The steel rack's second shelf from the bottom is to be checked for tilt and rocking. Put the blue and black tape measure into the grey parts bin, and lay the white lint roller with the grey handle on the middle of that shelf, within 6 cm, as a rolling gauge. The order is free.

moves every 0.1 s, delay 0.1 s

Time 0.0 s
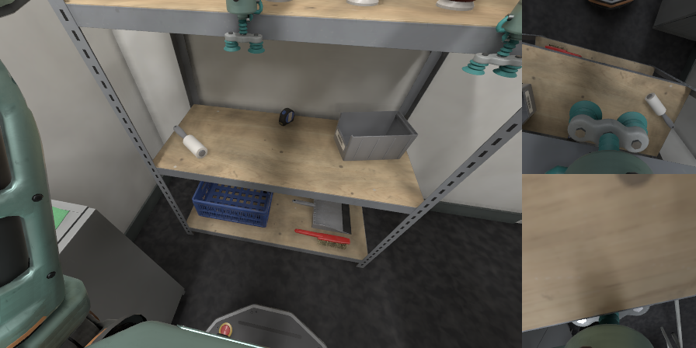C549 R597540342500600500598500481040e572495264 L491539363500600500402500519040e458495286

hold
R496500497502501500500 L494500496500501500500
R490500494505503500500 L484500491500502500500
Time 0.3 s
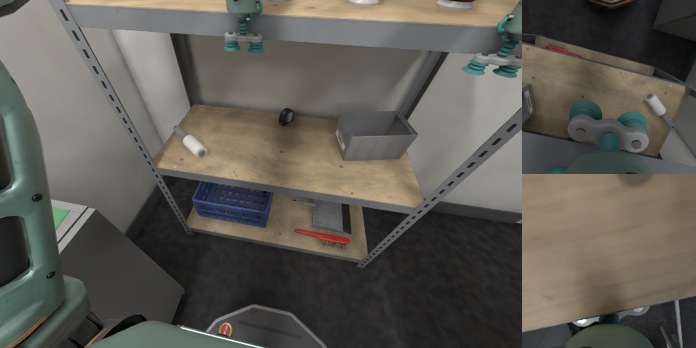C549 R597541342500600500598500481040e572495264 L491539363500600500402500520040e458495286

R485501490508504501500 L473500486500503500500
R482503489511506501500 L464503483500504500500
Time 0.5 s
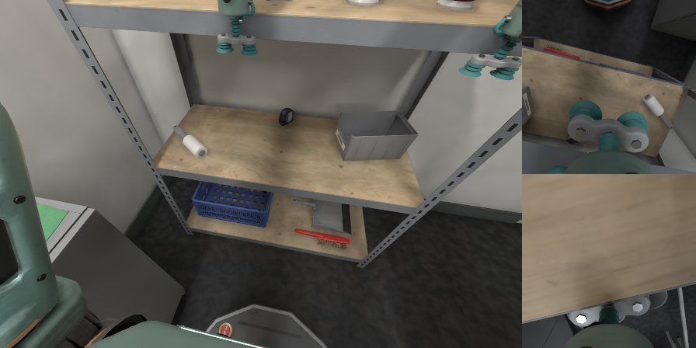C549 R594541341500600505598501478040e573493260 L487539360500600500402500521040e456494284

R481509491513507501500 L461511485500505500500
R480516494513506502500 L462521490500505500500
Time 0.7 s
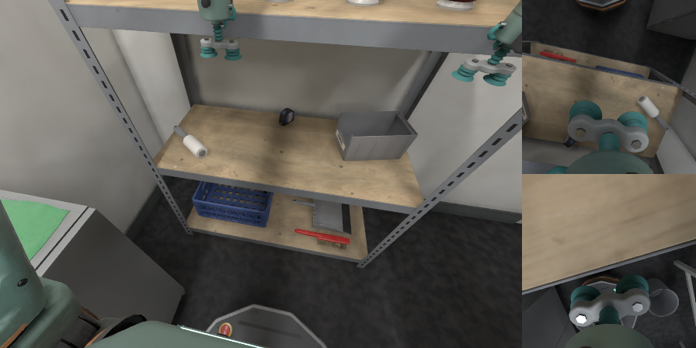C549 R590542339500599514596504474040e577491254 L479541357500600500403500525040e452491279

R482520497512506503500 L464530495500505500500
R485520500510505503500 L465536498500504501500
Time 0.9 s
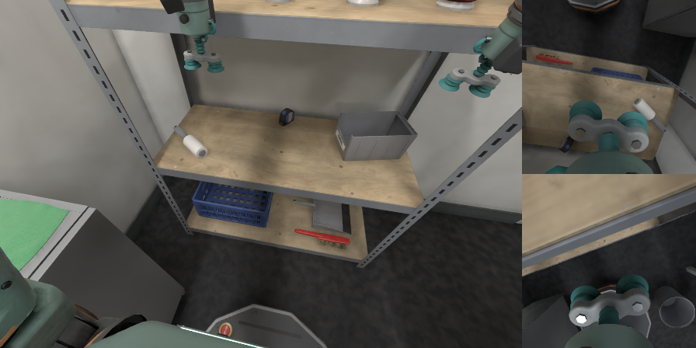C549 R585547337499597525595509469040e585490245 L469548355501600500404501529040e447489275

R487518502509504502500 L468537499500504501500
R489516502508504502500 L472536499500504500500
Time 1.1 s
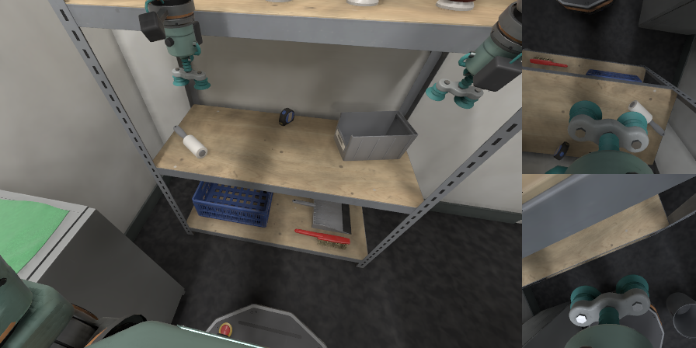C549 R583551337498595530594512467040e587491244 L463554355500600500405500531040e446489274

R493512501 L476535500500503500500
R497505501502501501500 L479533502500503501500
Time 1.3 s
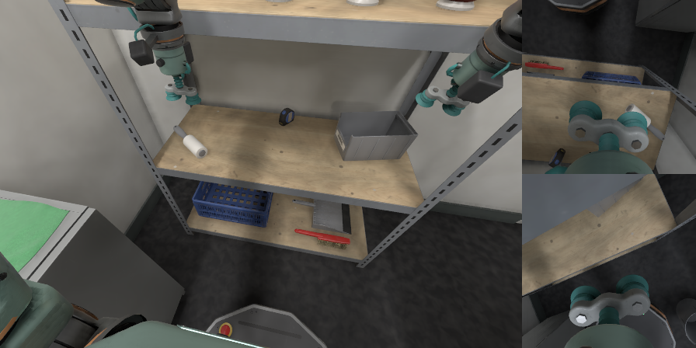C549 R580554338498594535593515465040e590491242 L457562354501600500406501534040e444489275

L483528503
L486522502500502500500
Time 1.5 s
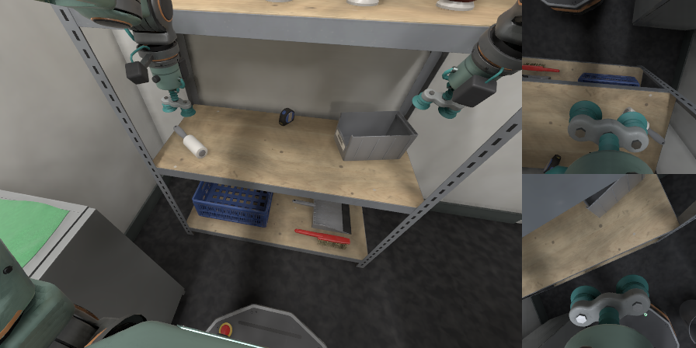C549 R580555338498593536592516465040e591491242 L453569355500600499407500536040e444490277

L491514501
hold
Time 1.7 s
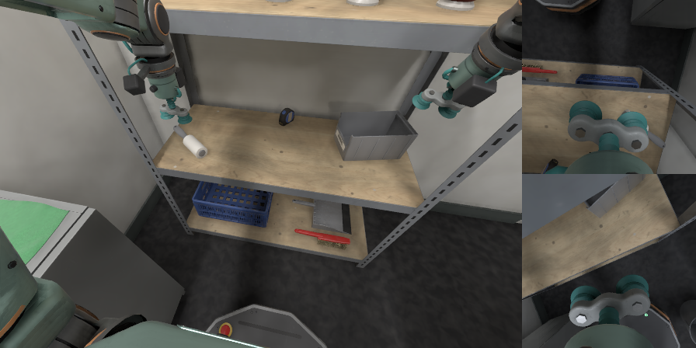C549 R580554338498593536592516465040e591492242 L450574355500600499407501537040e443491280

hold
L500499500
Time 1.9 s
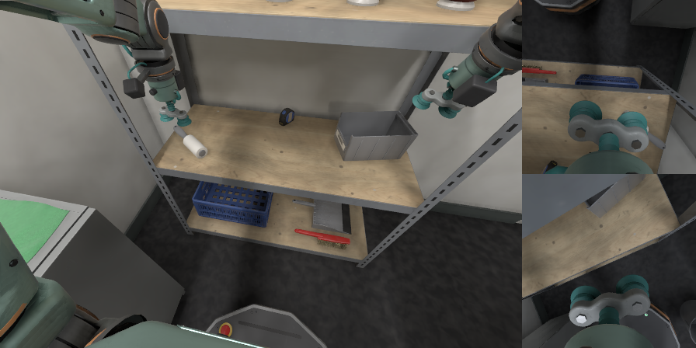C549 R580554338498593536592516465040e591492242 L450574355500600499407500537040e443491280

hold
R500501500 L500501500
R500504500e500504500 L500504500e500504500
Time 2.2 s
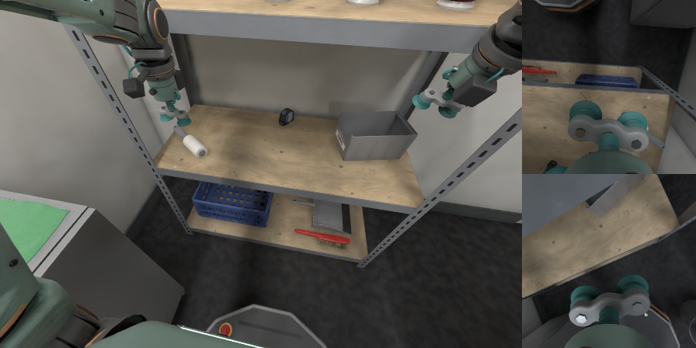C549 R580554338498593536592516465040e591492242 L450574355500600500407500537040e443491280

R500510499e500510500 L500510500e500510500
R500516500e500517500 L500516500e500517500
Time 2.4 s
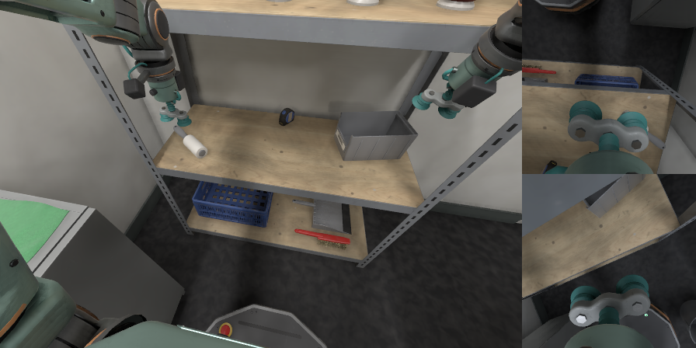C549 R580555338498593536592516465040e591492242 L450575355500600500407500537040e443491280

R500521500e500521501 L500521500e500520500
R500526500e501522501 L500526500e500522502
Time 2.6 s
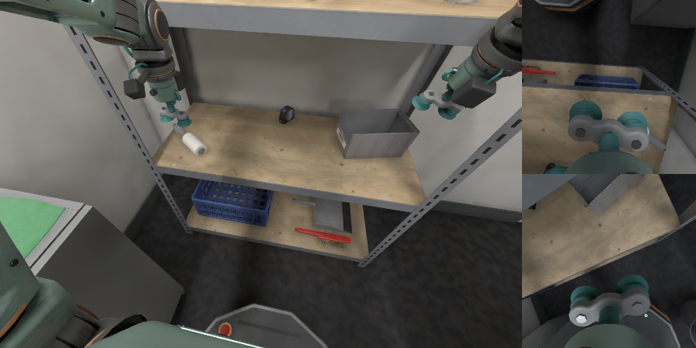C549 R580555338498593536592516465040e591492242 L450575356500600500407500537040e443491280

R500525500e501522501 L500525500e500522502
R500522500e501521501 L500522500e500521500
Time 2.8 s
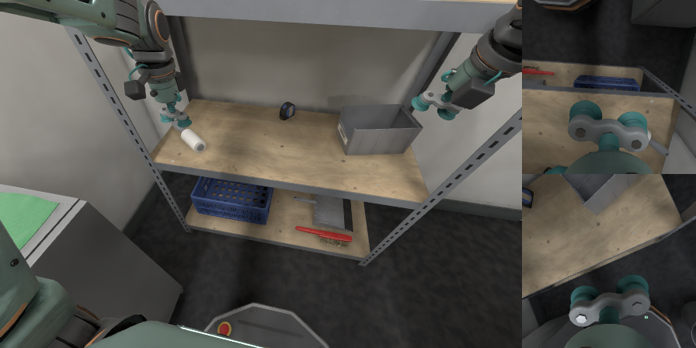C549 R580556338498593536592516465040e591492243 L450576356500600500407500537040e443491281

R500520499e500520500 L500520499e500520500
R500520499e500520500 L500520499e500520500
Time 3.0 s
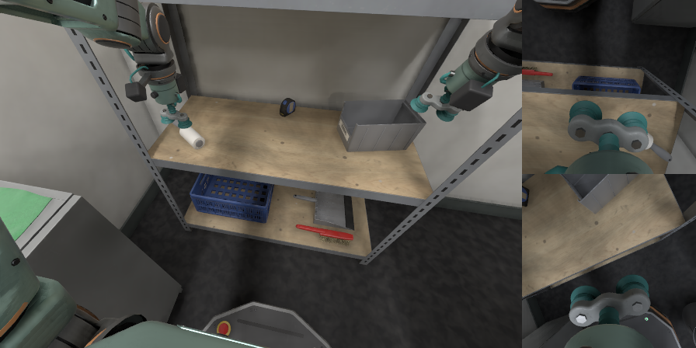C549 R580556338498593536592516465040e592492243 L450576356500600500407500537040e443491281

R500520500e500520500 L500520500e500520500
R500520500e500520501 L500520500e500520500
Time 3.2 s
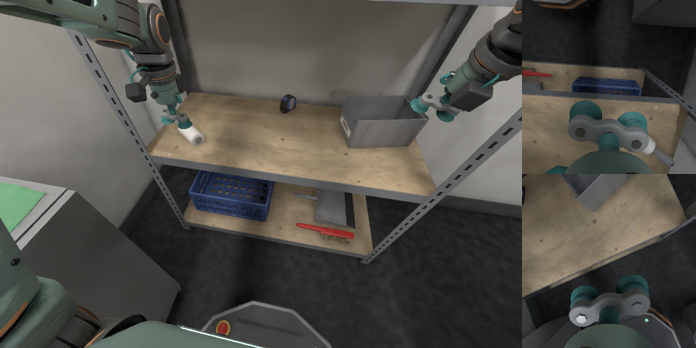C549 R580556338498593536592516465040e592493243 L450576355500600500407500537040e443492281

R500520500e500520500 L500519500e500520500
R500519500e499520500 L500518500e500520499
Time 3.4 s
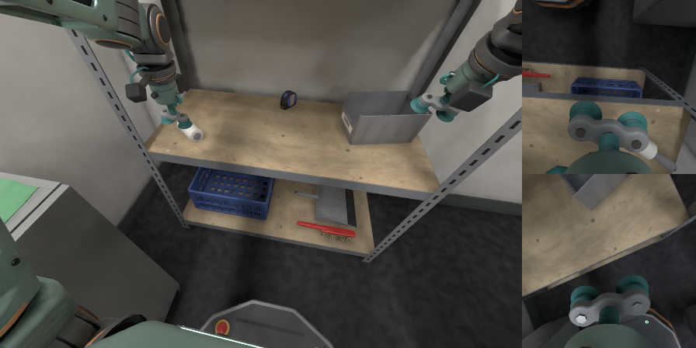C549 R580556338498593536592516465040e592493243 L450576355500600499407500537040e443492281

R500519500e499520500 L500520500e500521500
R500519500e500521500 L500520500e500521500
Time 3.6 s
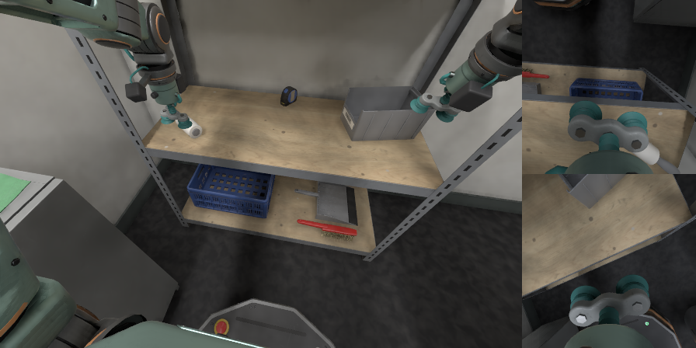C549 R580556338498593536592516465040e592492243 L450576355500600500407500537040e443491281

R500519500e500521500 L500519500e500521499
R500517500e499520499 L500516500e500520498
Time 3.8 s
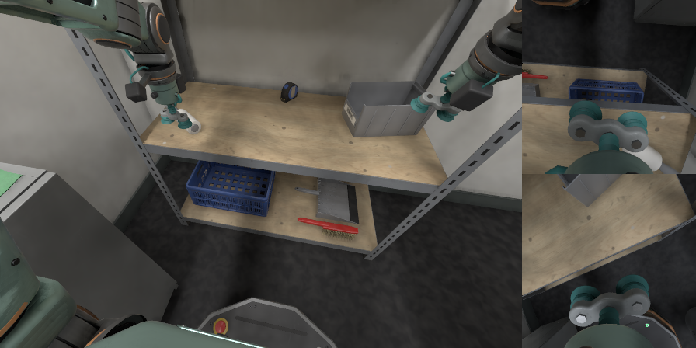C549 R580556338498593536592516465040e592492243 L450576355500600500407500537040e443491281

R500511500e498515499 L500511500e500515498
Re499507499 Le500507499
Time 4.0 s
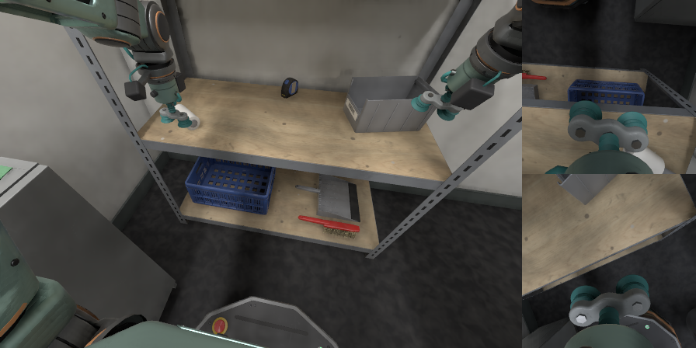C549 R580555338498593536592516465040e591492242 L450575355500600500407500537040e443491280

hold
hold
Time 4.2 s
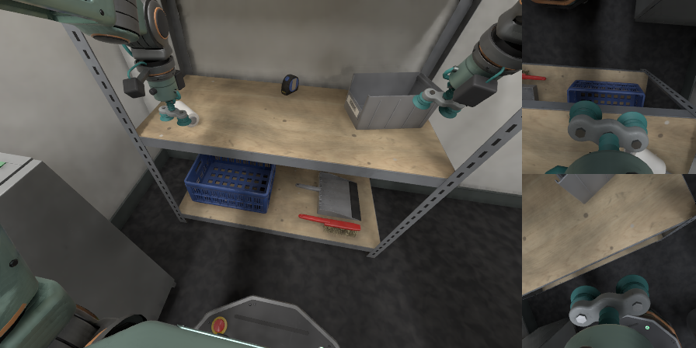C549 R580554338498593536592516465040e591491242 L450574355500600500407500537040e443491280

hold
hold
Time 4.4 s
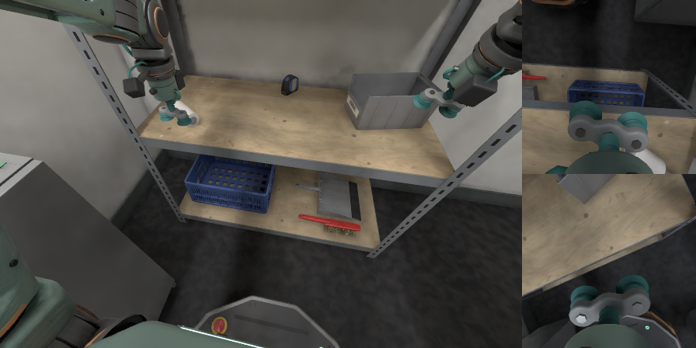C549 R580554338498593536592516465040e591492242 L450574355500600500407500537040e443491280

R496505505502501501500 L499503510
R492510511505503502500 L498505521500501500500
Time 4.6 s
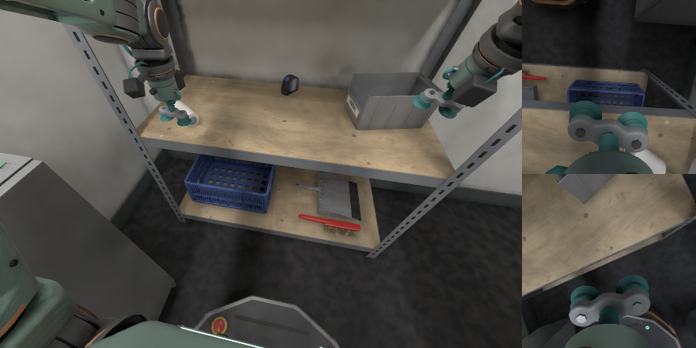C549 R580555338498593537592516465040e591492242 L450574356500600500407500537040e443491280

R488516519508504503500 L497509534500502500500
R486519524511505503500 L497511543500502500500
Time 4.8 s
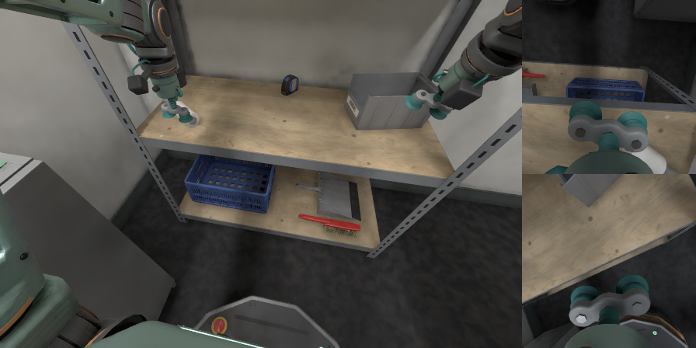C549 R578557341497591541591519463040e592492244 L449576362500600499408500538040e443493284

R485521526512506504500 L497512550500502500500
R484521526512507505500 L497511554501502500500
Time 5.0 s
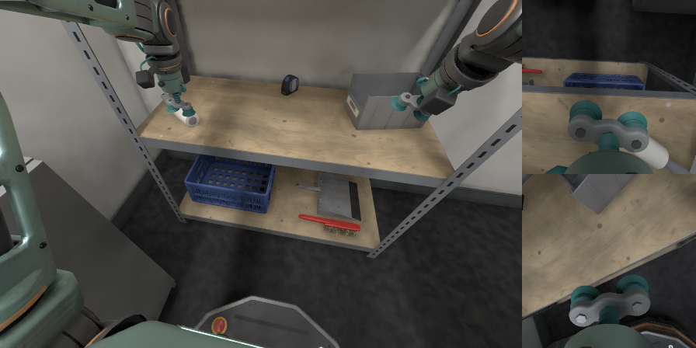C549 R575562347497587548589525461040e593494247 L448578372500600499408500539040e444497292

R485519523511506504500 L496510552501502500500
R488516519510504503500 L495508546501502500500
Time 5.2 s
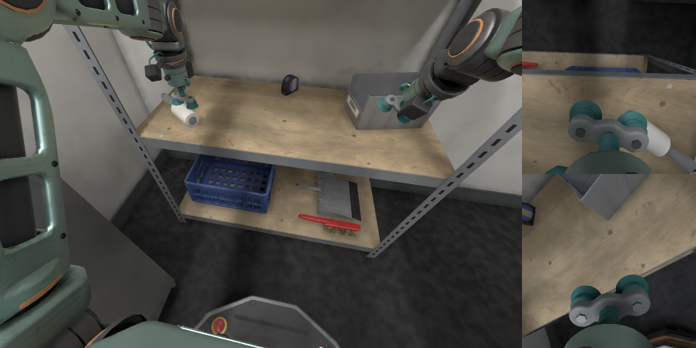C549 R571566352497583556586531459040e594495252 L448580384500600499409500541040e444503302

R490514515508503503500 L495507539
R492511512506503502500 L497508532501501500500
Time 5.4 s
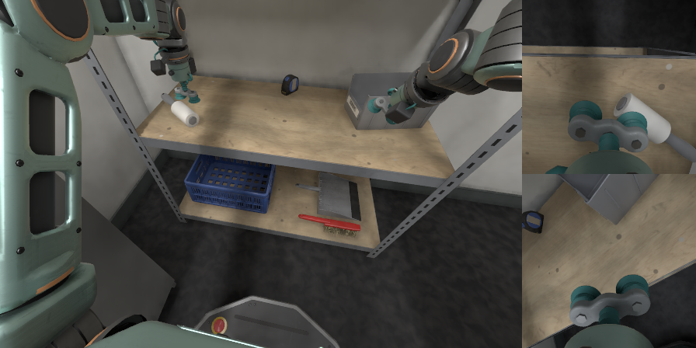C549 R569570356497579561584535459040e594497256 L447582393500600499409500542040e444511310

R496506507 L498511522
R499502502501500501500 L498513513501501500500
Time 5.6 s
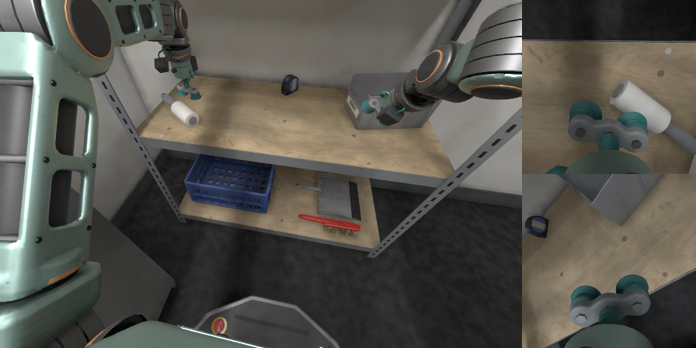C549 R567572359497577564583538458040e593498259 L446584399500600499410500543040e443517316

R500499500 L499508506
hold
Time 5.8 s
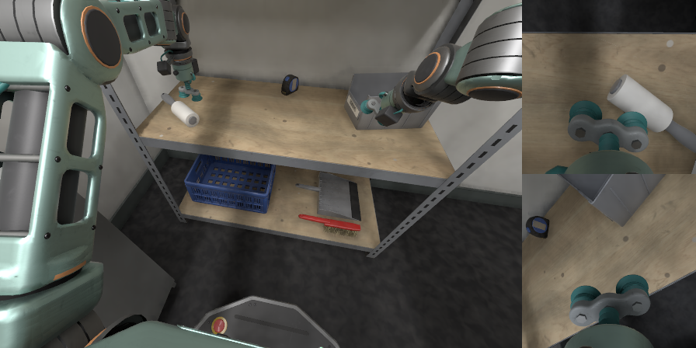C549 R567572359496576564582539459040e593498259 L446587402500600499410500543040e443521319

hold
hold
L499510499500500500460
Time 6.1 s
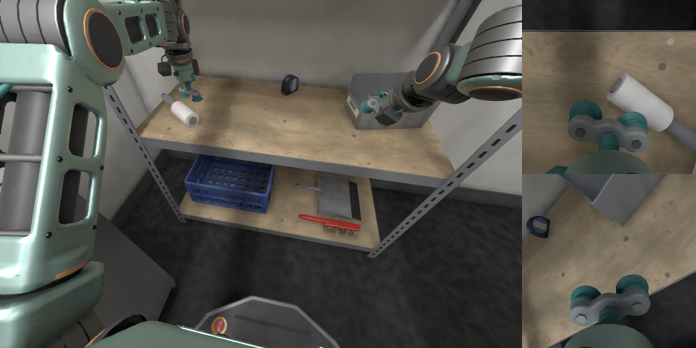C549 R567572359496576564582539459040e593498259 L446587402500600500410500543040e443522320

L497520499
L497525500
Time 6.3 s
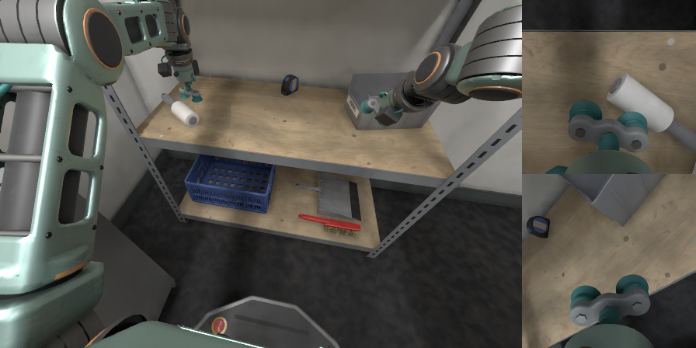C549 R567572359496576564582539459040e593498260 L445588402500600500410500543040e443522320

L498523500
L499518500
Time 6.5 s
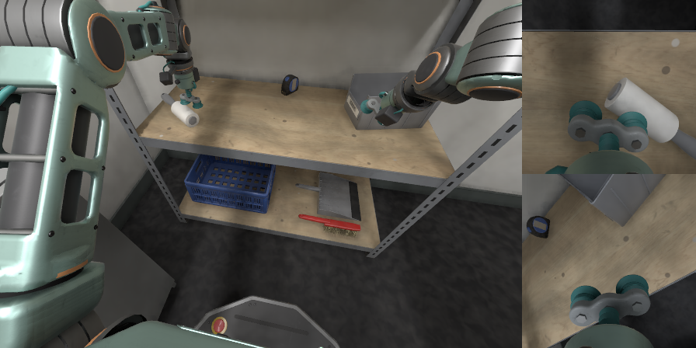C549 R567572359496576564582539459040e593498259 L445594402500600500410500543000e443523321

L500512500
L500509500
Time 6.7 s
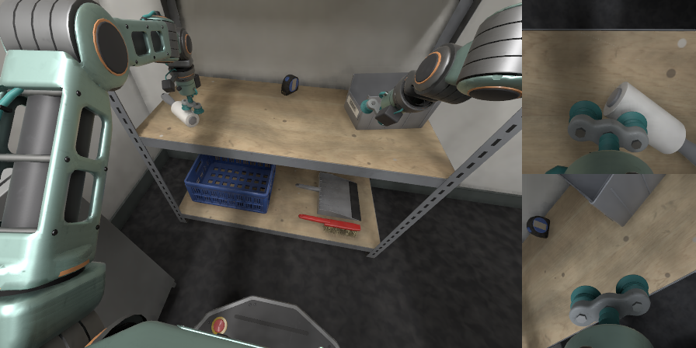C549 R567572359496576564582539459040e593498259 L444598402500600500410500543000e443525322

L500506500
L500504499
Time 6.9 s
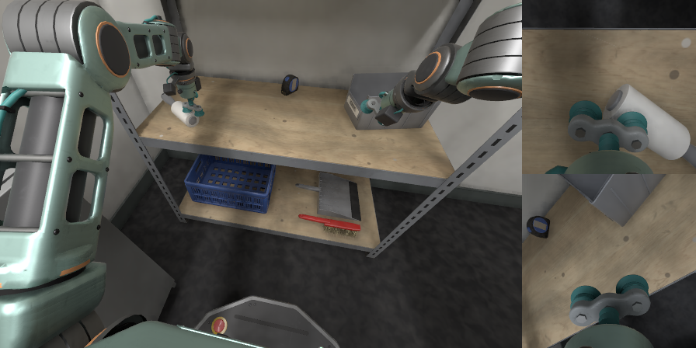C549 R567572359496576564582539459040e593498259 L445600402500600500410500543000e443525322

hold
hold
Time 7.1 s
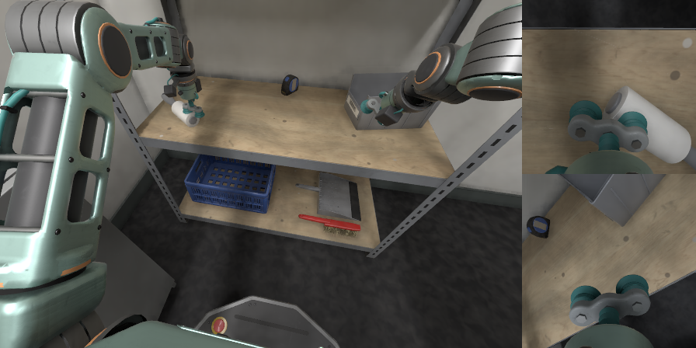C549 R567572359496576564582539459040e593498260 L444601402499600500410499543000e444525322

hold
L500494500
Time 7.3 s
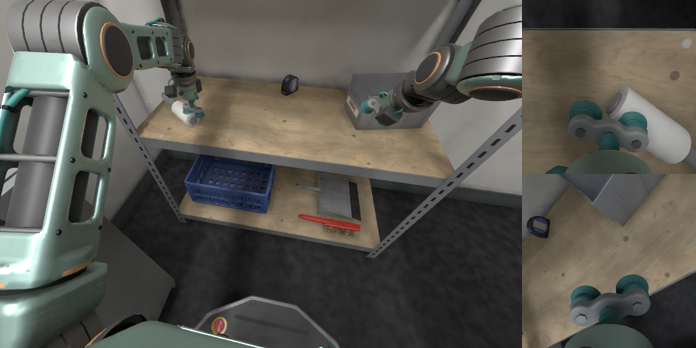C549 R567572359496576564582539459040e593498260 L445601402498600501410498543000e444525322

L500486499500501497500
L500484497503505497500
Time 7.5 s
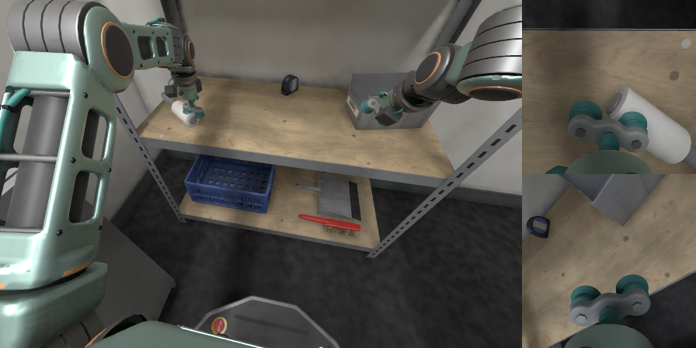C549 R567572359496577564582539459040e593498259 L445599401498600501410498544000e444524321

L501489494506510497500
L501494493508513497500
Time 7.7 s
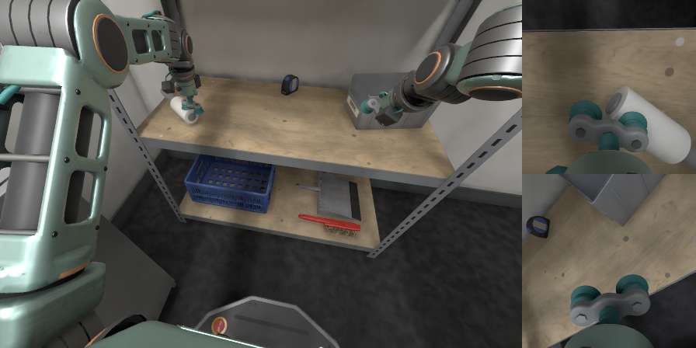C549 R567572359496576564582539459040e593498259 L445596401498600505412496548000e444520318

L501497493509514498500
L500498494509514499500
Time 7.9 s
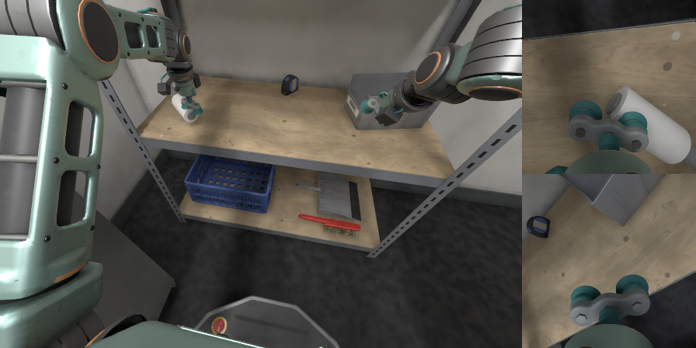C549 R567572359496576564582539459040e593498259 L445595400499599510417494555000e444517316

L500499495509515500500
L499500496509515501500
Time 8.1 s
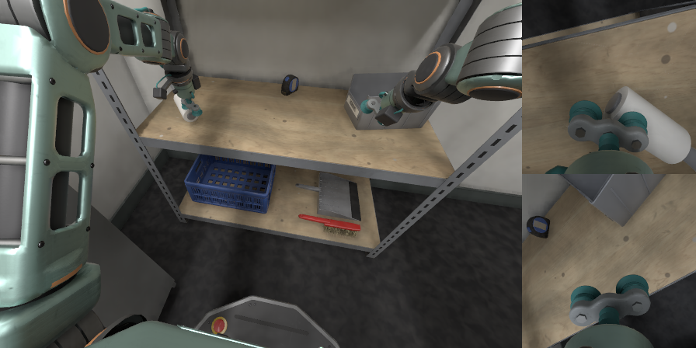C549 R567572359496576564582539459040e593498259 L445595398500598518423488563000e446514313

L498499497509514502500
L498499499509514503500
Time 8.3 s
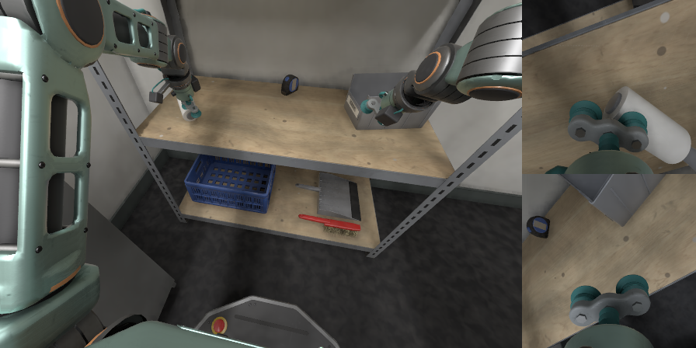C549 R567572359496576564582539459040e593498259 L445595398500596526431481570000e447511310

L497499500508515505500
L497498502508515505500
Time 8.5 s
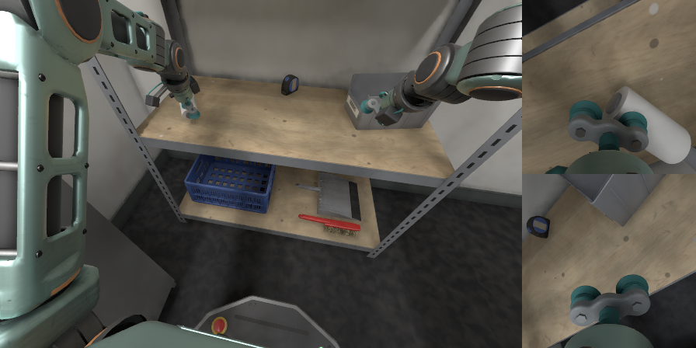C549 R567572359496576564582539459040e593498259 L444595398500594534439473575000e449509308

L496497504507514506500
L495497506506514507500
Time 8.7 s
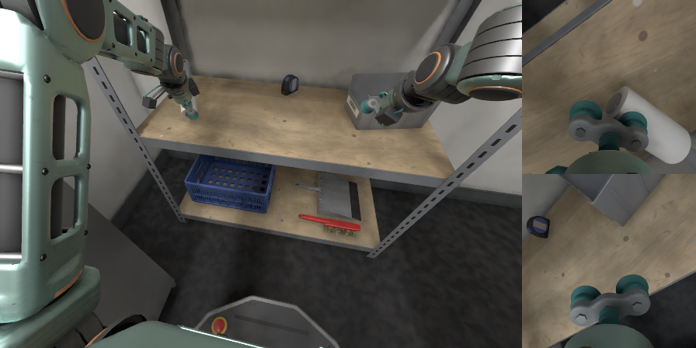C549 R567572359496576564582539459040e593498259 L443594398499590543452462579000e452508306

L494498508506514508500
L494497510506513509500
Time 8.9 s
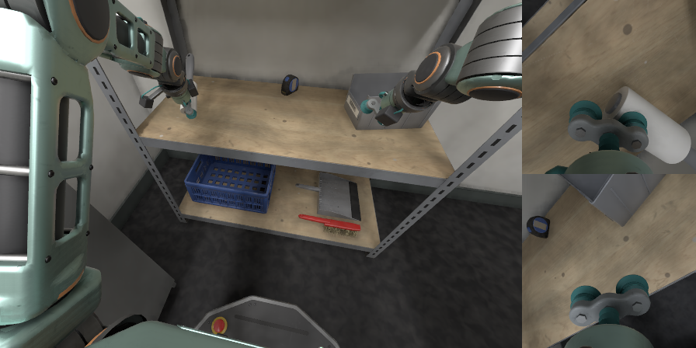C549 R567572359496576564582539459040e593498259 L442594400498587549464454581000e454508306

L494496511506512510500
L494495512506512511500
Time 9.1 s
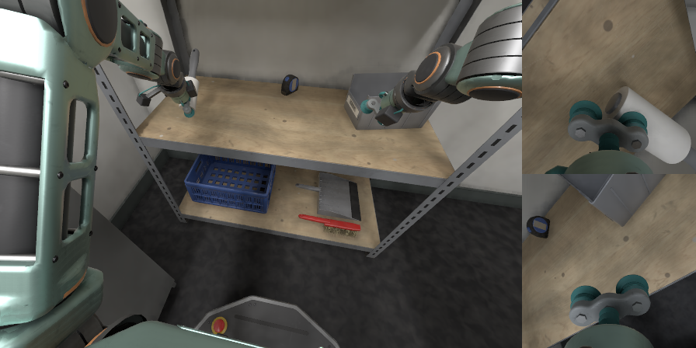C549 R567572359496576564582539459040e593498259 L441593401497585553472448581000e455509307

L494495512505512511500
L494495514505511512500
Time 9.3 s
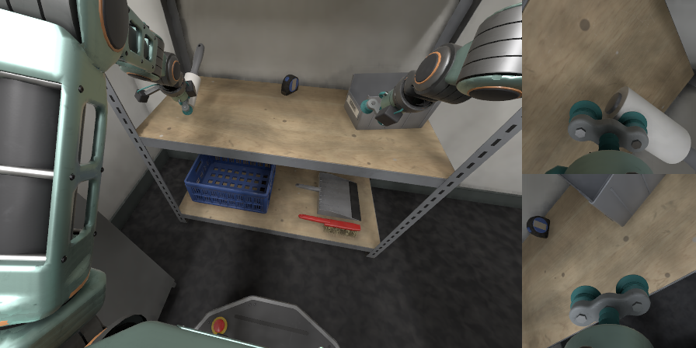C549 R567572359496576564582539459040e593498259 L440592404495581559485441580000e457509307

L494496515505510513500
L494495516504509514500
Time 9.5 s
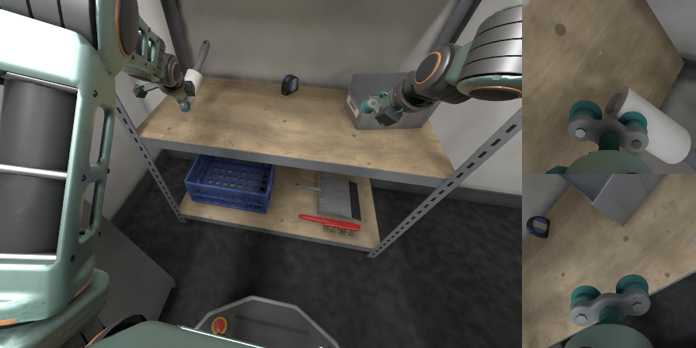C549 R567572359496576564582539459040e593498259 L439591407493577563497436577000e459511308

L494495516503509515500
L493494516503508516500
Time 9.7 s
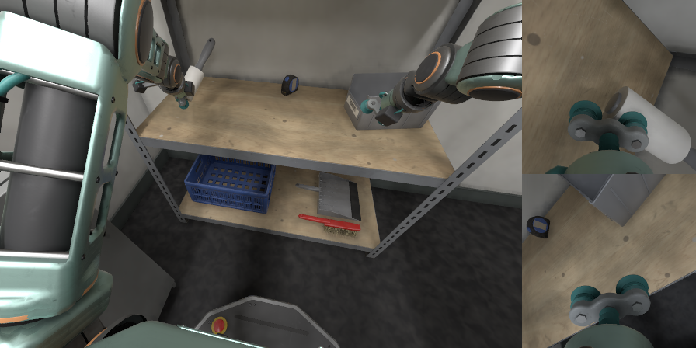C549 R567572359496576564582539459040e593498259 L437590411490573568510433574000e461513309

L494494516503507516500
L495494516503507516500
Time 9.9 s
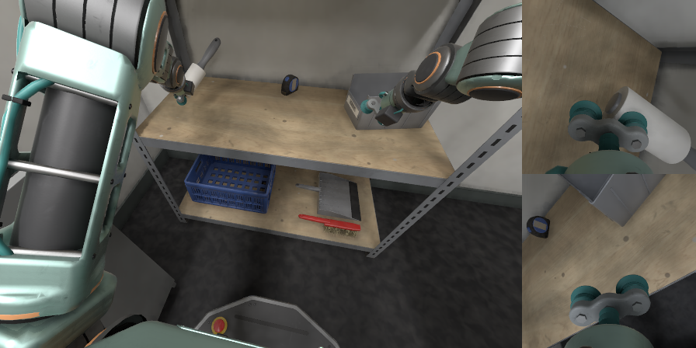C549 R567572359496576564582539459040e593498259 L436588415485567572526432569000e465517312

L496494517503506516500
L498495516502505517500
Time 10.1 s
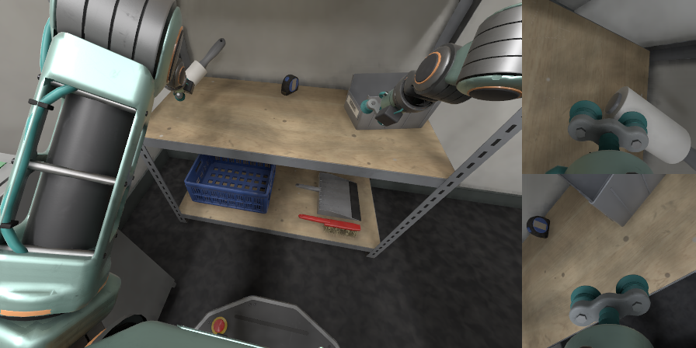C549 R567572359496576564582539459040e593498259 L435587418482564575536433565000e466518312

L500495516502504518500e513515506
L503496516502504518500e507512506
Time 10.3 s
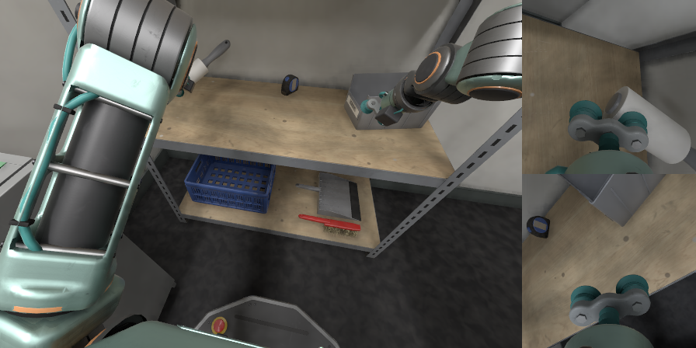C549 R567572359496576564582539459040e593498259 L434586422478559578547436561000e469522314

L504498516502503518500e504511506
L508499516502502518500e507514507
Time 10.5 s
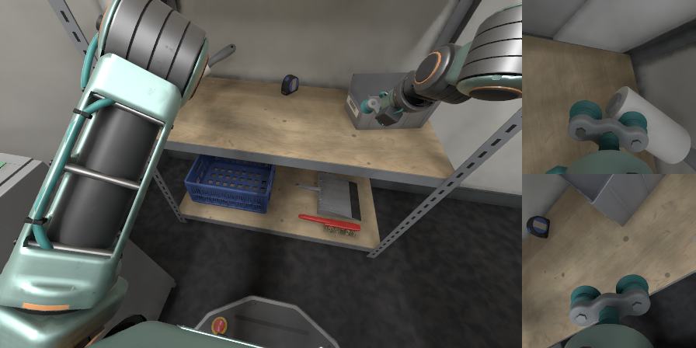C549 R567572359496576564582539459040e593498259 L435586425474554580558442557000e471524315

L513501517501502518500e509518508
L522504518501501518500e511523509
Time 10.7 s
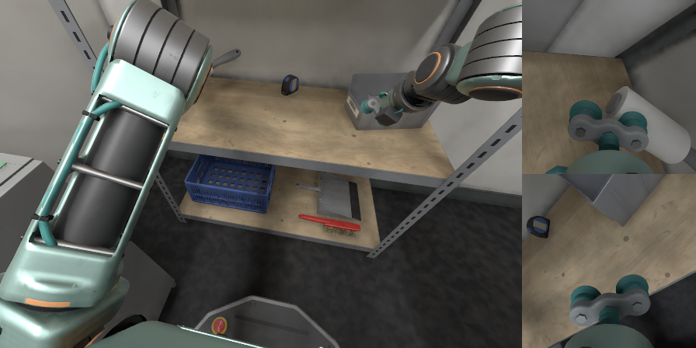C549 R567572359496576564582539459040e593498259 L437586430469546583569451553000e473529318

L530508518501500518500e513528510
L539513516501500516500e513531511
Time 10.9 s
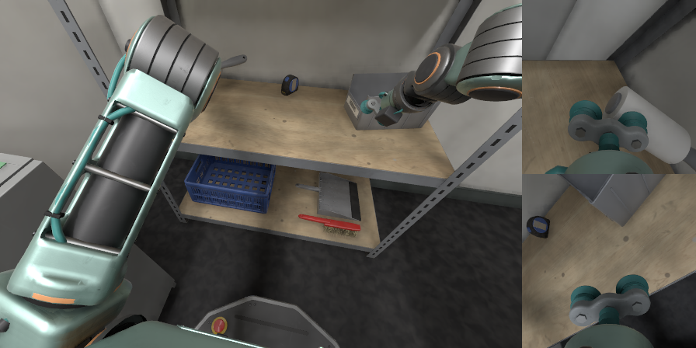C549 R567572359496576564582539459040e593498259 L441586433466542584575458551000e474532319

L544516514501499512500e512534511
L544516511500498508500e511534509
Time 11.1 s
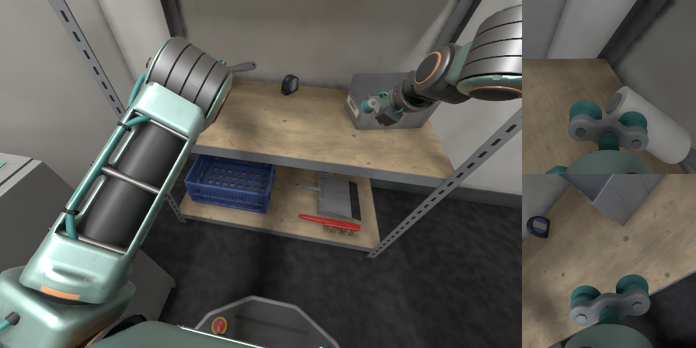C549 R567572359496576564582539459040e593498259 L449589437463537585580467549000e476538321

L541515507500498505500e514534507
L535514504500498503500e513531504
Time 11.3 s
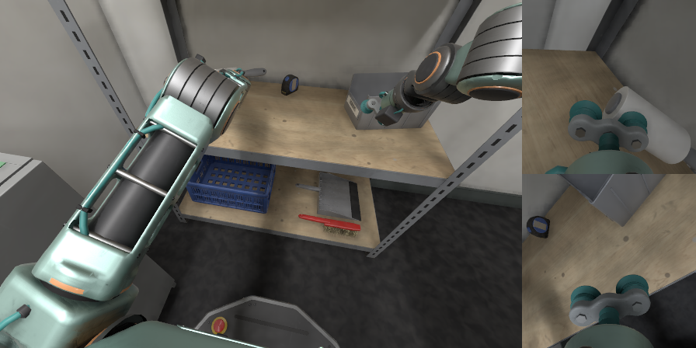C549 R567572359496576564582539459040e593498259 L459592440461533586583472549000e478545323

L529512502e512529503
L522509502e508525503
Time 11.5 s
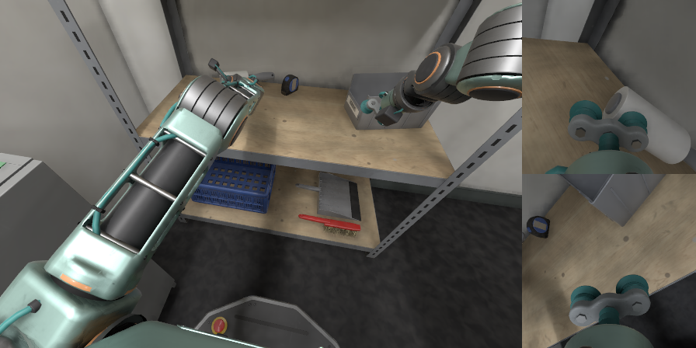C549 R567572359496576564582539459040e593498259 L468596441460532586583474549000e482554324

L515506502500497501500e505521501
L508503500e503514502
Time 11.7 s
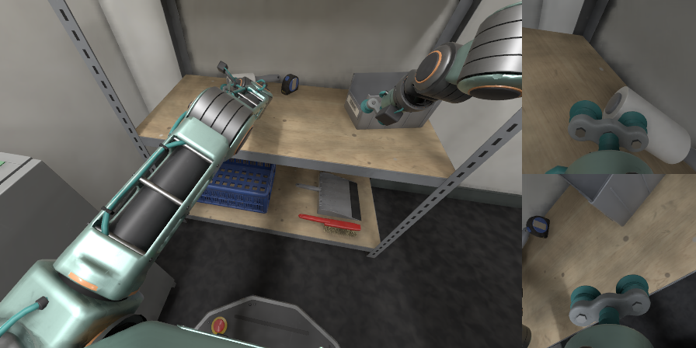C549 R567571359496576564582539459040e593498259 L472597442460532586583474549000e483555324

L503501499500497501500
L499499499
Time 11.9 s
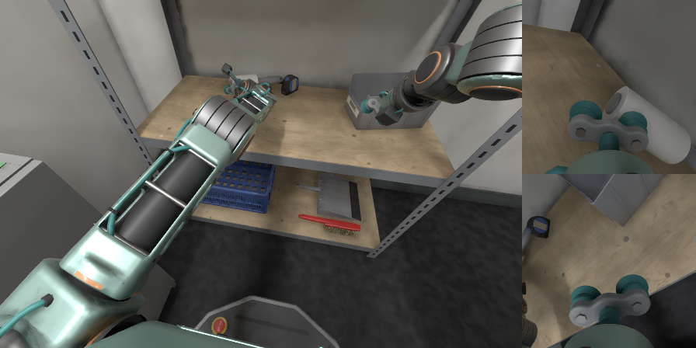C549 R567572359496576564582539459040e593498259 L474599442459531586583474549000e483558324

L499499499499496500500
hold
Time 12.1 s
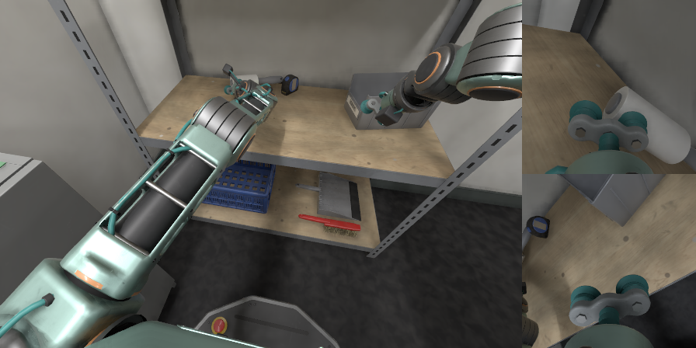C549 R567572359496576564582539459040e593498259 L474599442459530586583474549000e483559324

hold
hold
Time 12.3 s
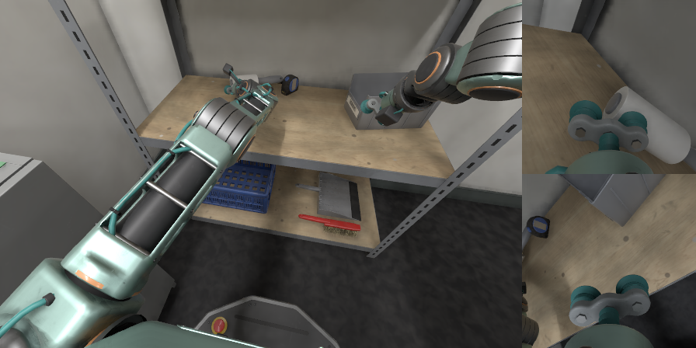C549 R567572359496576564582539459040e593498259 L474599442458531585583474550000e483559324

hold
L498499499499497501500
L498499498
hold
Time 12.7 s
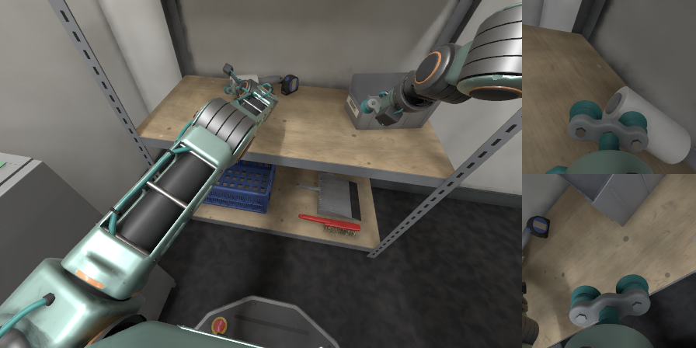C549 R567572359496576564582539459040e593498259 L474599442458531585583475550000e484559324

hold
hold
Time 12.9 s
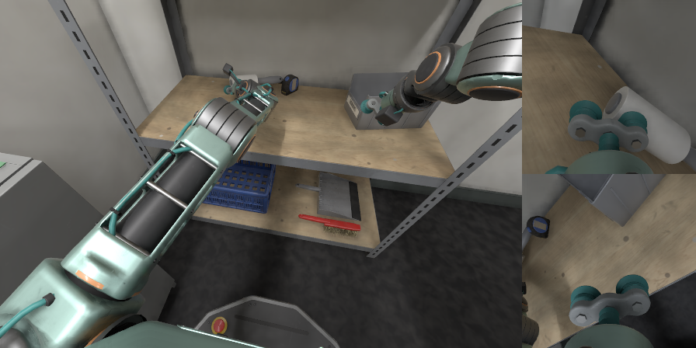C549 R567572359496576564582539459040e593498259 L474599442458531585583475550000e484559324

L504502501
L508504503
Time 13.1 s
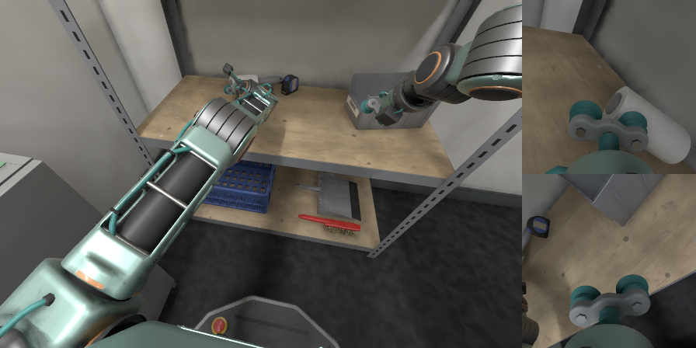C549 R567572359496576564582539459040e593498259 L475599442458531585583475550000e484561325

L511506503
L512505503500498500500
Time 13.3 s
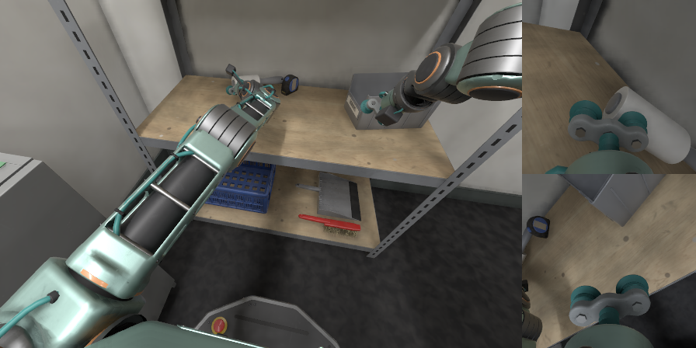C549 R567572359496576564582539459040e593498259 L477600443458531585583475550000e484565325

L512504502
L511504501
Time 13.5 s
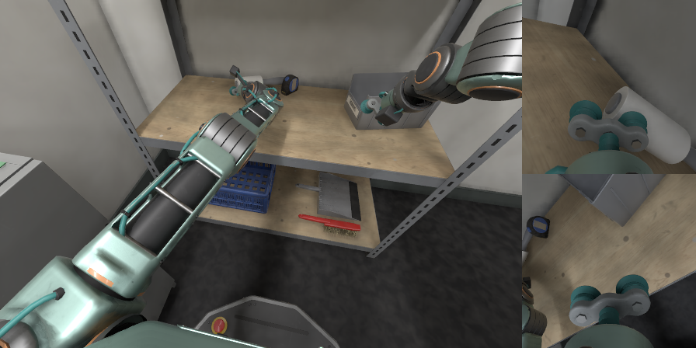C549 R567572359496576564582539459040e593498259 L480601444458530585583475550000e483570326

L509503498
L508502496
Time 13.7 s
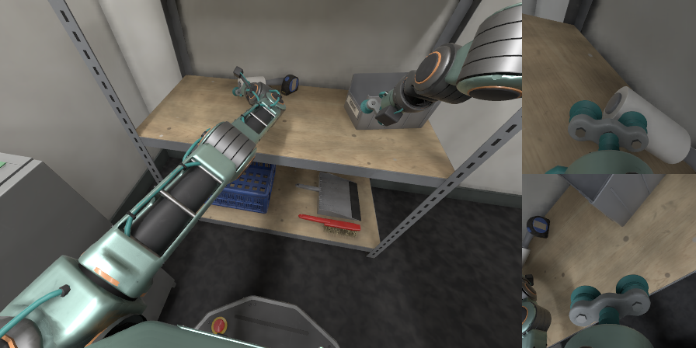C549 R567572359496576564582539459040e593498259 L482602444458530586583475550000e483574326

L506501496
L504501496500498500500
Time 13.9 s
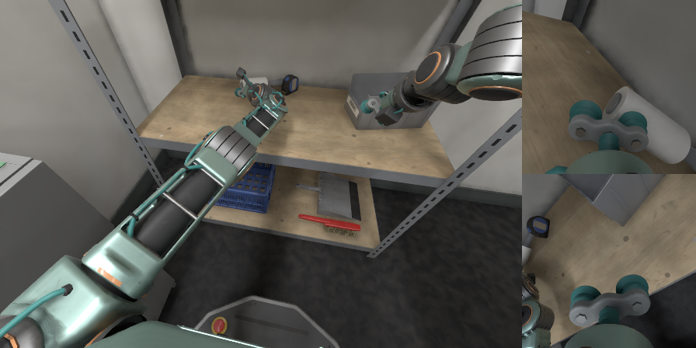C549 R567572359496576564582539459040e593498259 L484602444458530586583475549000e483575326

L503501495499499500500
L502499494499499500500
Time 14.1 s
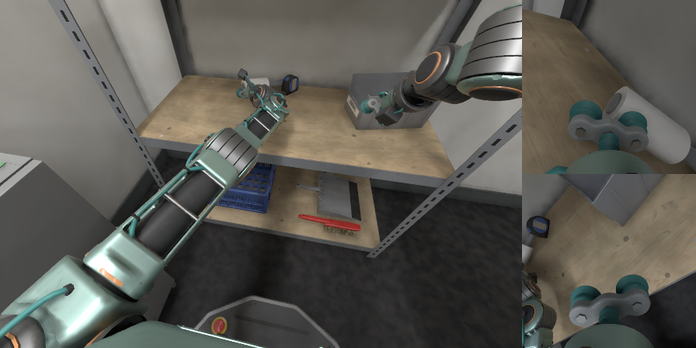C549 R567572359496577564582539459040e593498259 L485603444459530586583474549000e484576326

L501499493
L501499493499498500500
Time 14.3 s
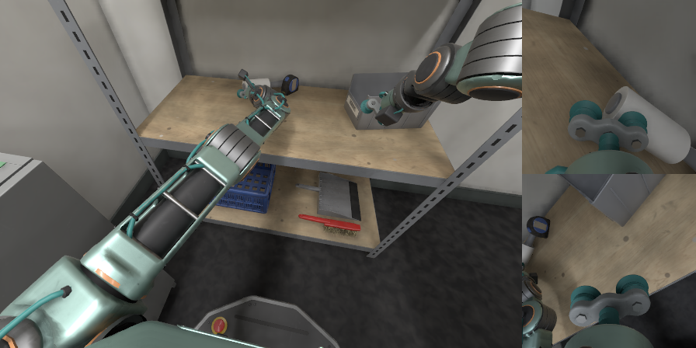C549 R567572359496576564582539459040e593498259 L486603443460530587584474548000e485573325

L502500493
L501499494499498500500
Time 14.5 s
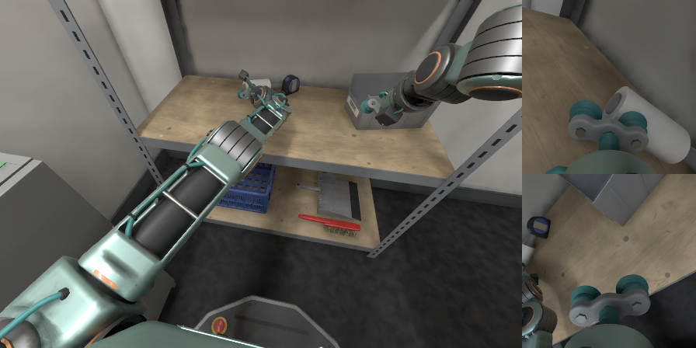C549 R567572359496576564582539459040e593498259 L486603442460530587584475548000e486570324

L500500496499498500500
L499499498
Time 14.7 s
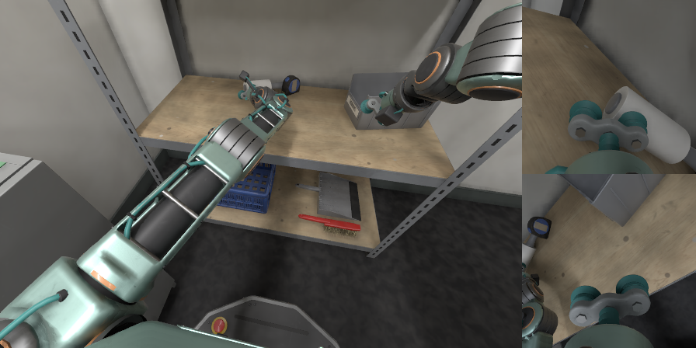C549 R567572359496576564582539459040e593498259 L487603441460530587584475547000e487569323

hold
hold
L500499495499498500500
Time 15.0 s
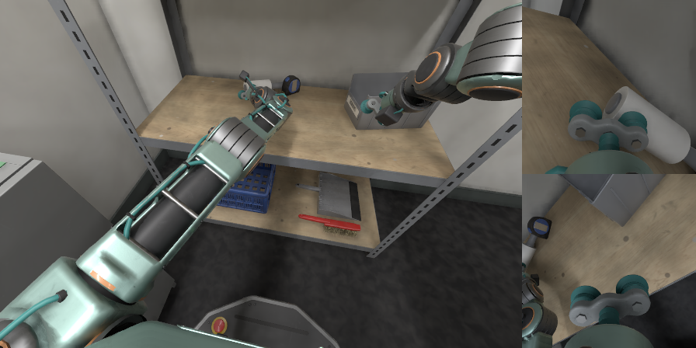C549 R567572359496576564582539459040e593498259 L487603441461530587584475547000e488568323

L501499492499499500500
L503498490499500500500e503479495
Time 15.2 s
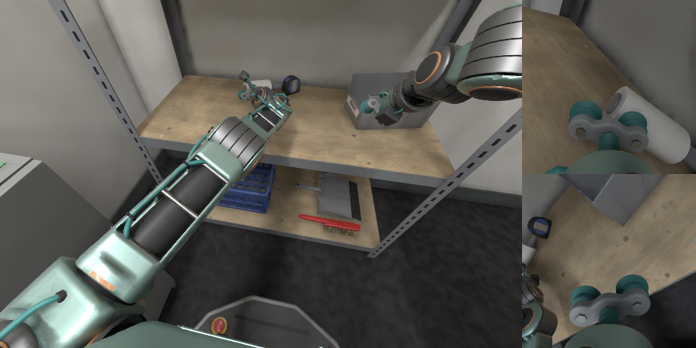C549 R567572359496576564582539459040e593498259 L487603440461530587585475547000e489565322

Re501500500 L504499488499501500500e501477496
L505499486499501500500e500478494
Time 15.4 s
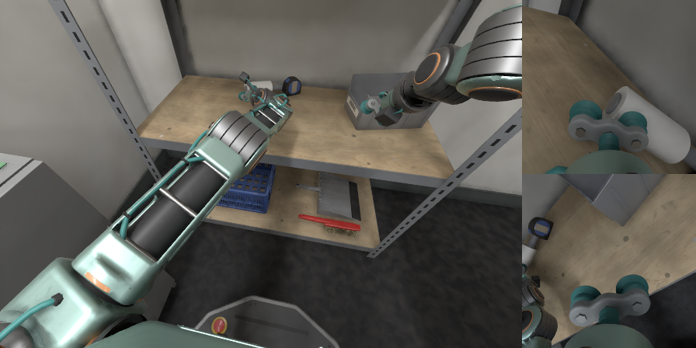C549 R567573359496576564582539459040e593499260 L488604438463530588586475545000e489563322

Re500505498 L507501484499501500500e500480493
L507497482499501500500e499478492
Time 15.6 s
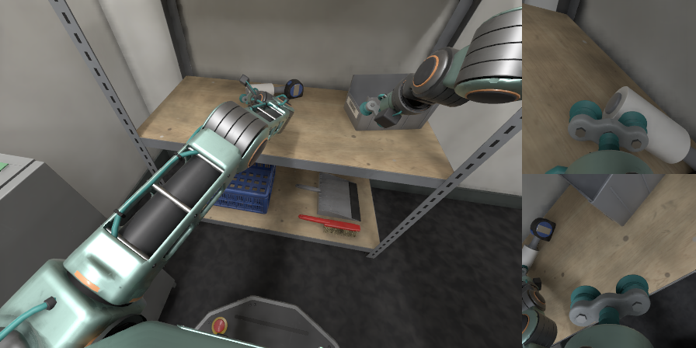C549 R567573359496577564582539459040e594499260 L489605435466531589587474542000e489558321

L507501481499502501500e498480492
L507499481499503501500e495477493
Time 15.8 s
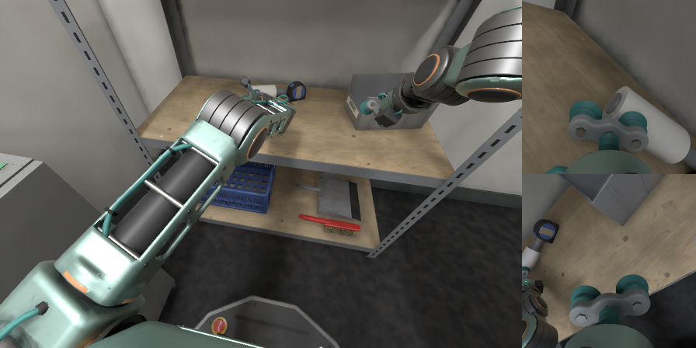C549 R567572359496577564582539459040e594499260 L491603432469531590588474539000e489552319

L507500480499503500500e493479495
L507499480499503500500e494480494
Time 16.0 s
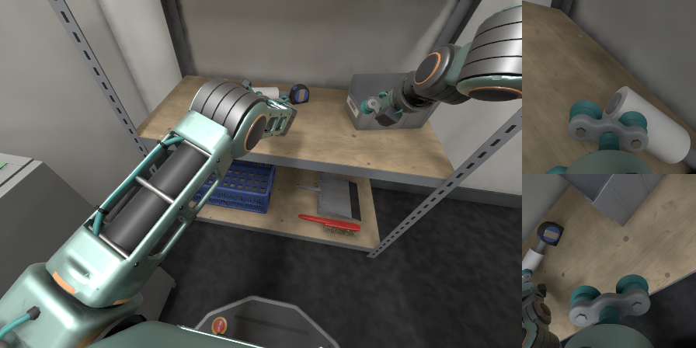C549 R567572359496576564582539459040e594499259 L493603426474530592590475534000e487544318

L507499481499503500500e493481494
L506499480499503500500e491483497
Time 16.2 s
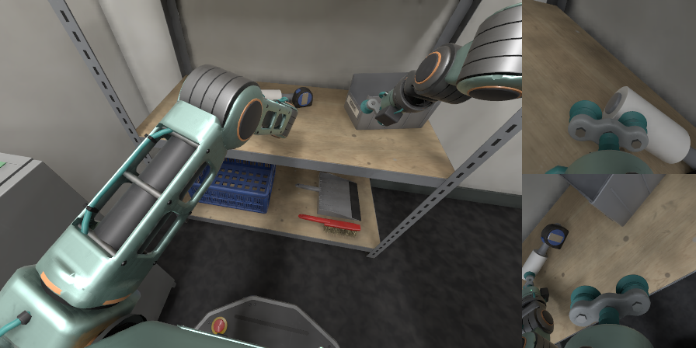C549 R567572359496576564582539459040e594498259 L495603422478530593592474530000e485539317

L506500480499502500500e489484497
L504499481499502501500e489486498
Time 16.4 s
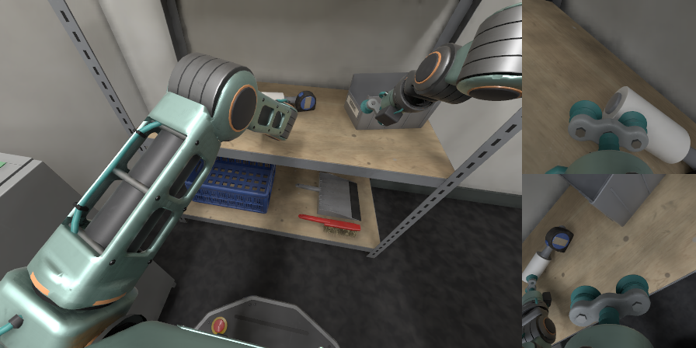C549 R567572359496576564582539459040e594498259 L496603417482530594593474526000e482535316

L504500483499502501500e488489500
L503500485499502500500e490490500
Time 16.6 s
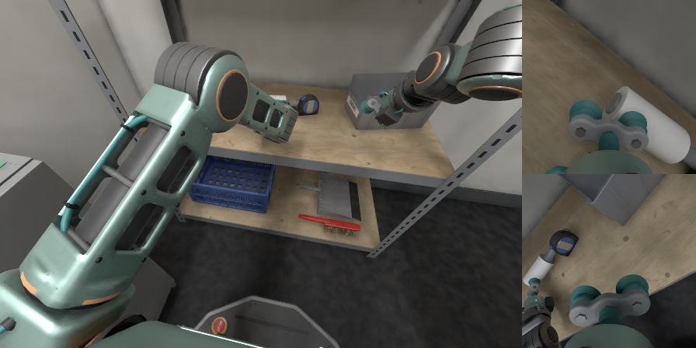C549 R567572359496576564582539459040e594498259 L497602413485530594594475523000e479532316

L501499487499501500500e492491499
L501500489499500500500e494494499
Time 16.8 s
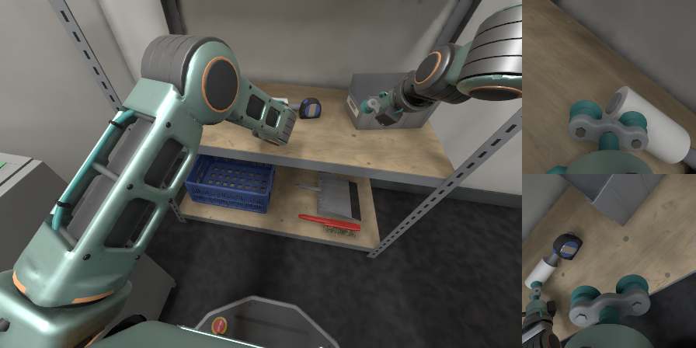C549 R567572359496576564582539459040e594499259 L498603411488531594594474520000e478531316

L500500492500499501500e494498501
L501500495500499501500e497498500
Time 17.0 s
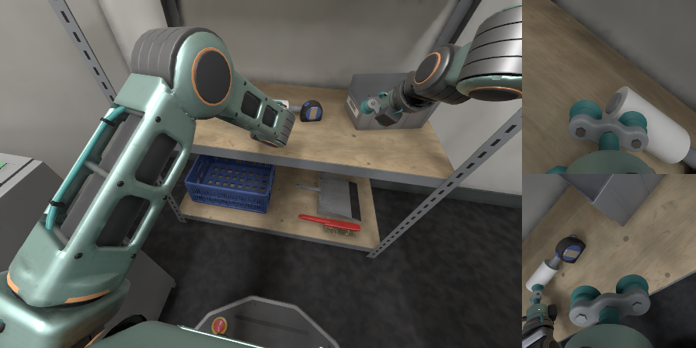C549 R567572359496576564582539459040e594499260 L498603408490531595595474518000e476530316

L500500497e500499499
Le502499498
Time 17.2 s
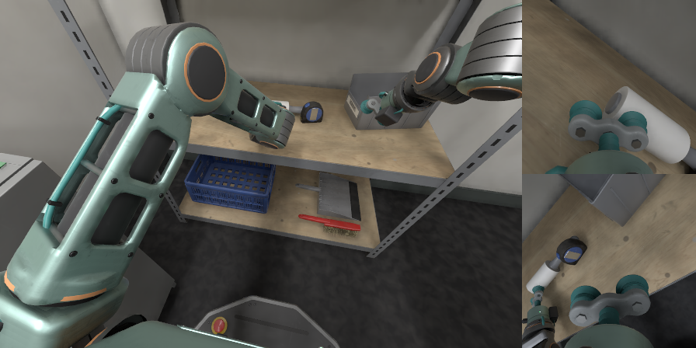C549 R567572359496576564582539459040e594499259 L498603407491530595595474517000e475529317

hold
L500499500
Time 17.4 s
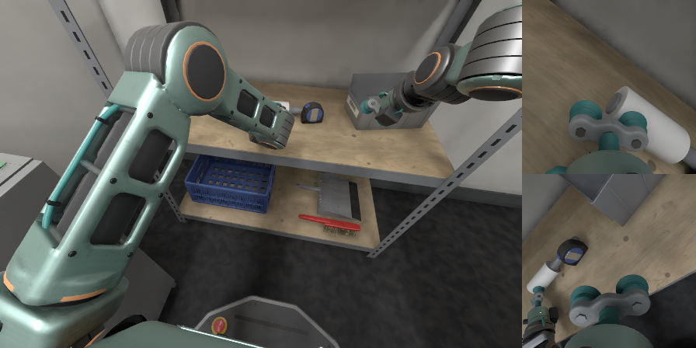C549 R567572359496576564582539459040e594499259 L498603407491530595595474517000e475529317

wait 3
L500500500
L500500501
hold
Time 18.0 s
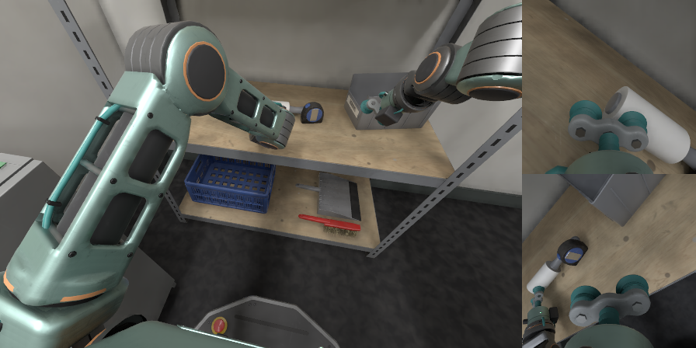C549 R567572359496576564582539459040e594498259 L498603407491530595595474517000e475529317

L500500500
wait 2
R499502502502502502500 L500498503496497500500
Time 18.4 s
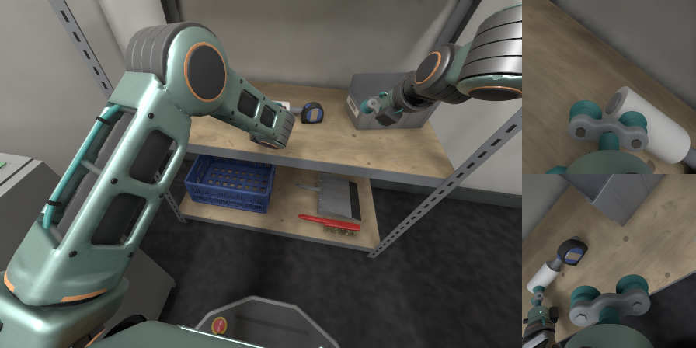C549 R567572359496576564582539459040e594498259 L498603407491530595595474517000e475529317

R497504504504504505500 L499497505493497500500
R495507507505506508500 L499495506489496499500
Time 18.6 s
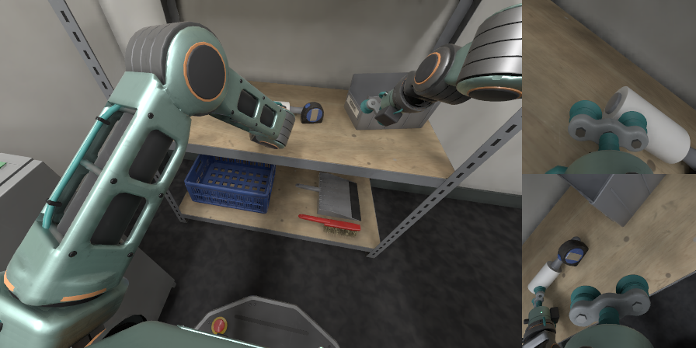C549 R567572360496575566581541458040e595499260 L498602408491533594595475518000e474528317

R493509509506507511500 L500494507486496497500
R492510511508508513500 L499495507483496496500
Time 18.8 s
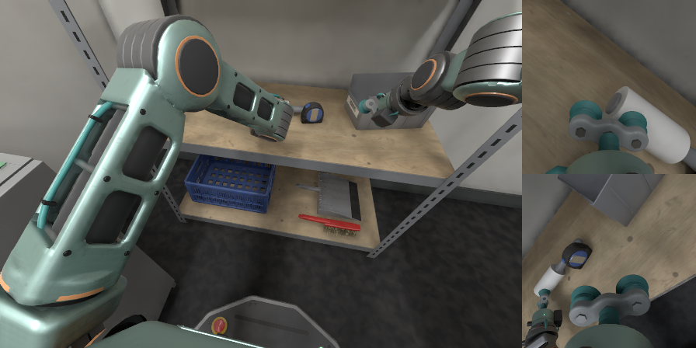C549 R566574361495573568577546456040e595500261 L498602409490538592595475520000e473528317

R492510512509509514500 L499495507482496496500
R491510513509508514500 L499496506482496497500
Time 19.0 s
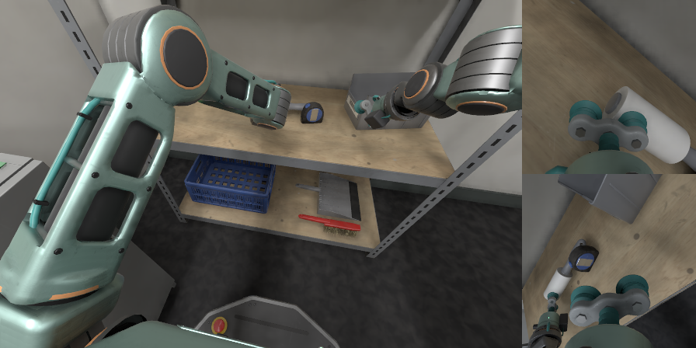C549 R564576363492568572569556455040e597502264 L498601410491549586594475524000e469526317

R491511514509508514500 L499497505482497497500
R491512514509508514500 L499499505482497496500
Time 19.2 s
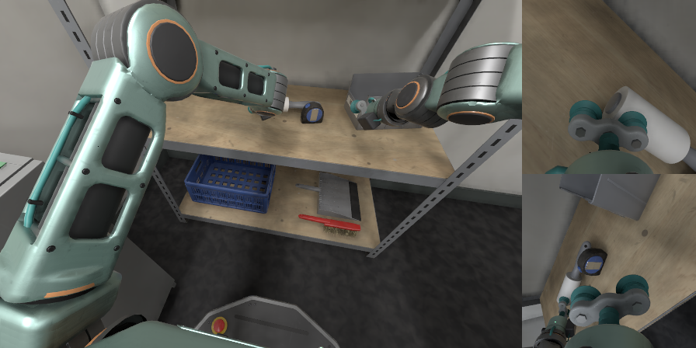C549 R562578366490563577560566454040e599505267 L498600412491560579593475529000e467525318

R490512513509508515500 L500500504482497496500
R491511513508508515500 L499500502482498497500
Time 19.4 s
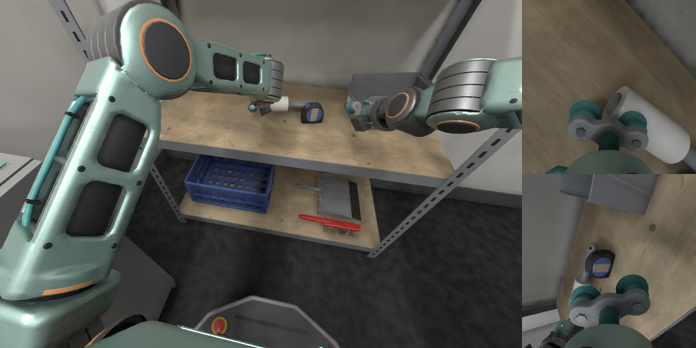C549 R560581369489556582550575456040e600508271 L498600413494570571592476532000e465526319

R491511513508507515500 L499500501483498498500e506508501
R491512513509507515500 L499500501485498499500
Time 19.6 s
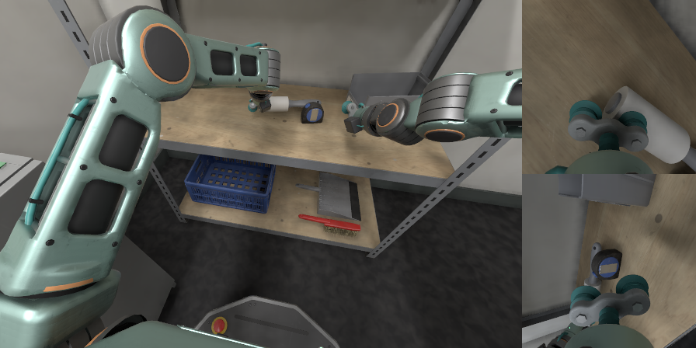C549 R558583372488550586538582457040e601512275 L498600413496579561591477536000e464528320

R491512513509507515500 L500501501487498501500e513511500
R490512513509507515500 L499502501489498501500
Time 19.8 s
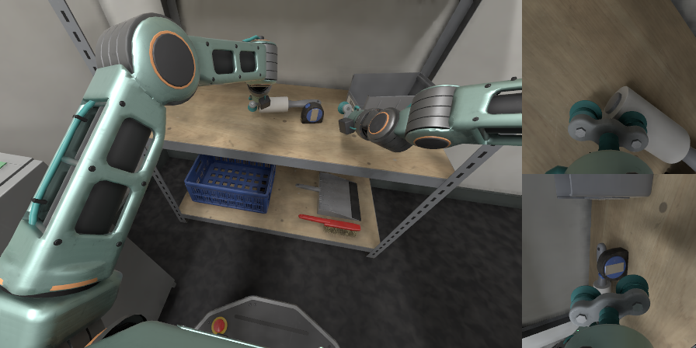C549 R556586375487543589526588461040e602516279 L498600414498585552590479538000e465530321

R490512513509507515500 L500502501491499502500
R490511513509506515500 L500505500494499503500e508508500
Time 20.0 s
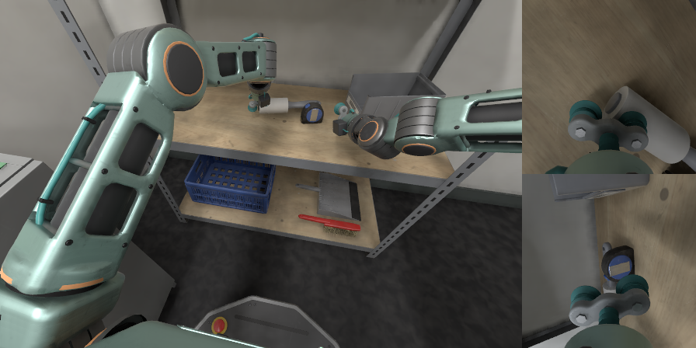C549 R554589378488536593513593466040e602521283 L498600414498589545590482540000e467532322

R491511513509506515500 L499507500e506504498
R491511512509505514500 L499504500e504503497
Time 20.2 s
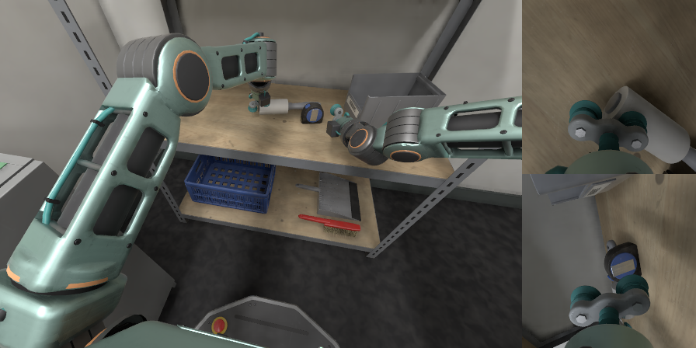C549 R551593381489527596498596473040e601529290 L498602414498591541590484540000e469534322

R491510512509504513500 L499502500498500502500e503503497
R493508512508503512500 Le502502498
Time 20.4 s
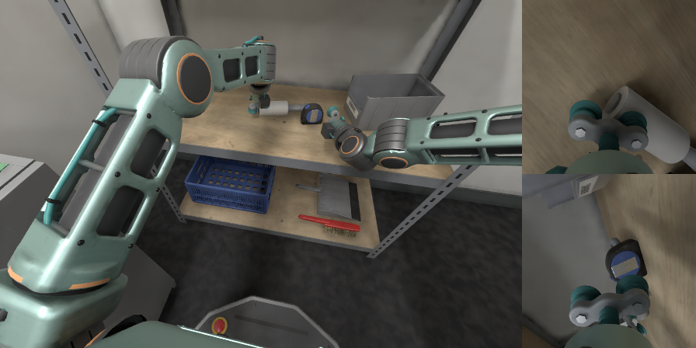C549 R549595384490519598487597480040e600534294 L498603414498591542590484540000e469534322

R495507511506503510500 L500502499
R496506511504502507500 L500502499499498503500
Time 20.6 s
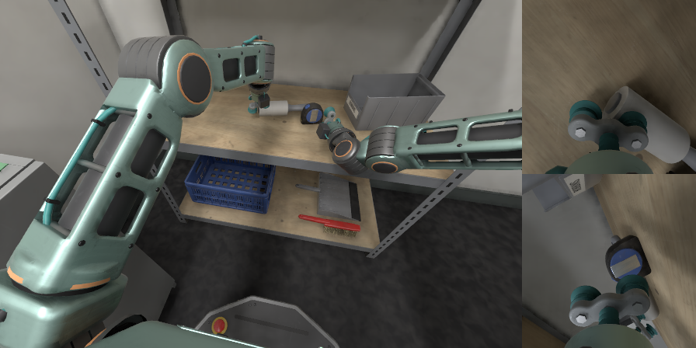C549 R548596386491514599480597484040e600536295 L498603414499591541591484539000e469534322

R496505511503501505500
R498503507 L499502500
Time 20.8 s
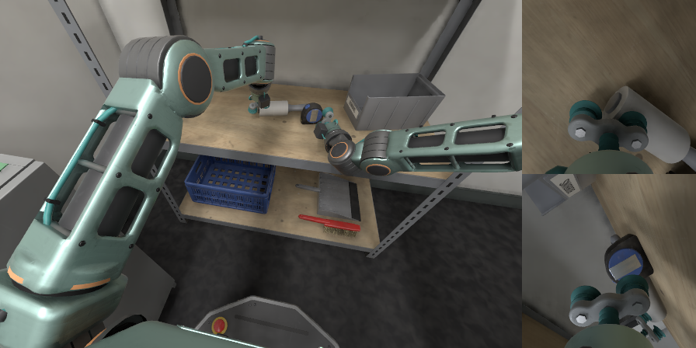C549 R547597389492511599474596487040e599539298 L498603414498591542590484540000e469534322

hold
hold
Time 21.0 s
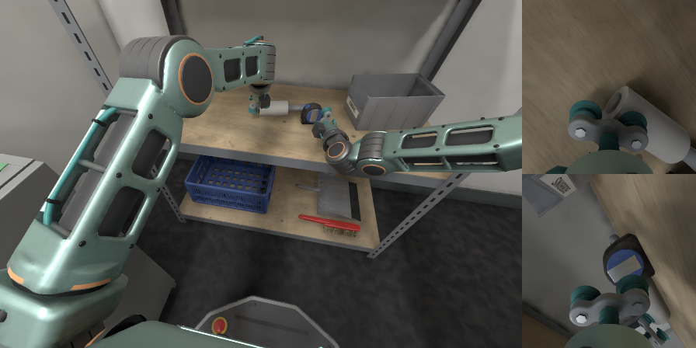C549 R547598390493509599472595489040e598541299 L498603414498591542590484540000e469534322

R499500511501499501460 L499502500500500501530
R498501523500497502500
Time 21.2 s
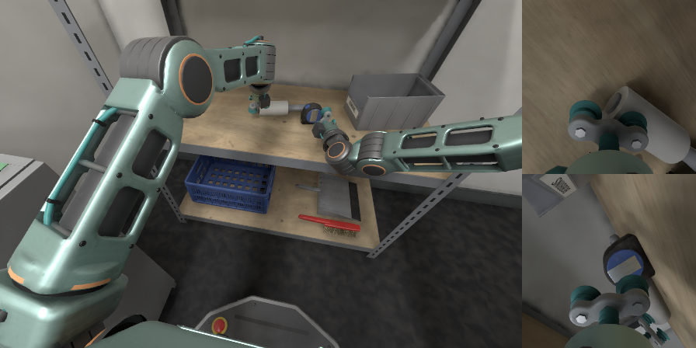C549 R547598391492509599472595489040e598541299 L498603414498591542590484540000e469534322

R497502528500497503500
R497503525 L499501499498499502500
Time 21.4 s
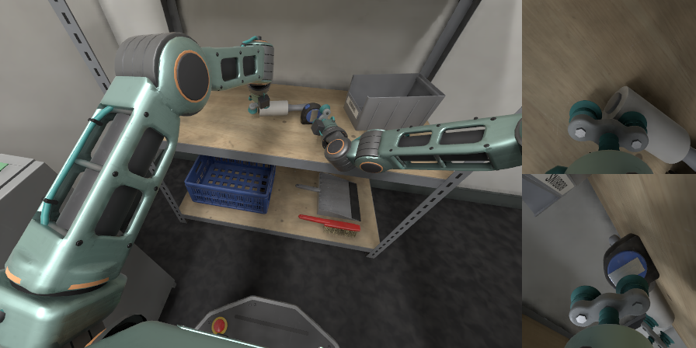C549 R547598395490509599471595489040e596542300 L498603414499590543591482539000e468533322

R498502519500499501500 L500496497
R499501513 L499489494
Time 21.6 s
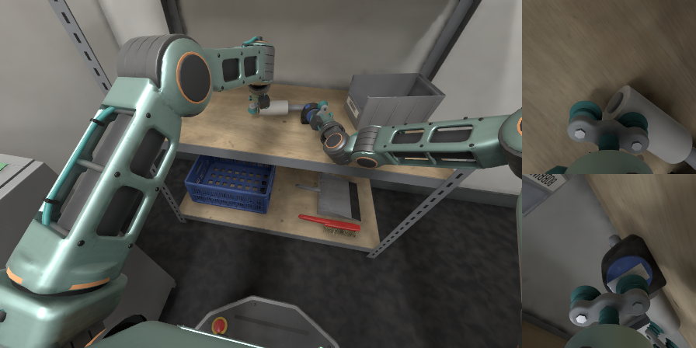C549 R546599402489508599469594488000e593546303 L498603414498591541591484539040e469533322

R500499508 L498481489
R500500506 L495477483
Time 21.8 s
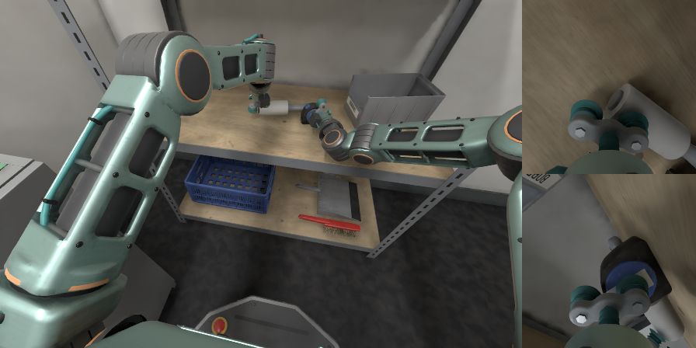C549 R546599405488508599469594488000e593547303 L498600412498591541591484539040e468530320

R499501503 L491474474
R499501502 L489473468
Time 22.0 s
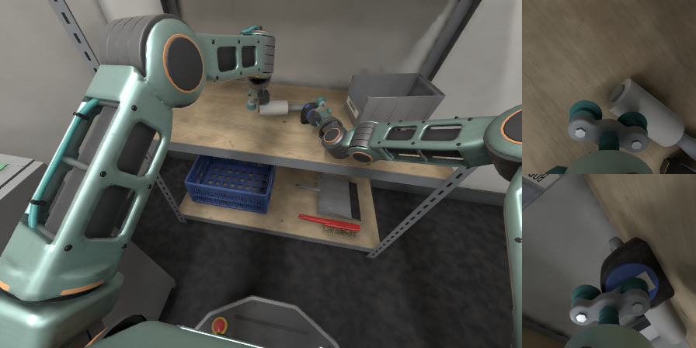C549 R546599406488510599469594487000e592547304 L496595408498591542591484539040e465522316

L488474470
L489476473
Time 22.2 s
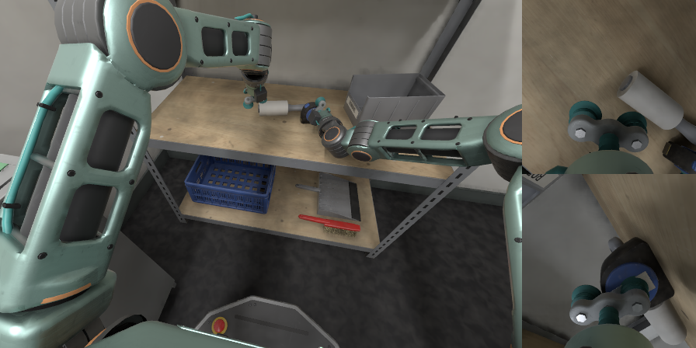C549 R545599406488510599469594487000e592547304 L494590403498591542591484539040e463518313

L491481477e485480481
L492485479
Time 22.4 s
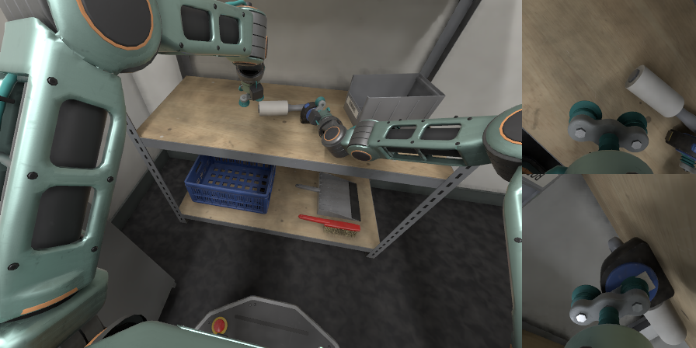C549 R545599406488510599469594486000e592547304 L492585397498591542591484539040e460511308

L493489483
L495492487
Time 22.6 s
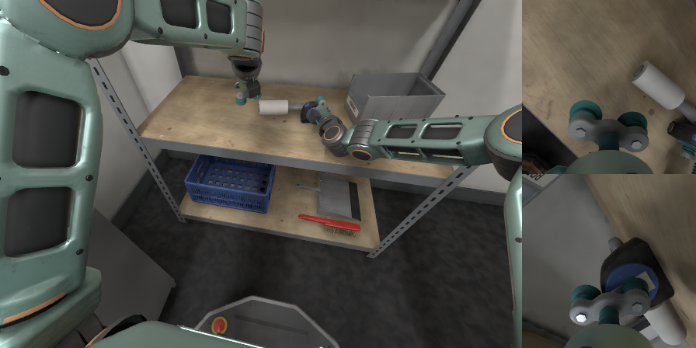C549 R545598406488510599469594487000e592547303 L490581392498591542591484539040e457507304

L498497493
L499499498
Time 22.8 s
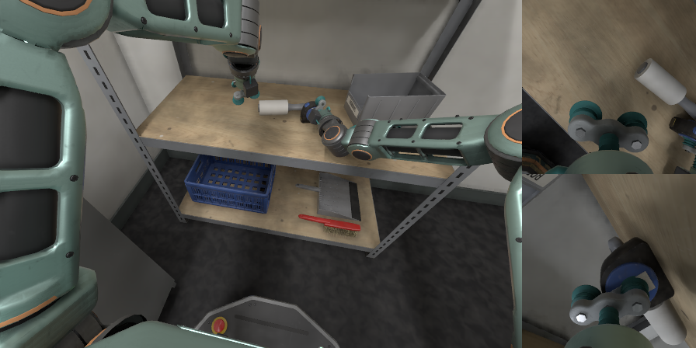C549 R545598406488510599469594487000e592547304 L489579389498591541591484539040e456505302

hold
hold
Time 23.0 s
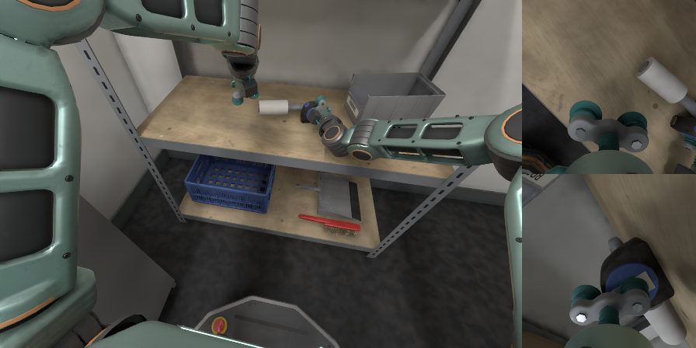C549 R545598406488510599469594487000e592547303 L489579388498591541591484540040e455504301

R500493496
R501484493500500499500
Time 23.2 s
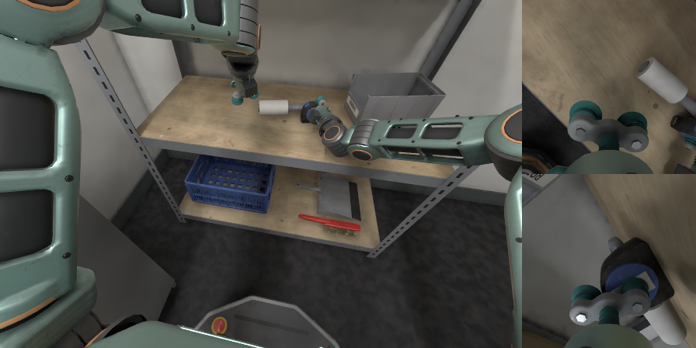C549 R545598406488510599469594486000e592547303 L489579388498591541591485540040e455504301

R503470495497500496500
R504462498494499492500
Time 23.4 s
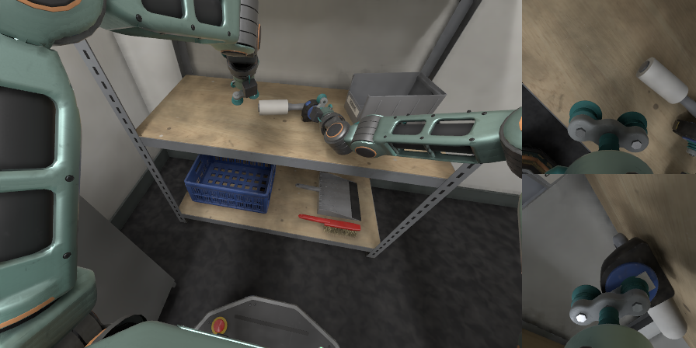C549 R546592404487515598472594482000e595541300 L489579388497591541591485540040e455504301

R506460500491498489500
R509461502489498488500
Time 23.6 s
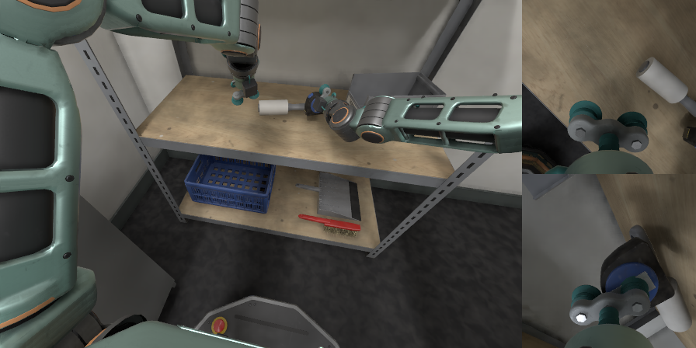C549 R547586404487521597478595476000e595538298 L489579388498591541591485540040e455504301

R513463504489498489500
R517466504489497489500
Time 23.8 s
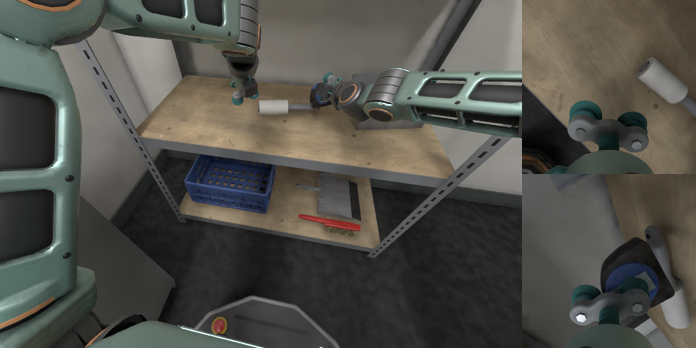C549 R549578404487533594487593466000e594530295 L489579388498591541591485540040e455504301

R521471504489496488500
R524475505489496488500
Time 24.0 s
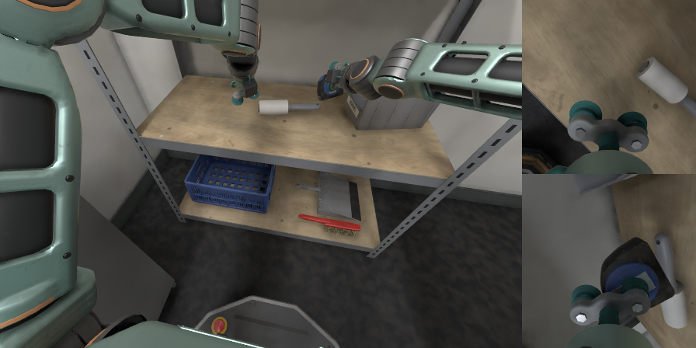C549 R553571405488543589496590456000e592525292 L489579388498591541591485540040e455504301

R526481505489496488500
R529486505489496488500
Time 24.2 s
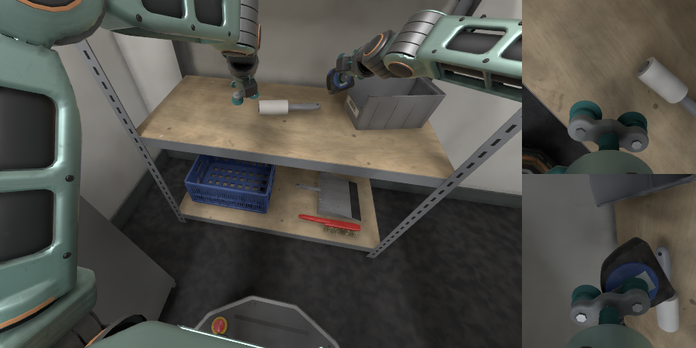C549 R559566406489553584506585447000e590522291 L489579388498591541591485540040e455504301

R532491505489496488500
R534495505490496489500
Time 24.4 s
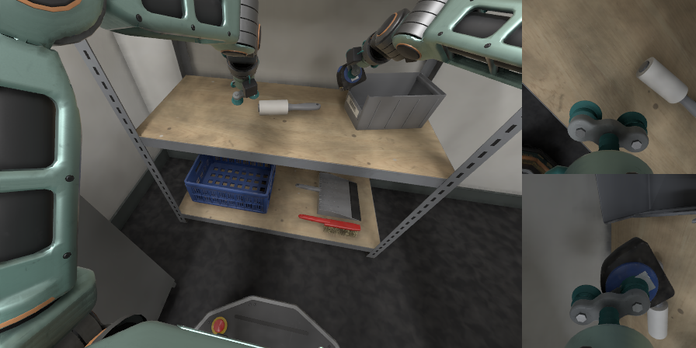C549 R566564407492563578515578439000e587521291 L489579388498591541591485540040e455504301

R534500506493496491500
R533504508495497493500
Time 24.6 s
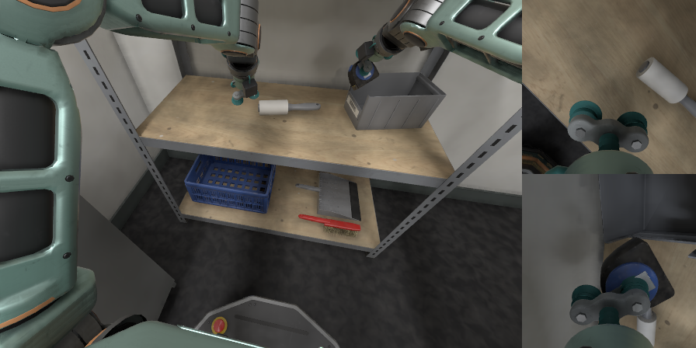C549 R575563409496571570525569432000e583523294 L489579388498591541591485540040e455504301

R528507509498498496500
R520507508500499498500
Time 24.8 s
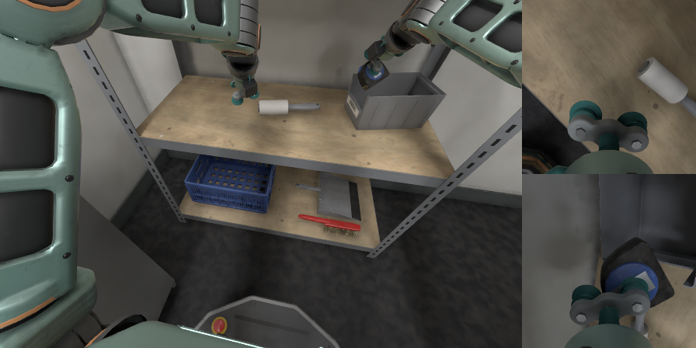C549 R581565410497574567528565430000e582526297 L489579388498591541591485540040e455504301

R511504504502499500500
hold
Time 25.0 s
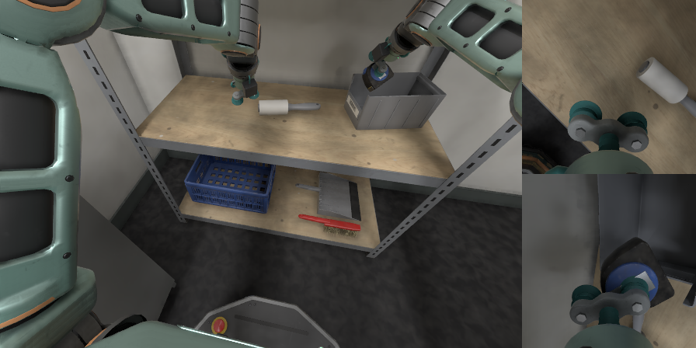C549 R584566411498575567529564429000e582527297 L489579388498591541591485540040e455504301

hold
R500498501504500500500
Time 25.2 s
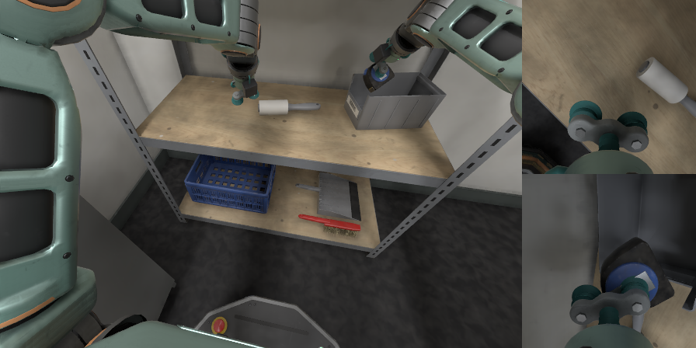C549 R584566411497574567529565430000e582528298 L489579388498591541591485540040e455504301

hold
R500499500503499501500
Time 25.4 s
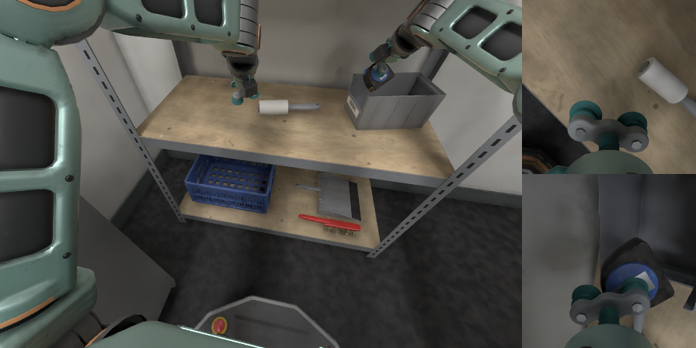C549 R584566411498573568529565430000e583528297 L489579388498591541591485540040e455504301

R500499500503499501500
hold
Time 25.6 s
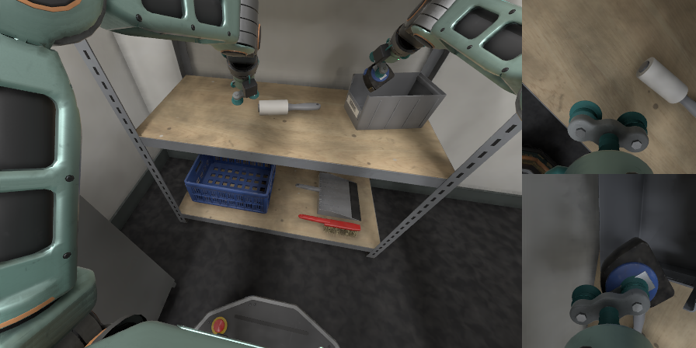C549 R584566411497573568529566431000e583528297 L489579388498591541591485540040e455504301

hold
R505506504500498498500
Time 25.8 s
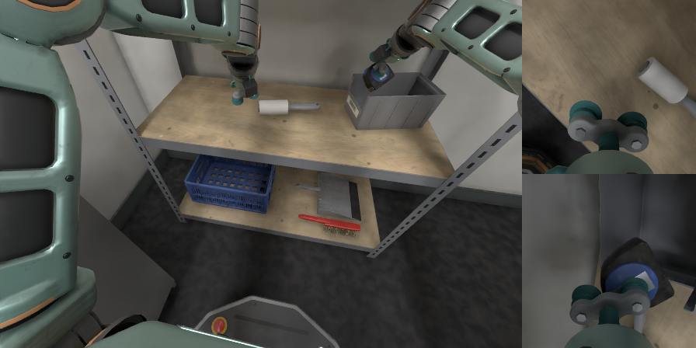C549 R584566411497573568529566431000e583527297 L489579388498591541591485540040e455504301

R511515507497497496500
R512529510496498496500
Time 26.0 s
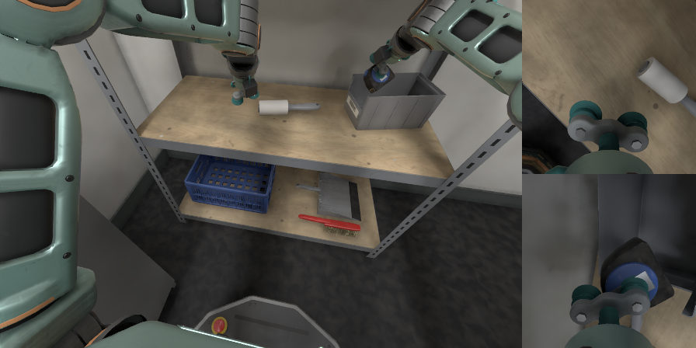C549 R586569413498576565533562429000e581531300 L489579388498591541591485540040e455504301

R510538512497498496500
R506541512499498497500
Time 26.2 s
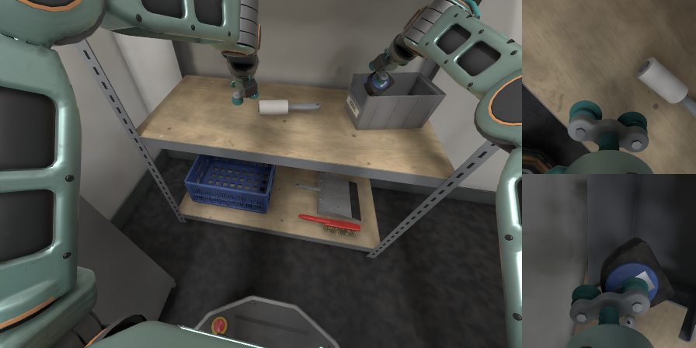C549 R588575414499578563535559427000e580534302 L489579388498591541591485540040e455504301

R503539511500499498500
R502532509
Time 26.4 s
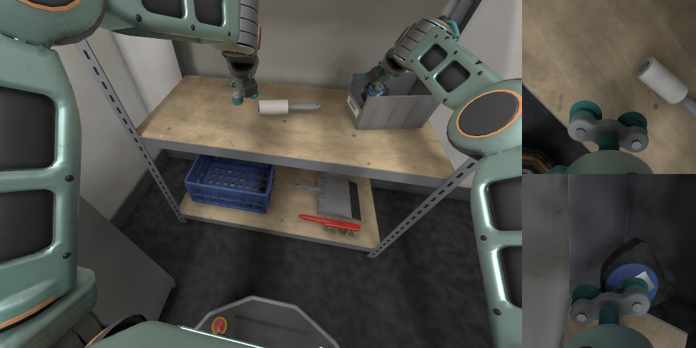C549 R589587417501580560537556426000e578545307 L489579388498591541591485540040e455504301

R502525508502499500500
R501517506
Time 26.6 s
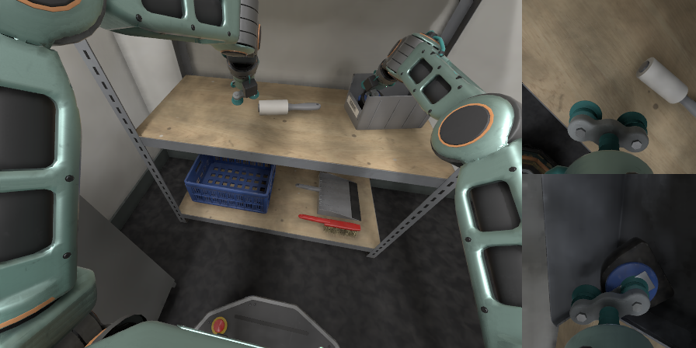C549 R589592418501580560537555425000e578548308 L489579388498591541591485540040e455504301

R501511505
R501504504
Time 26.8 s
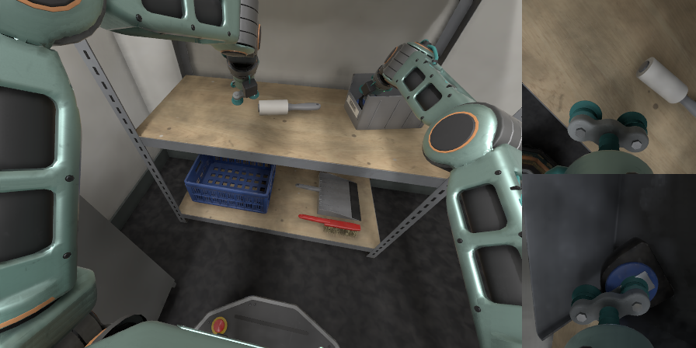C549 R589595419501580560537555425000e577552309 L489579388498591541591485540040e455504301

R501504503
hold
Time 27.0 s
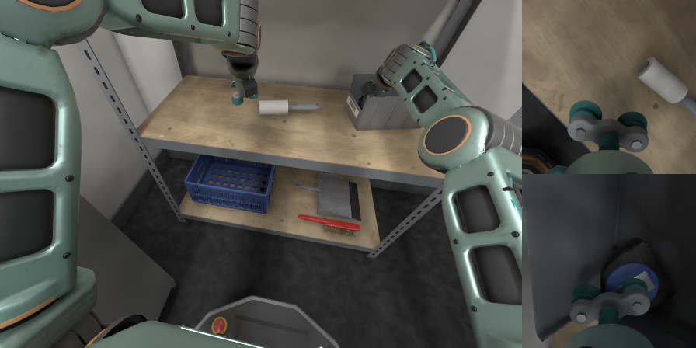C549 R590595420501580560538555425000e577553310 L489579388498591541591484540040e455504301

hold
R501505503500500500530
hold
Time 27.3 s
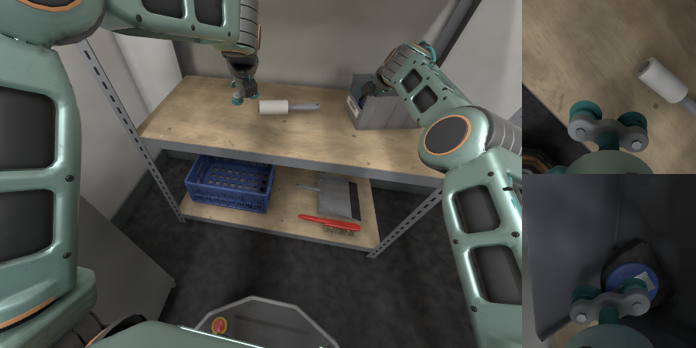C549 R590595420501580559538555425000e575555310 L489579388498591541591485540040e455504301

R500504503502499501500
hold
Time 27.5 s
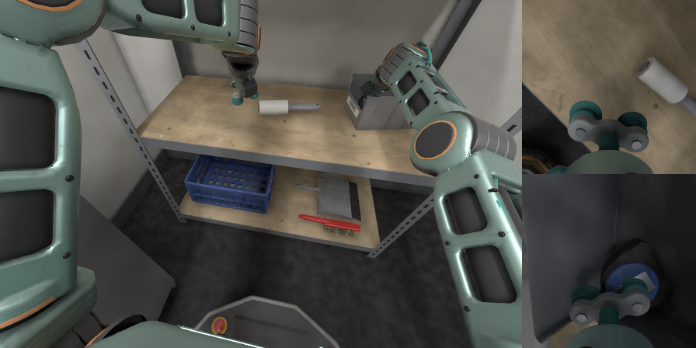C549 R590595419502581558538553424040e575556310 L489579388498591541591485540040e456504301

hold
hold
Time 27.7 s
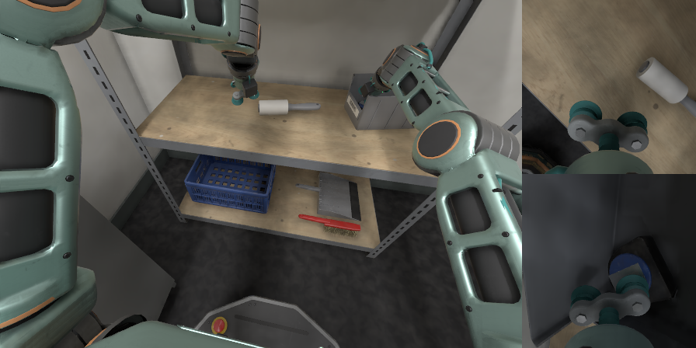C549 R589596420501580559538555425040e576555310 L489579388498591541591485540040e455504301

R500498500
R501493498
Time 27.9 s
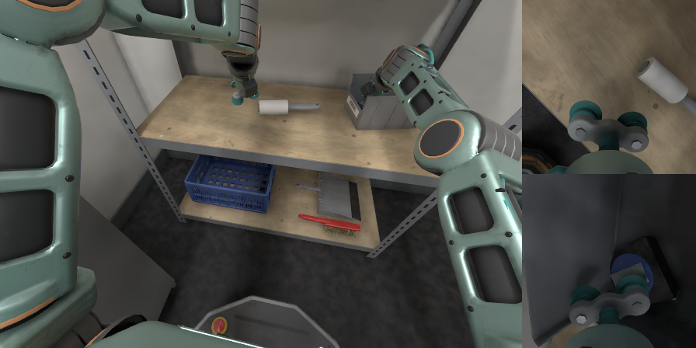C549 R589596420501580560538555426040e576555310 L489579388498591541591485540040e455504301

R500486495
R499474490
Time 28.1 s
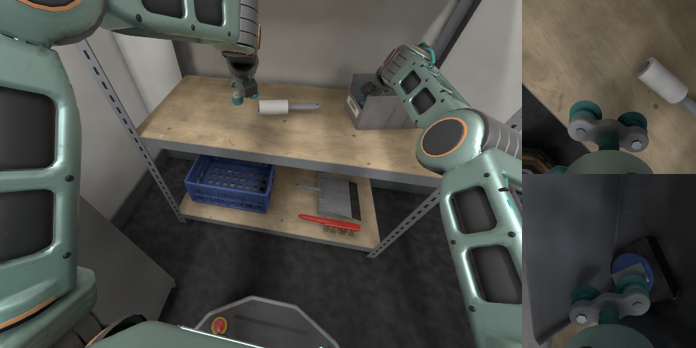C549 R590594419501580560538555426040e577551309 L489579388498591541591485540040e455504301

R499464485
R499456480501500500500
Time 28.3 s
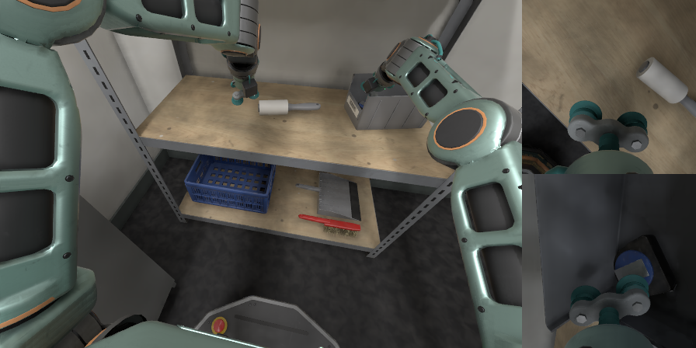C549 R589588417501580560538556426040e579543306 L489579388498591541591485540040e455504301

R498454477502501500500
R497459474505501499500
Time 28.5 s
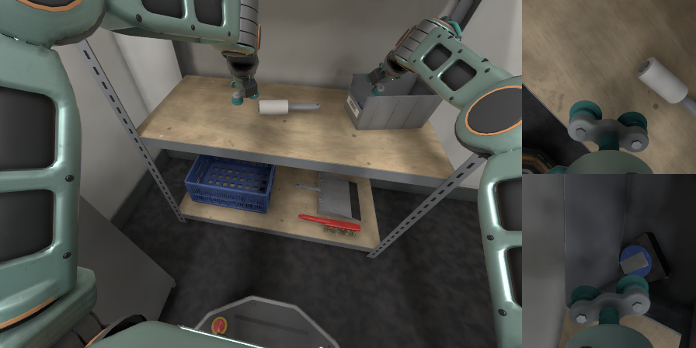C549 R589581414501579561538556426040e581537303 L489579388498591541591485540040e455504301

R496469471507500499500
R495482469508500499500
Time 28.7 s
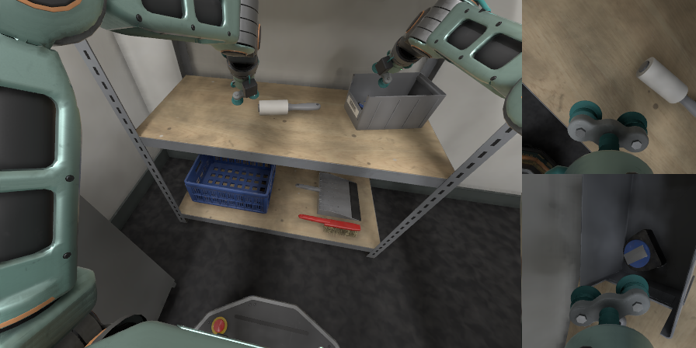C549 R589572408502577564537559428040e584527297 L489579388498591541591485540040e455504301

R493494469508500499500
R494499474505500499500
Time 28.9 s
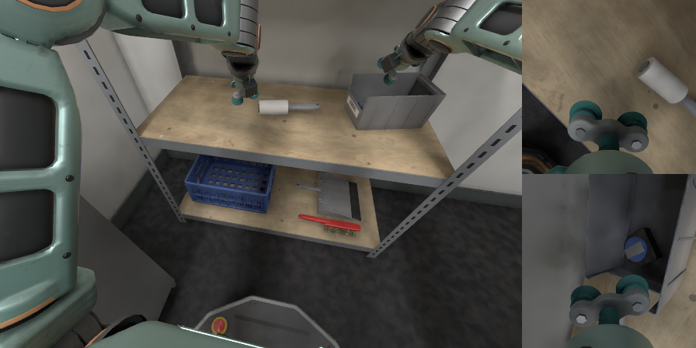C549 R588567402503573569538563432040e590519288 L489579388498591541591485540040e455504301

R496500481503500500500
R498500490
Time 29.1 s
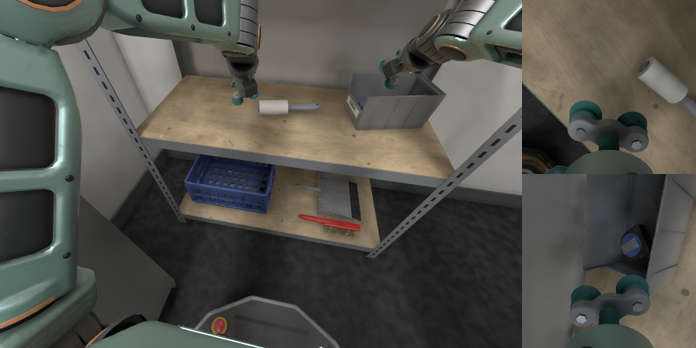C549 R586567396503569572539566435040e594514282 L489579388498591541591485540040e455504301

hold
hold
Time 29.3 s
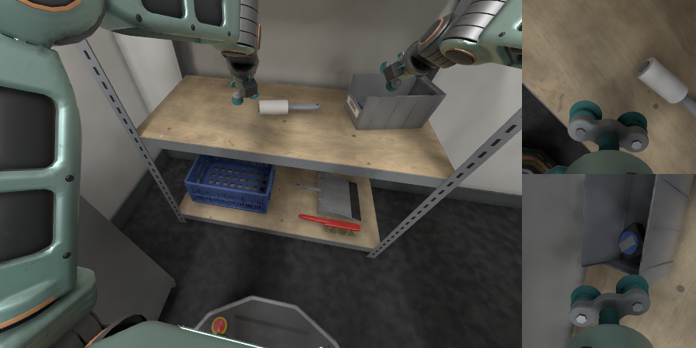C549 R586567393503568573538567436040e595513280 L489579388498591541591485540040e455504301

hold
hold
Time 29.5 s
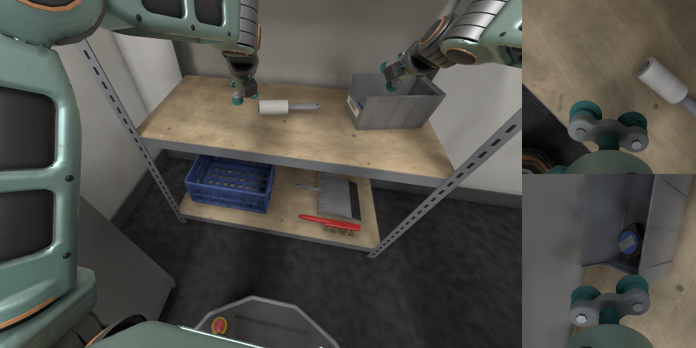C549 R586567393503568573538567436040e595513280 L489579388498591541591485540040e455504301

hold
hold
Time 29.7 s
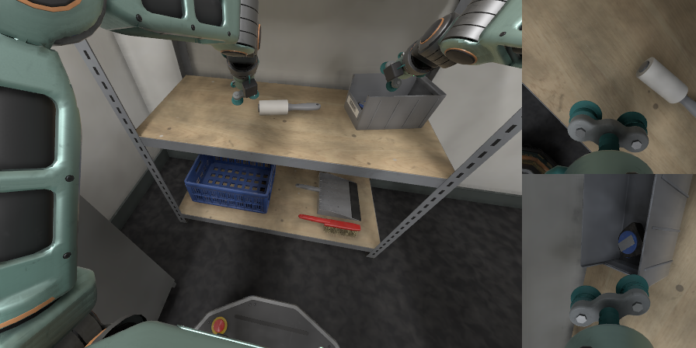C549 R586567393503568573538567436040e595513280 L489579388498591541591485540040e455504301

hold
hold
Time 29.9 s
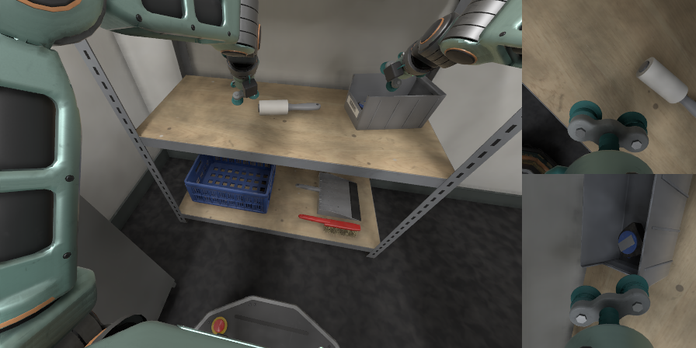C549 R586567393503568573538567436040e595513280 L489579388498591541591485540040e455504301

hold
hold
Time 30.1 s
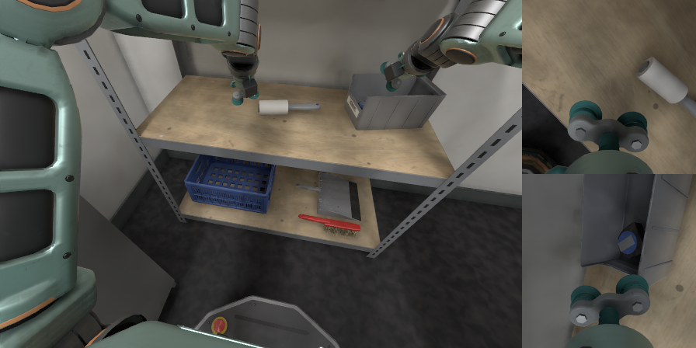C549 R586567393503568573538567436040e595513280 L489579388498591541591485540040e455504301

done
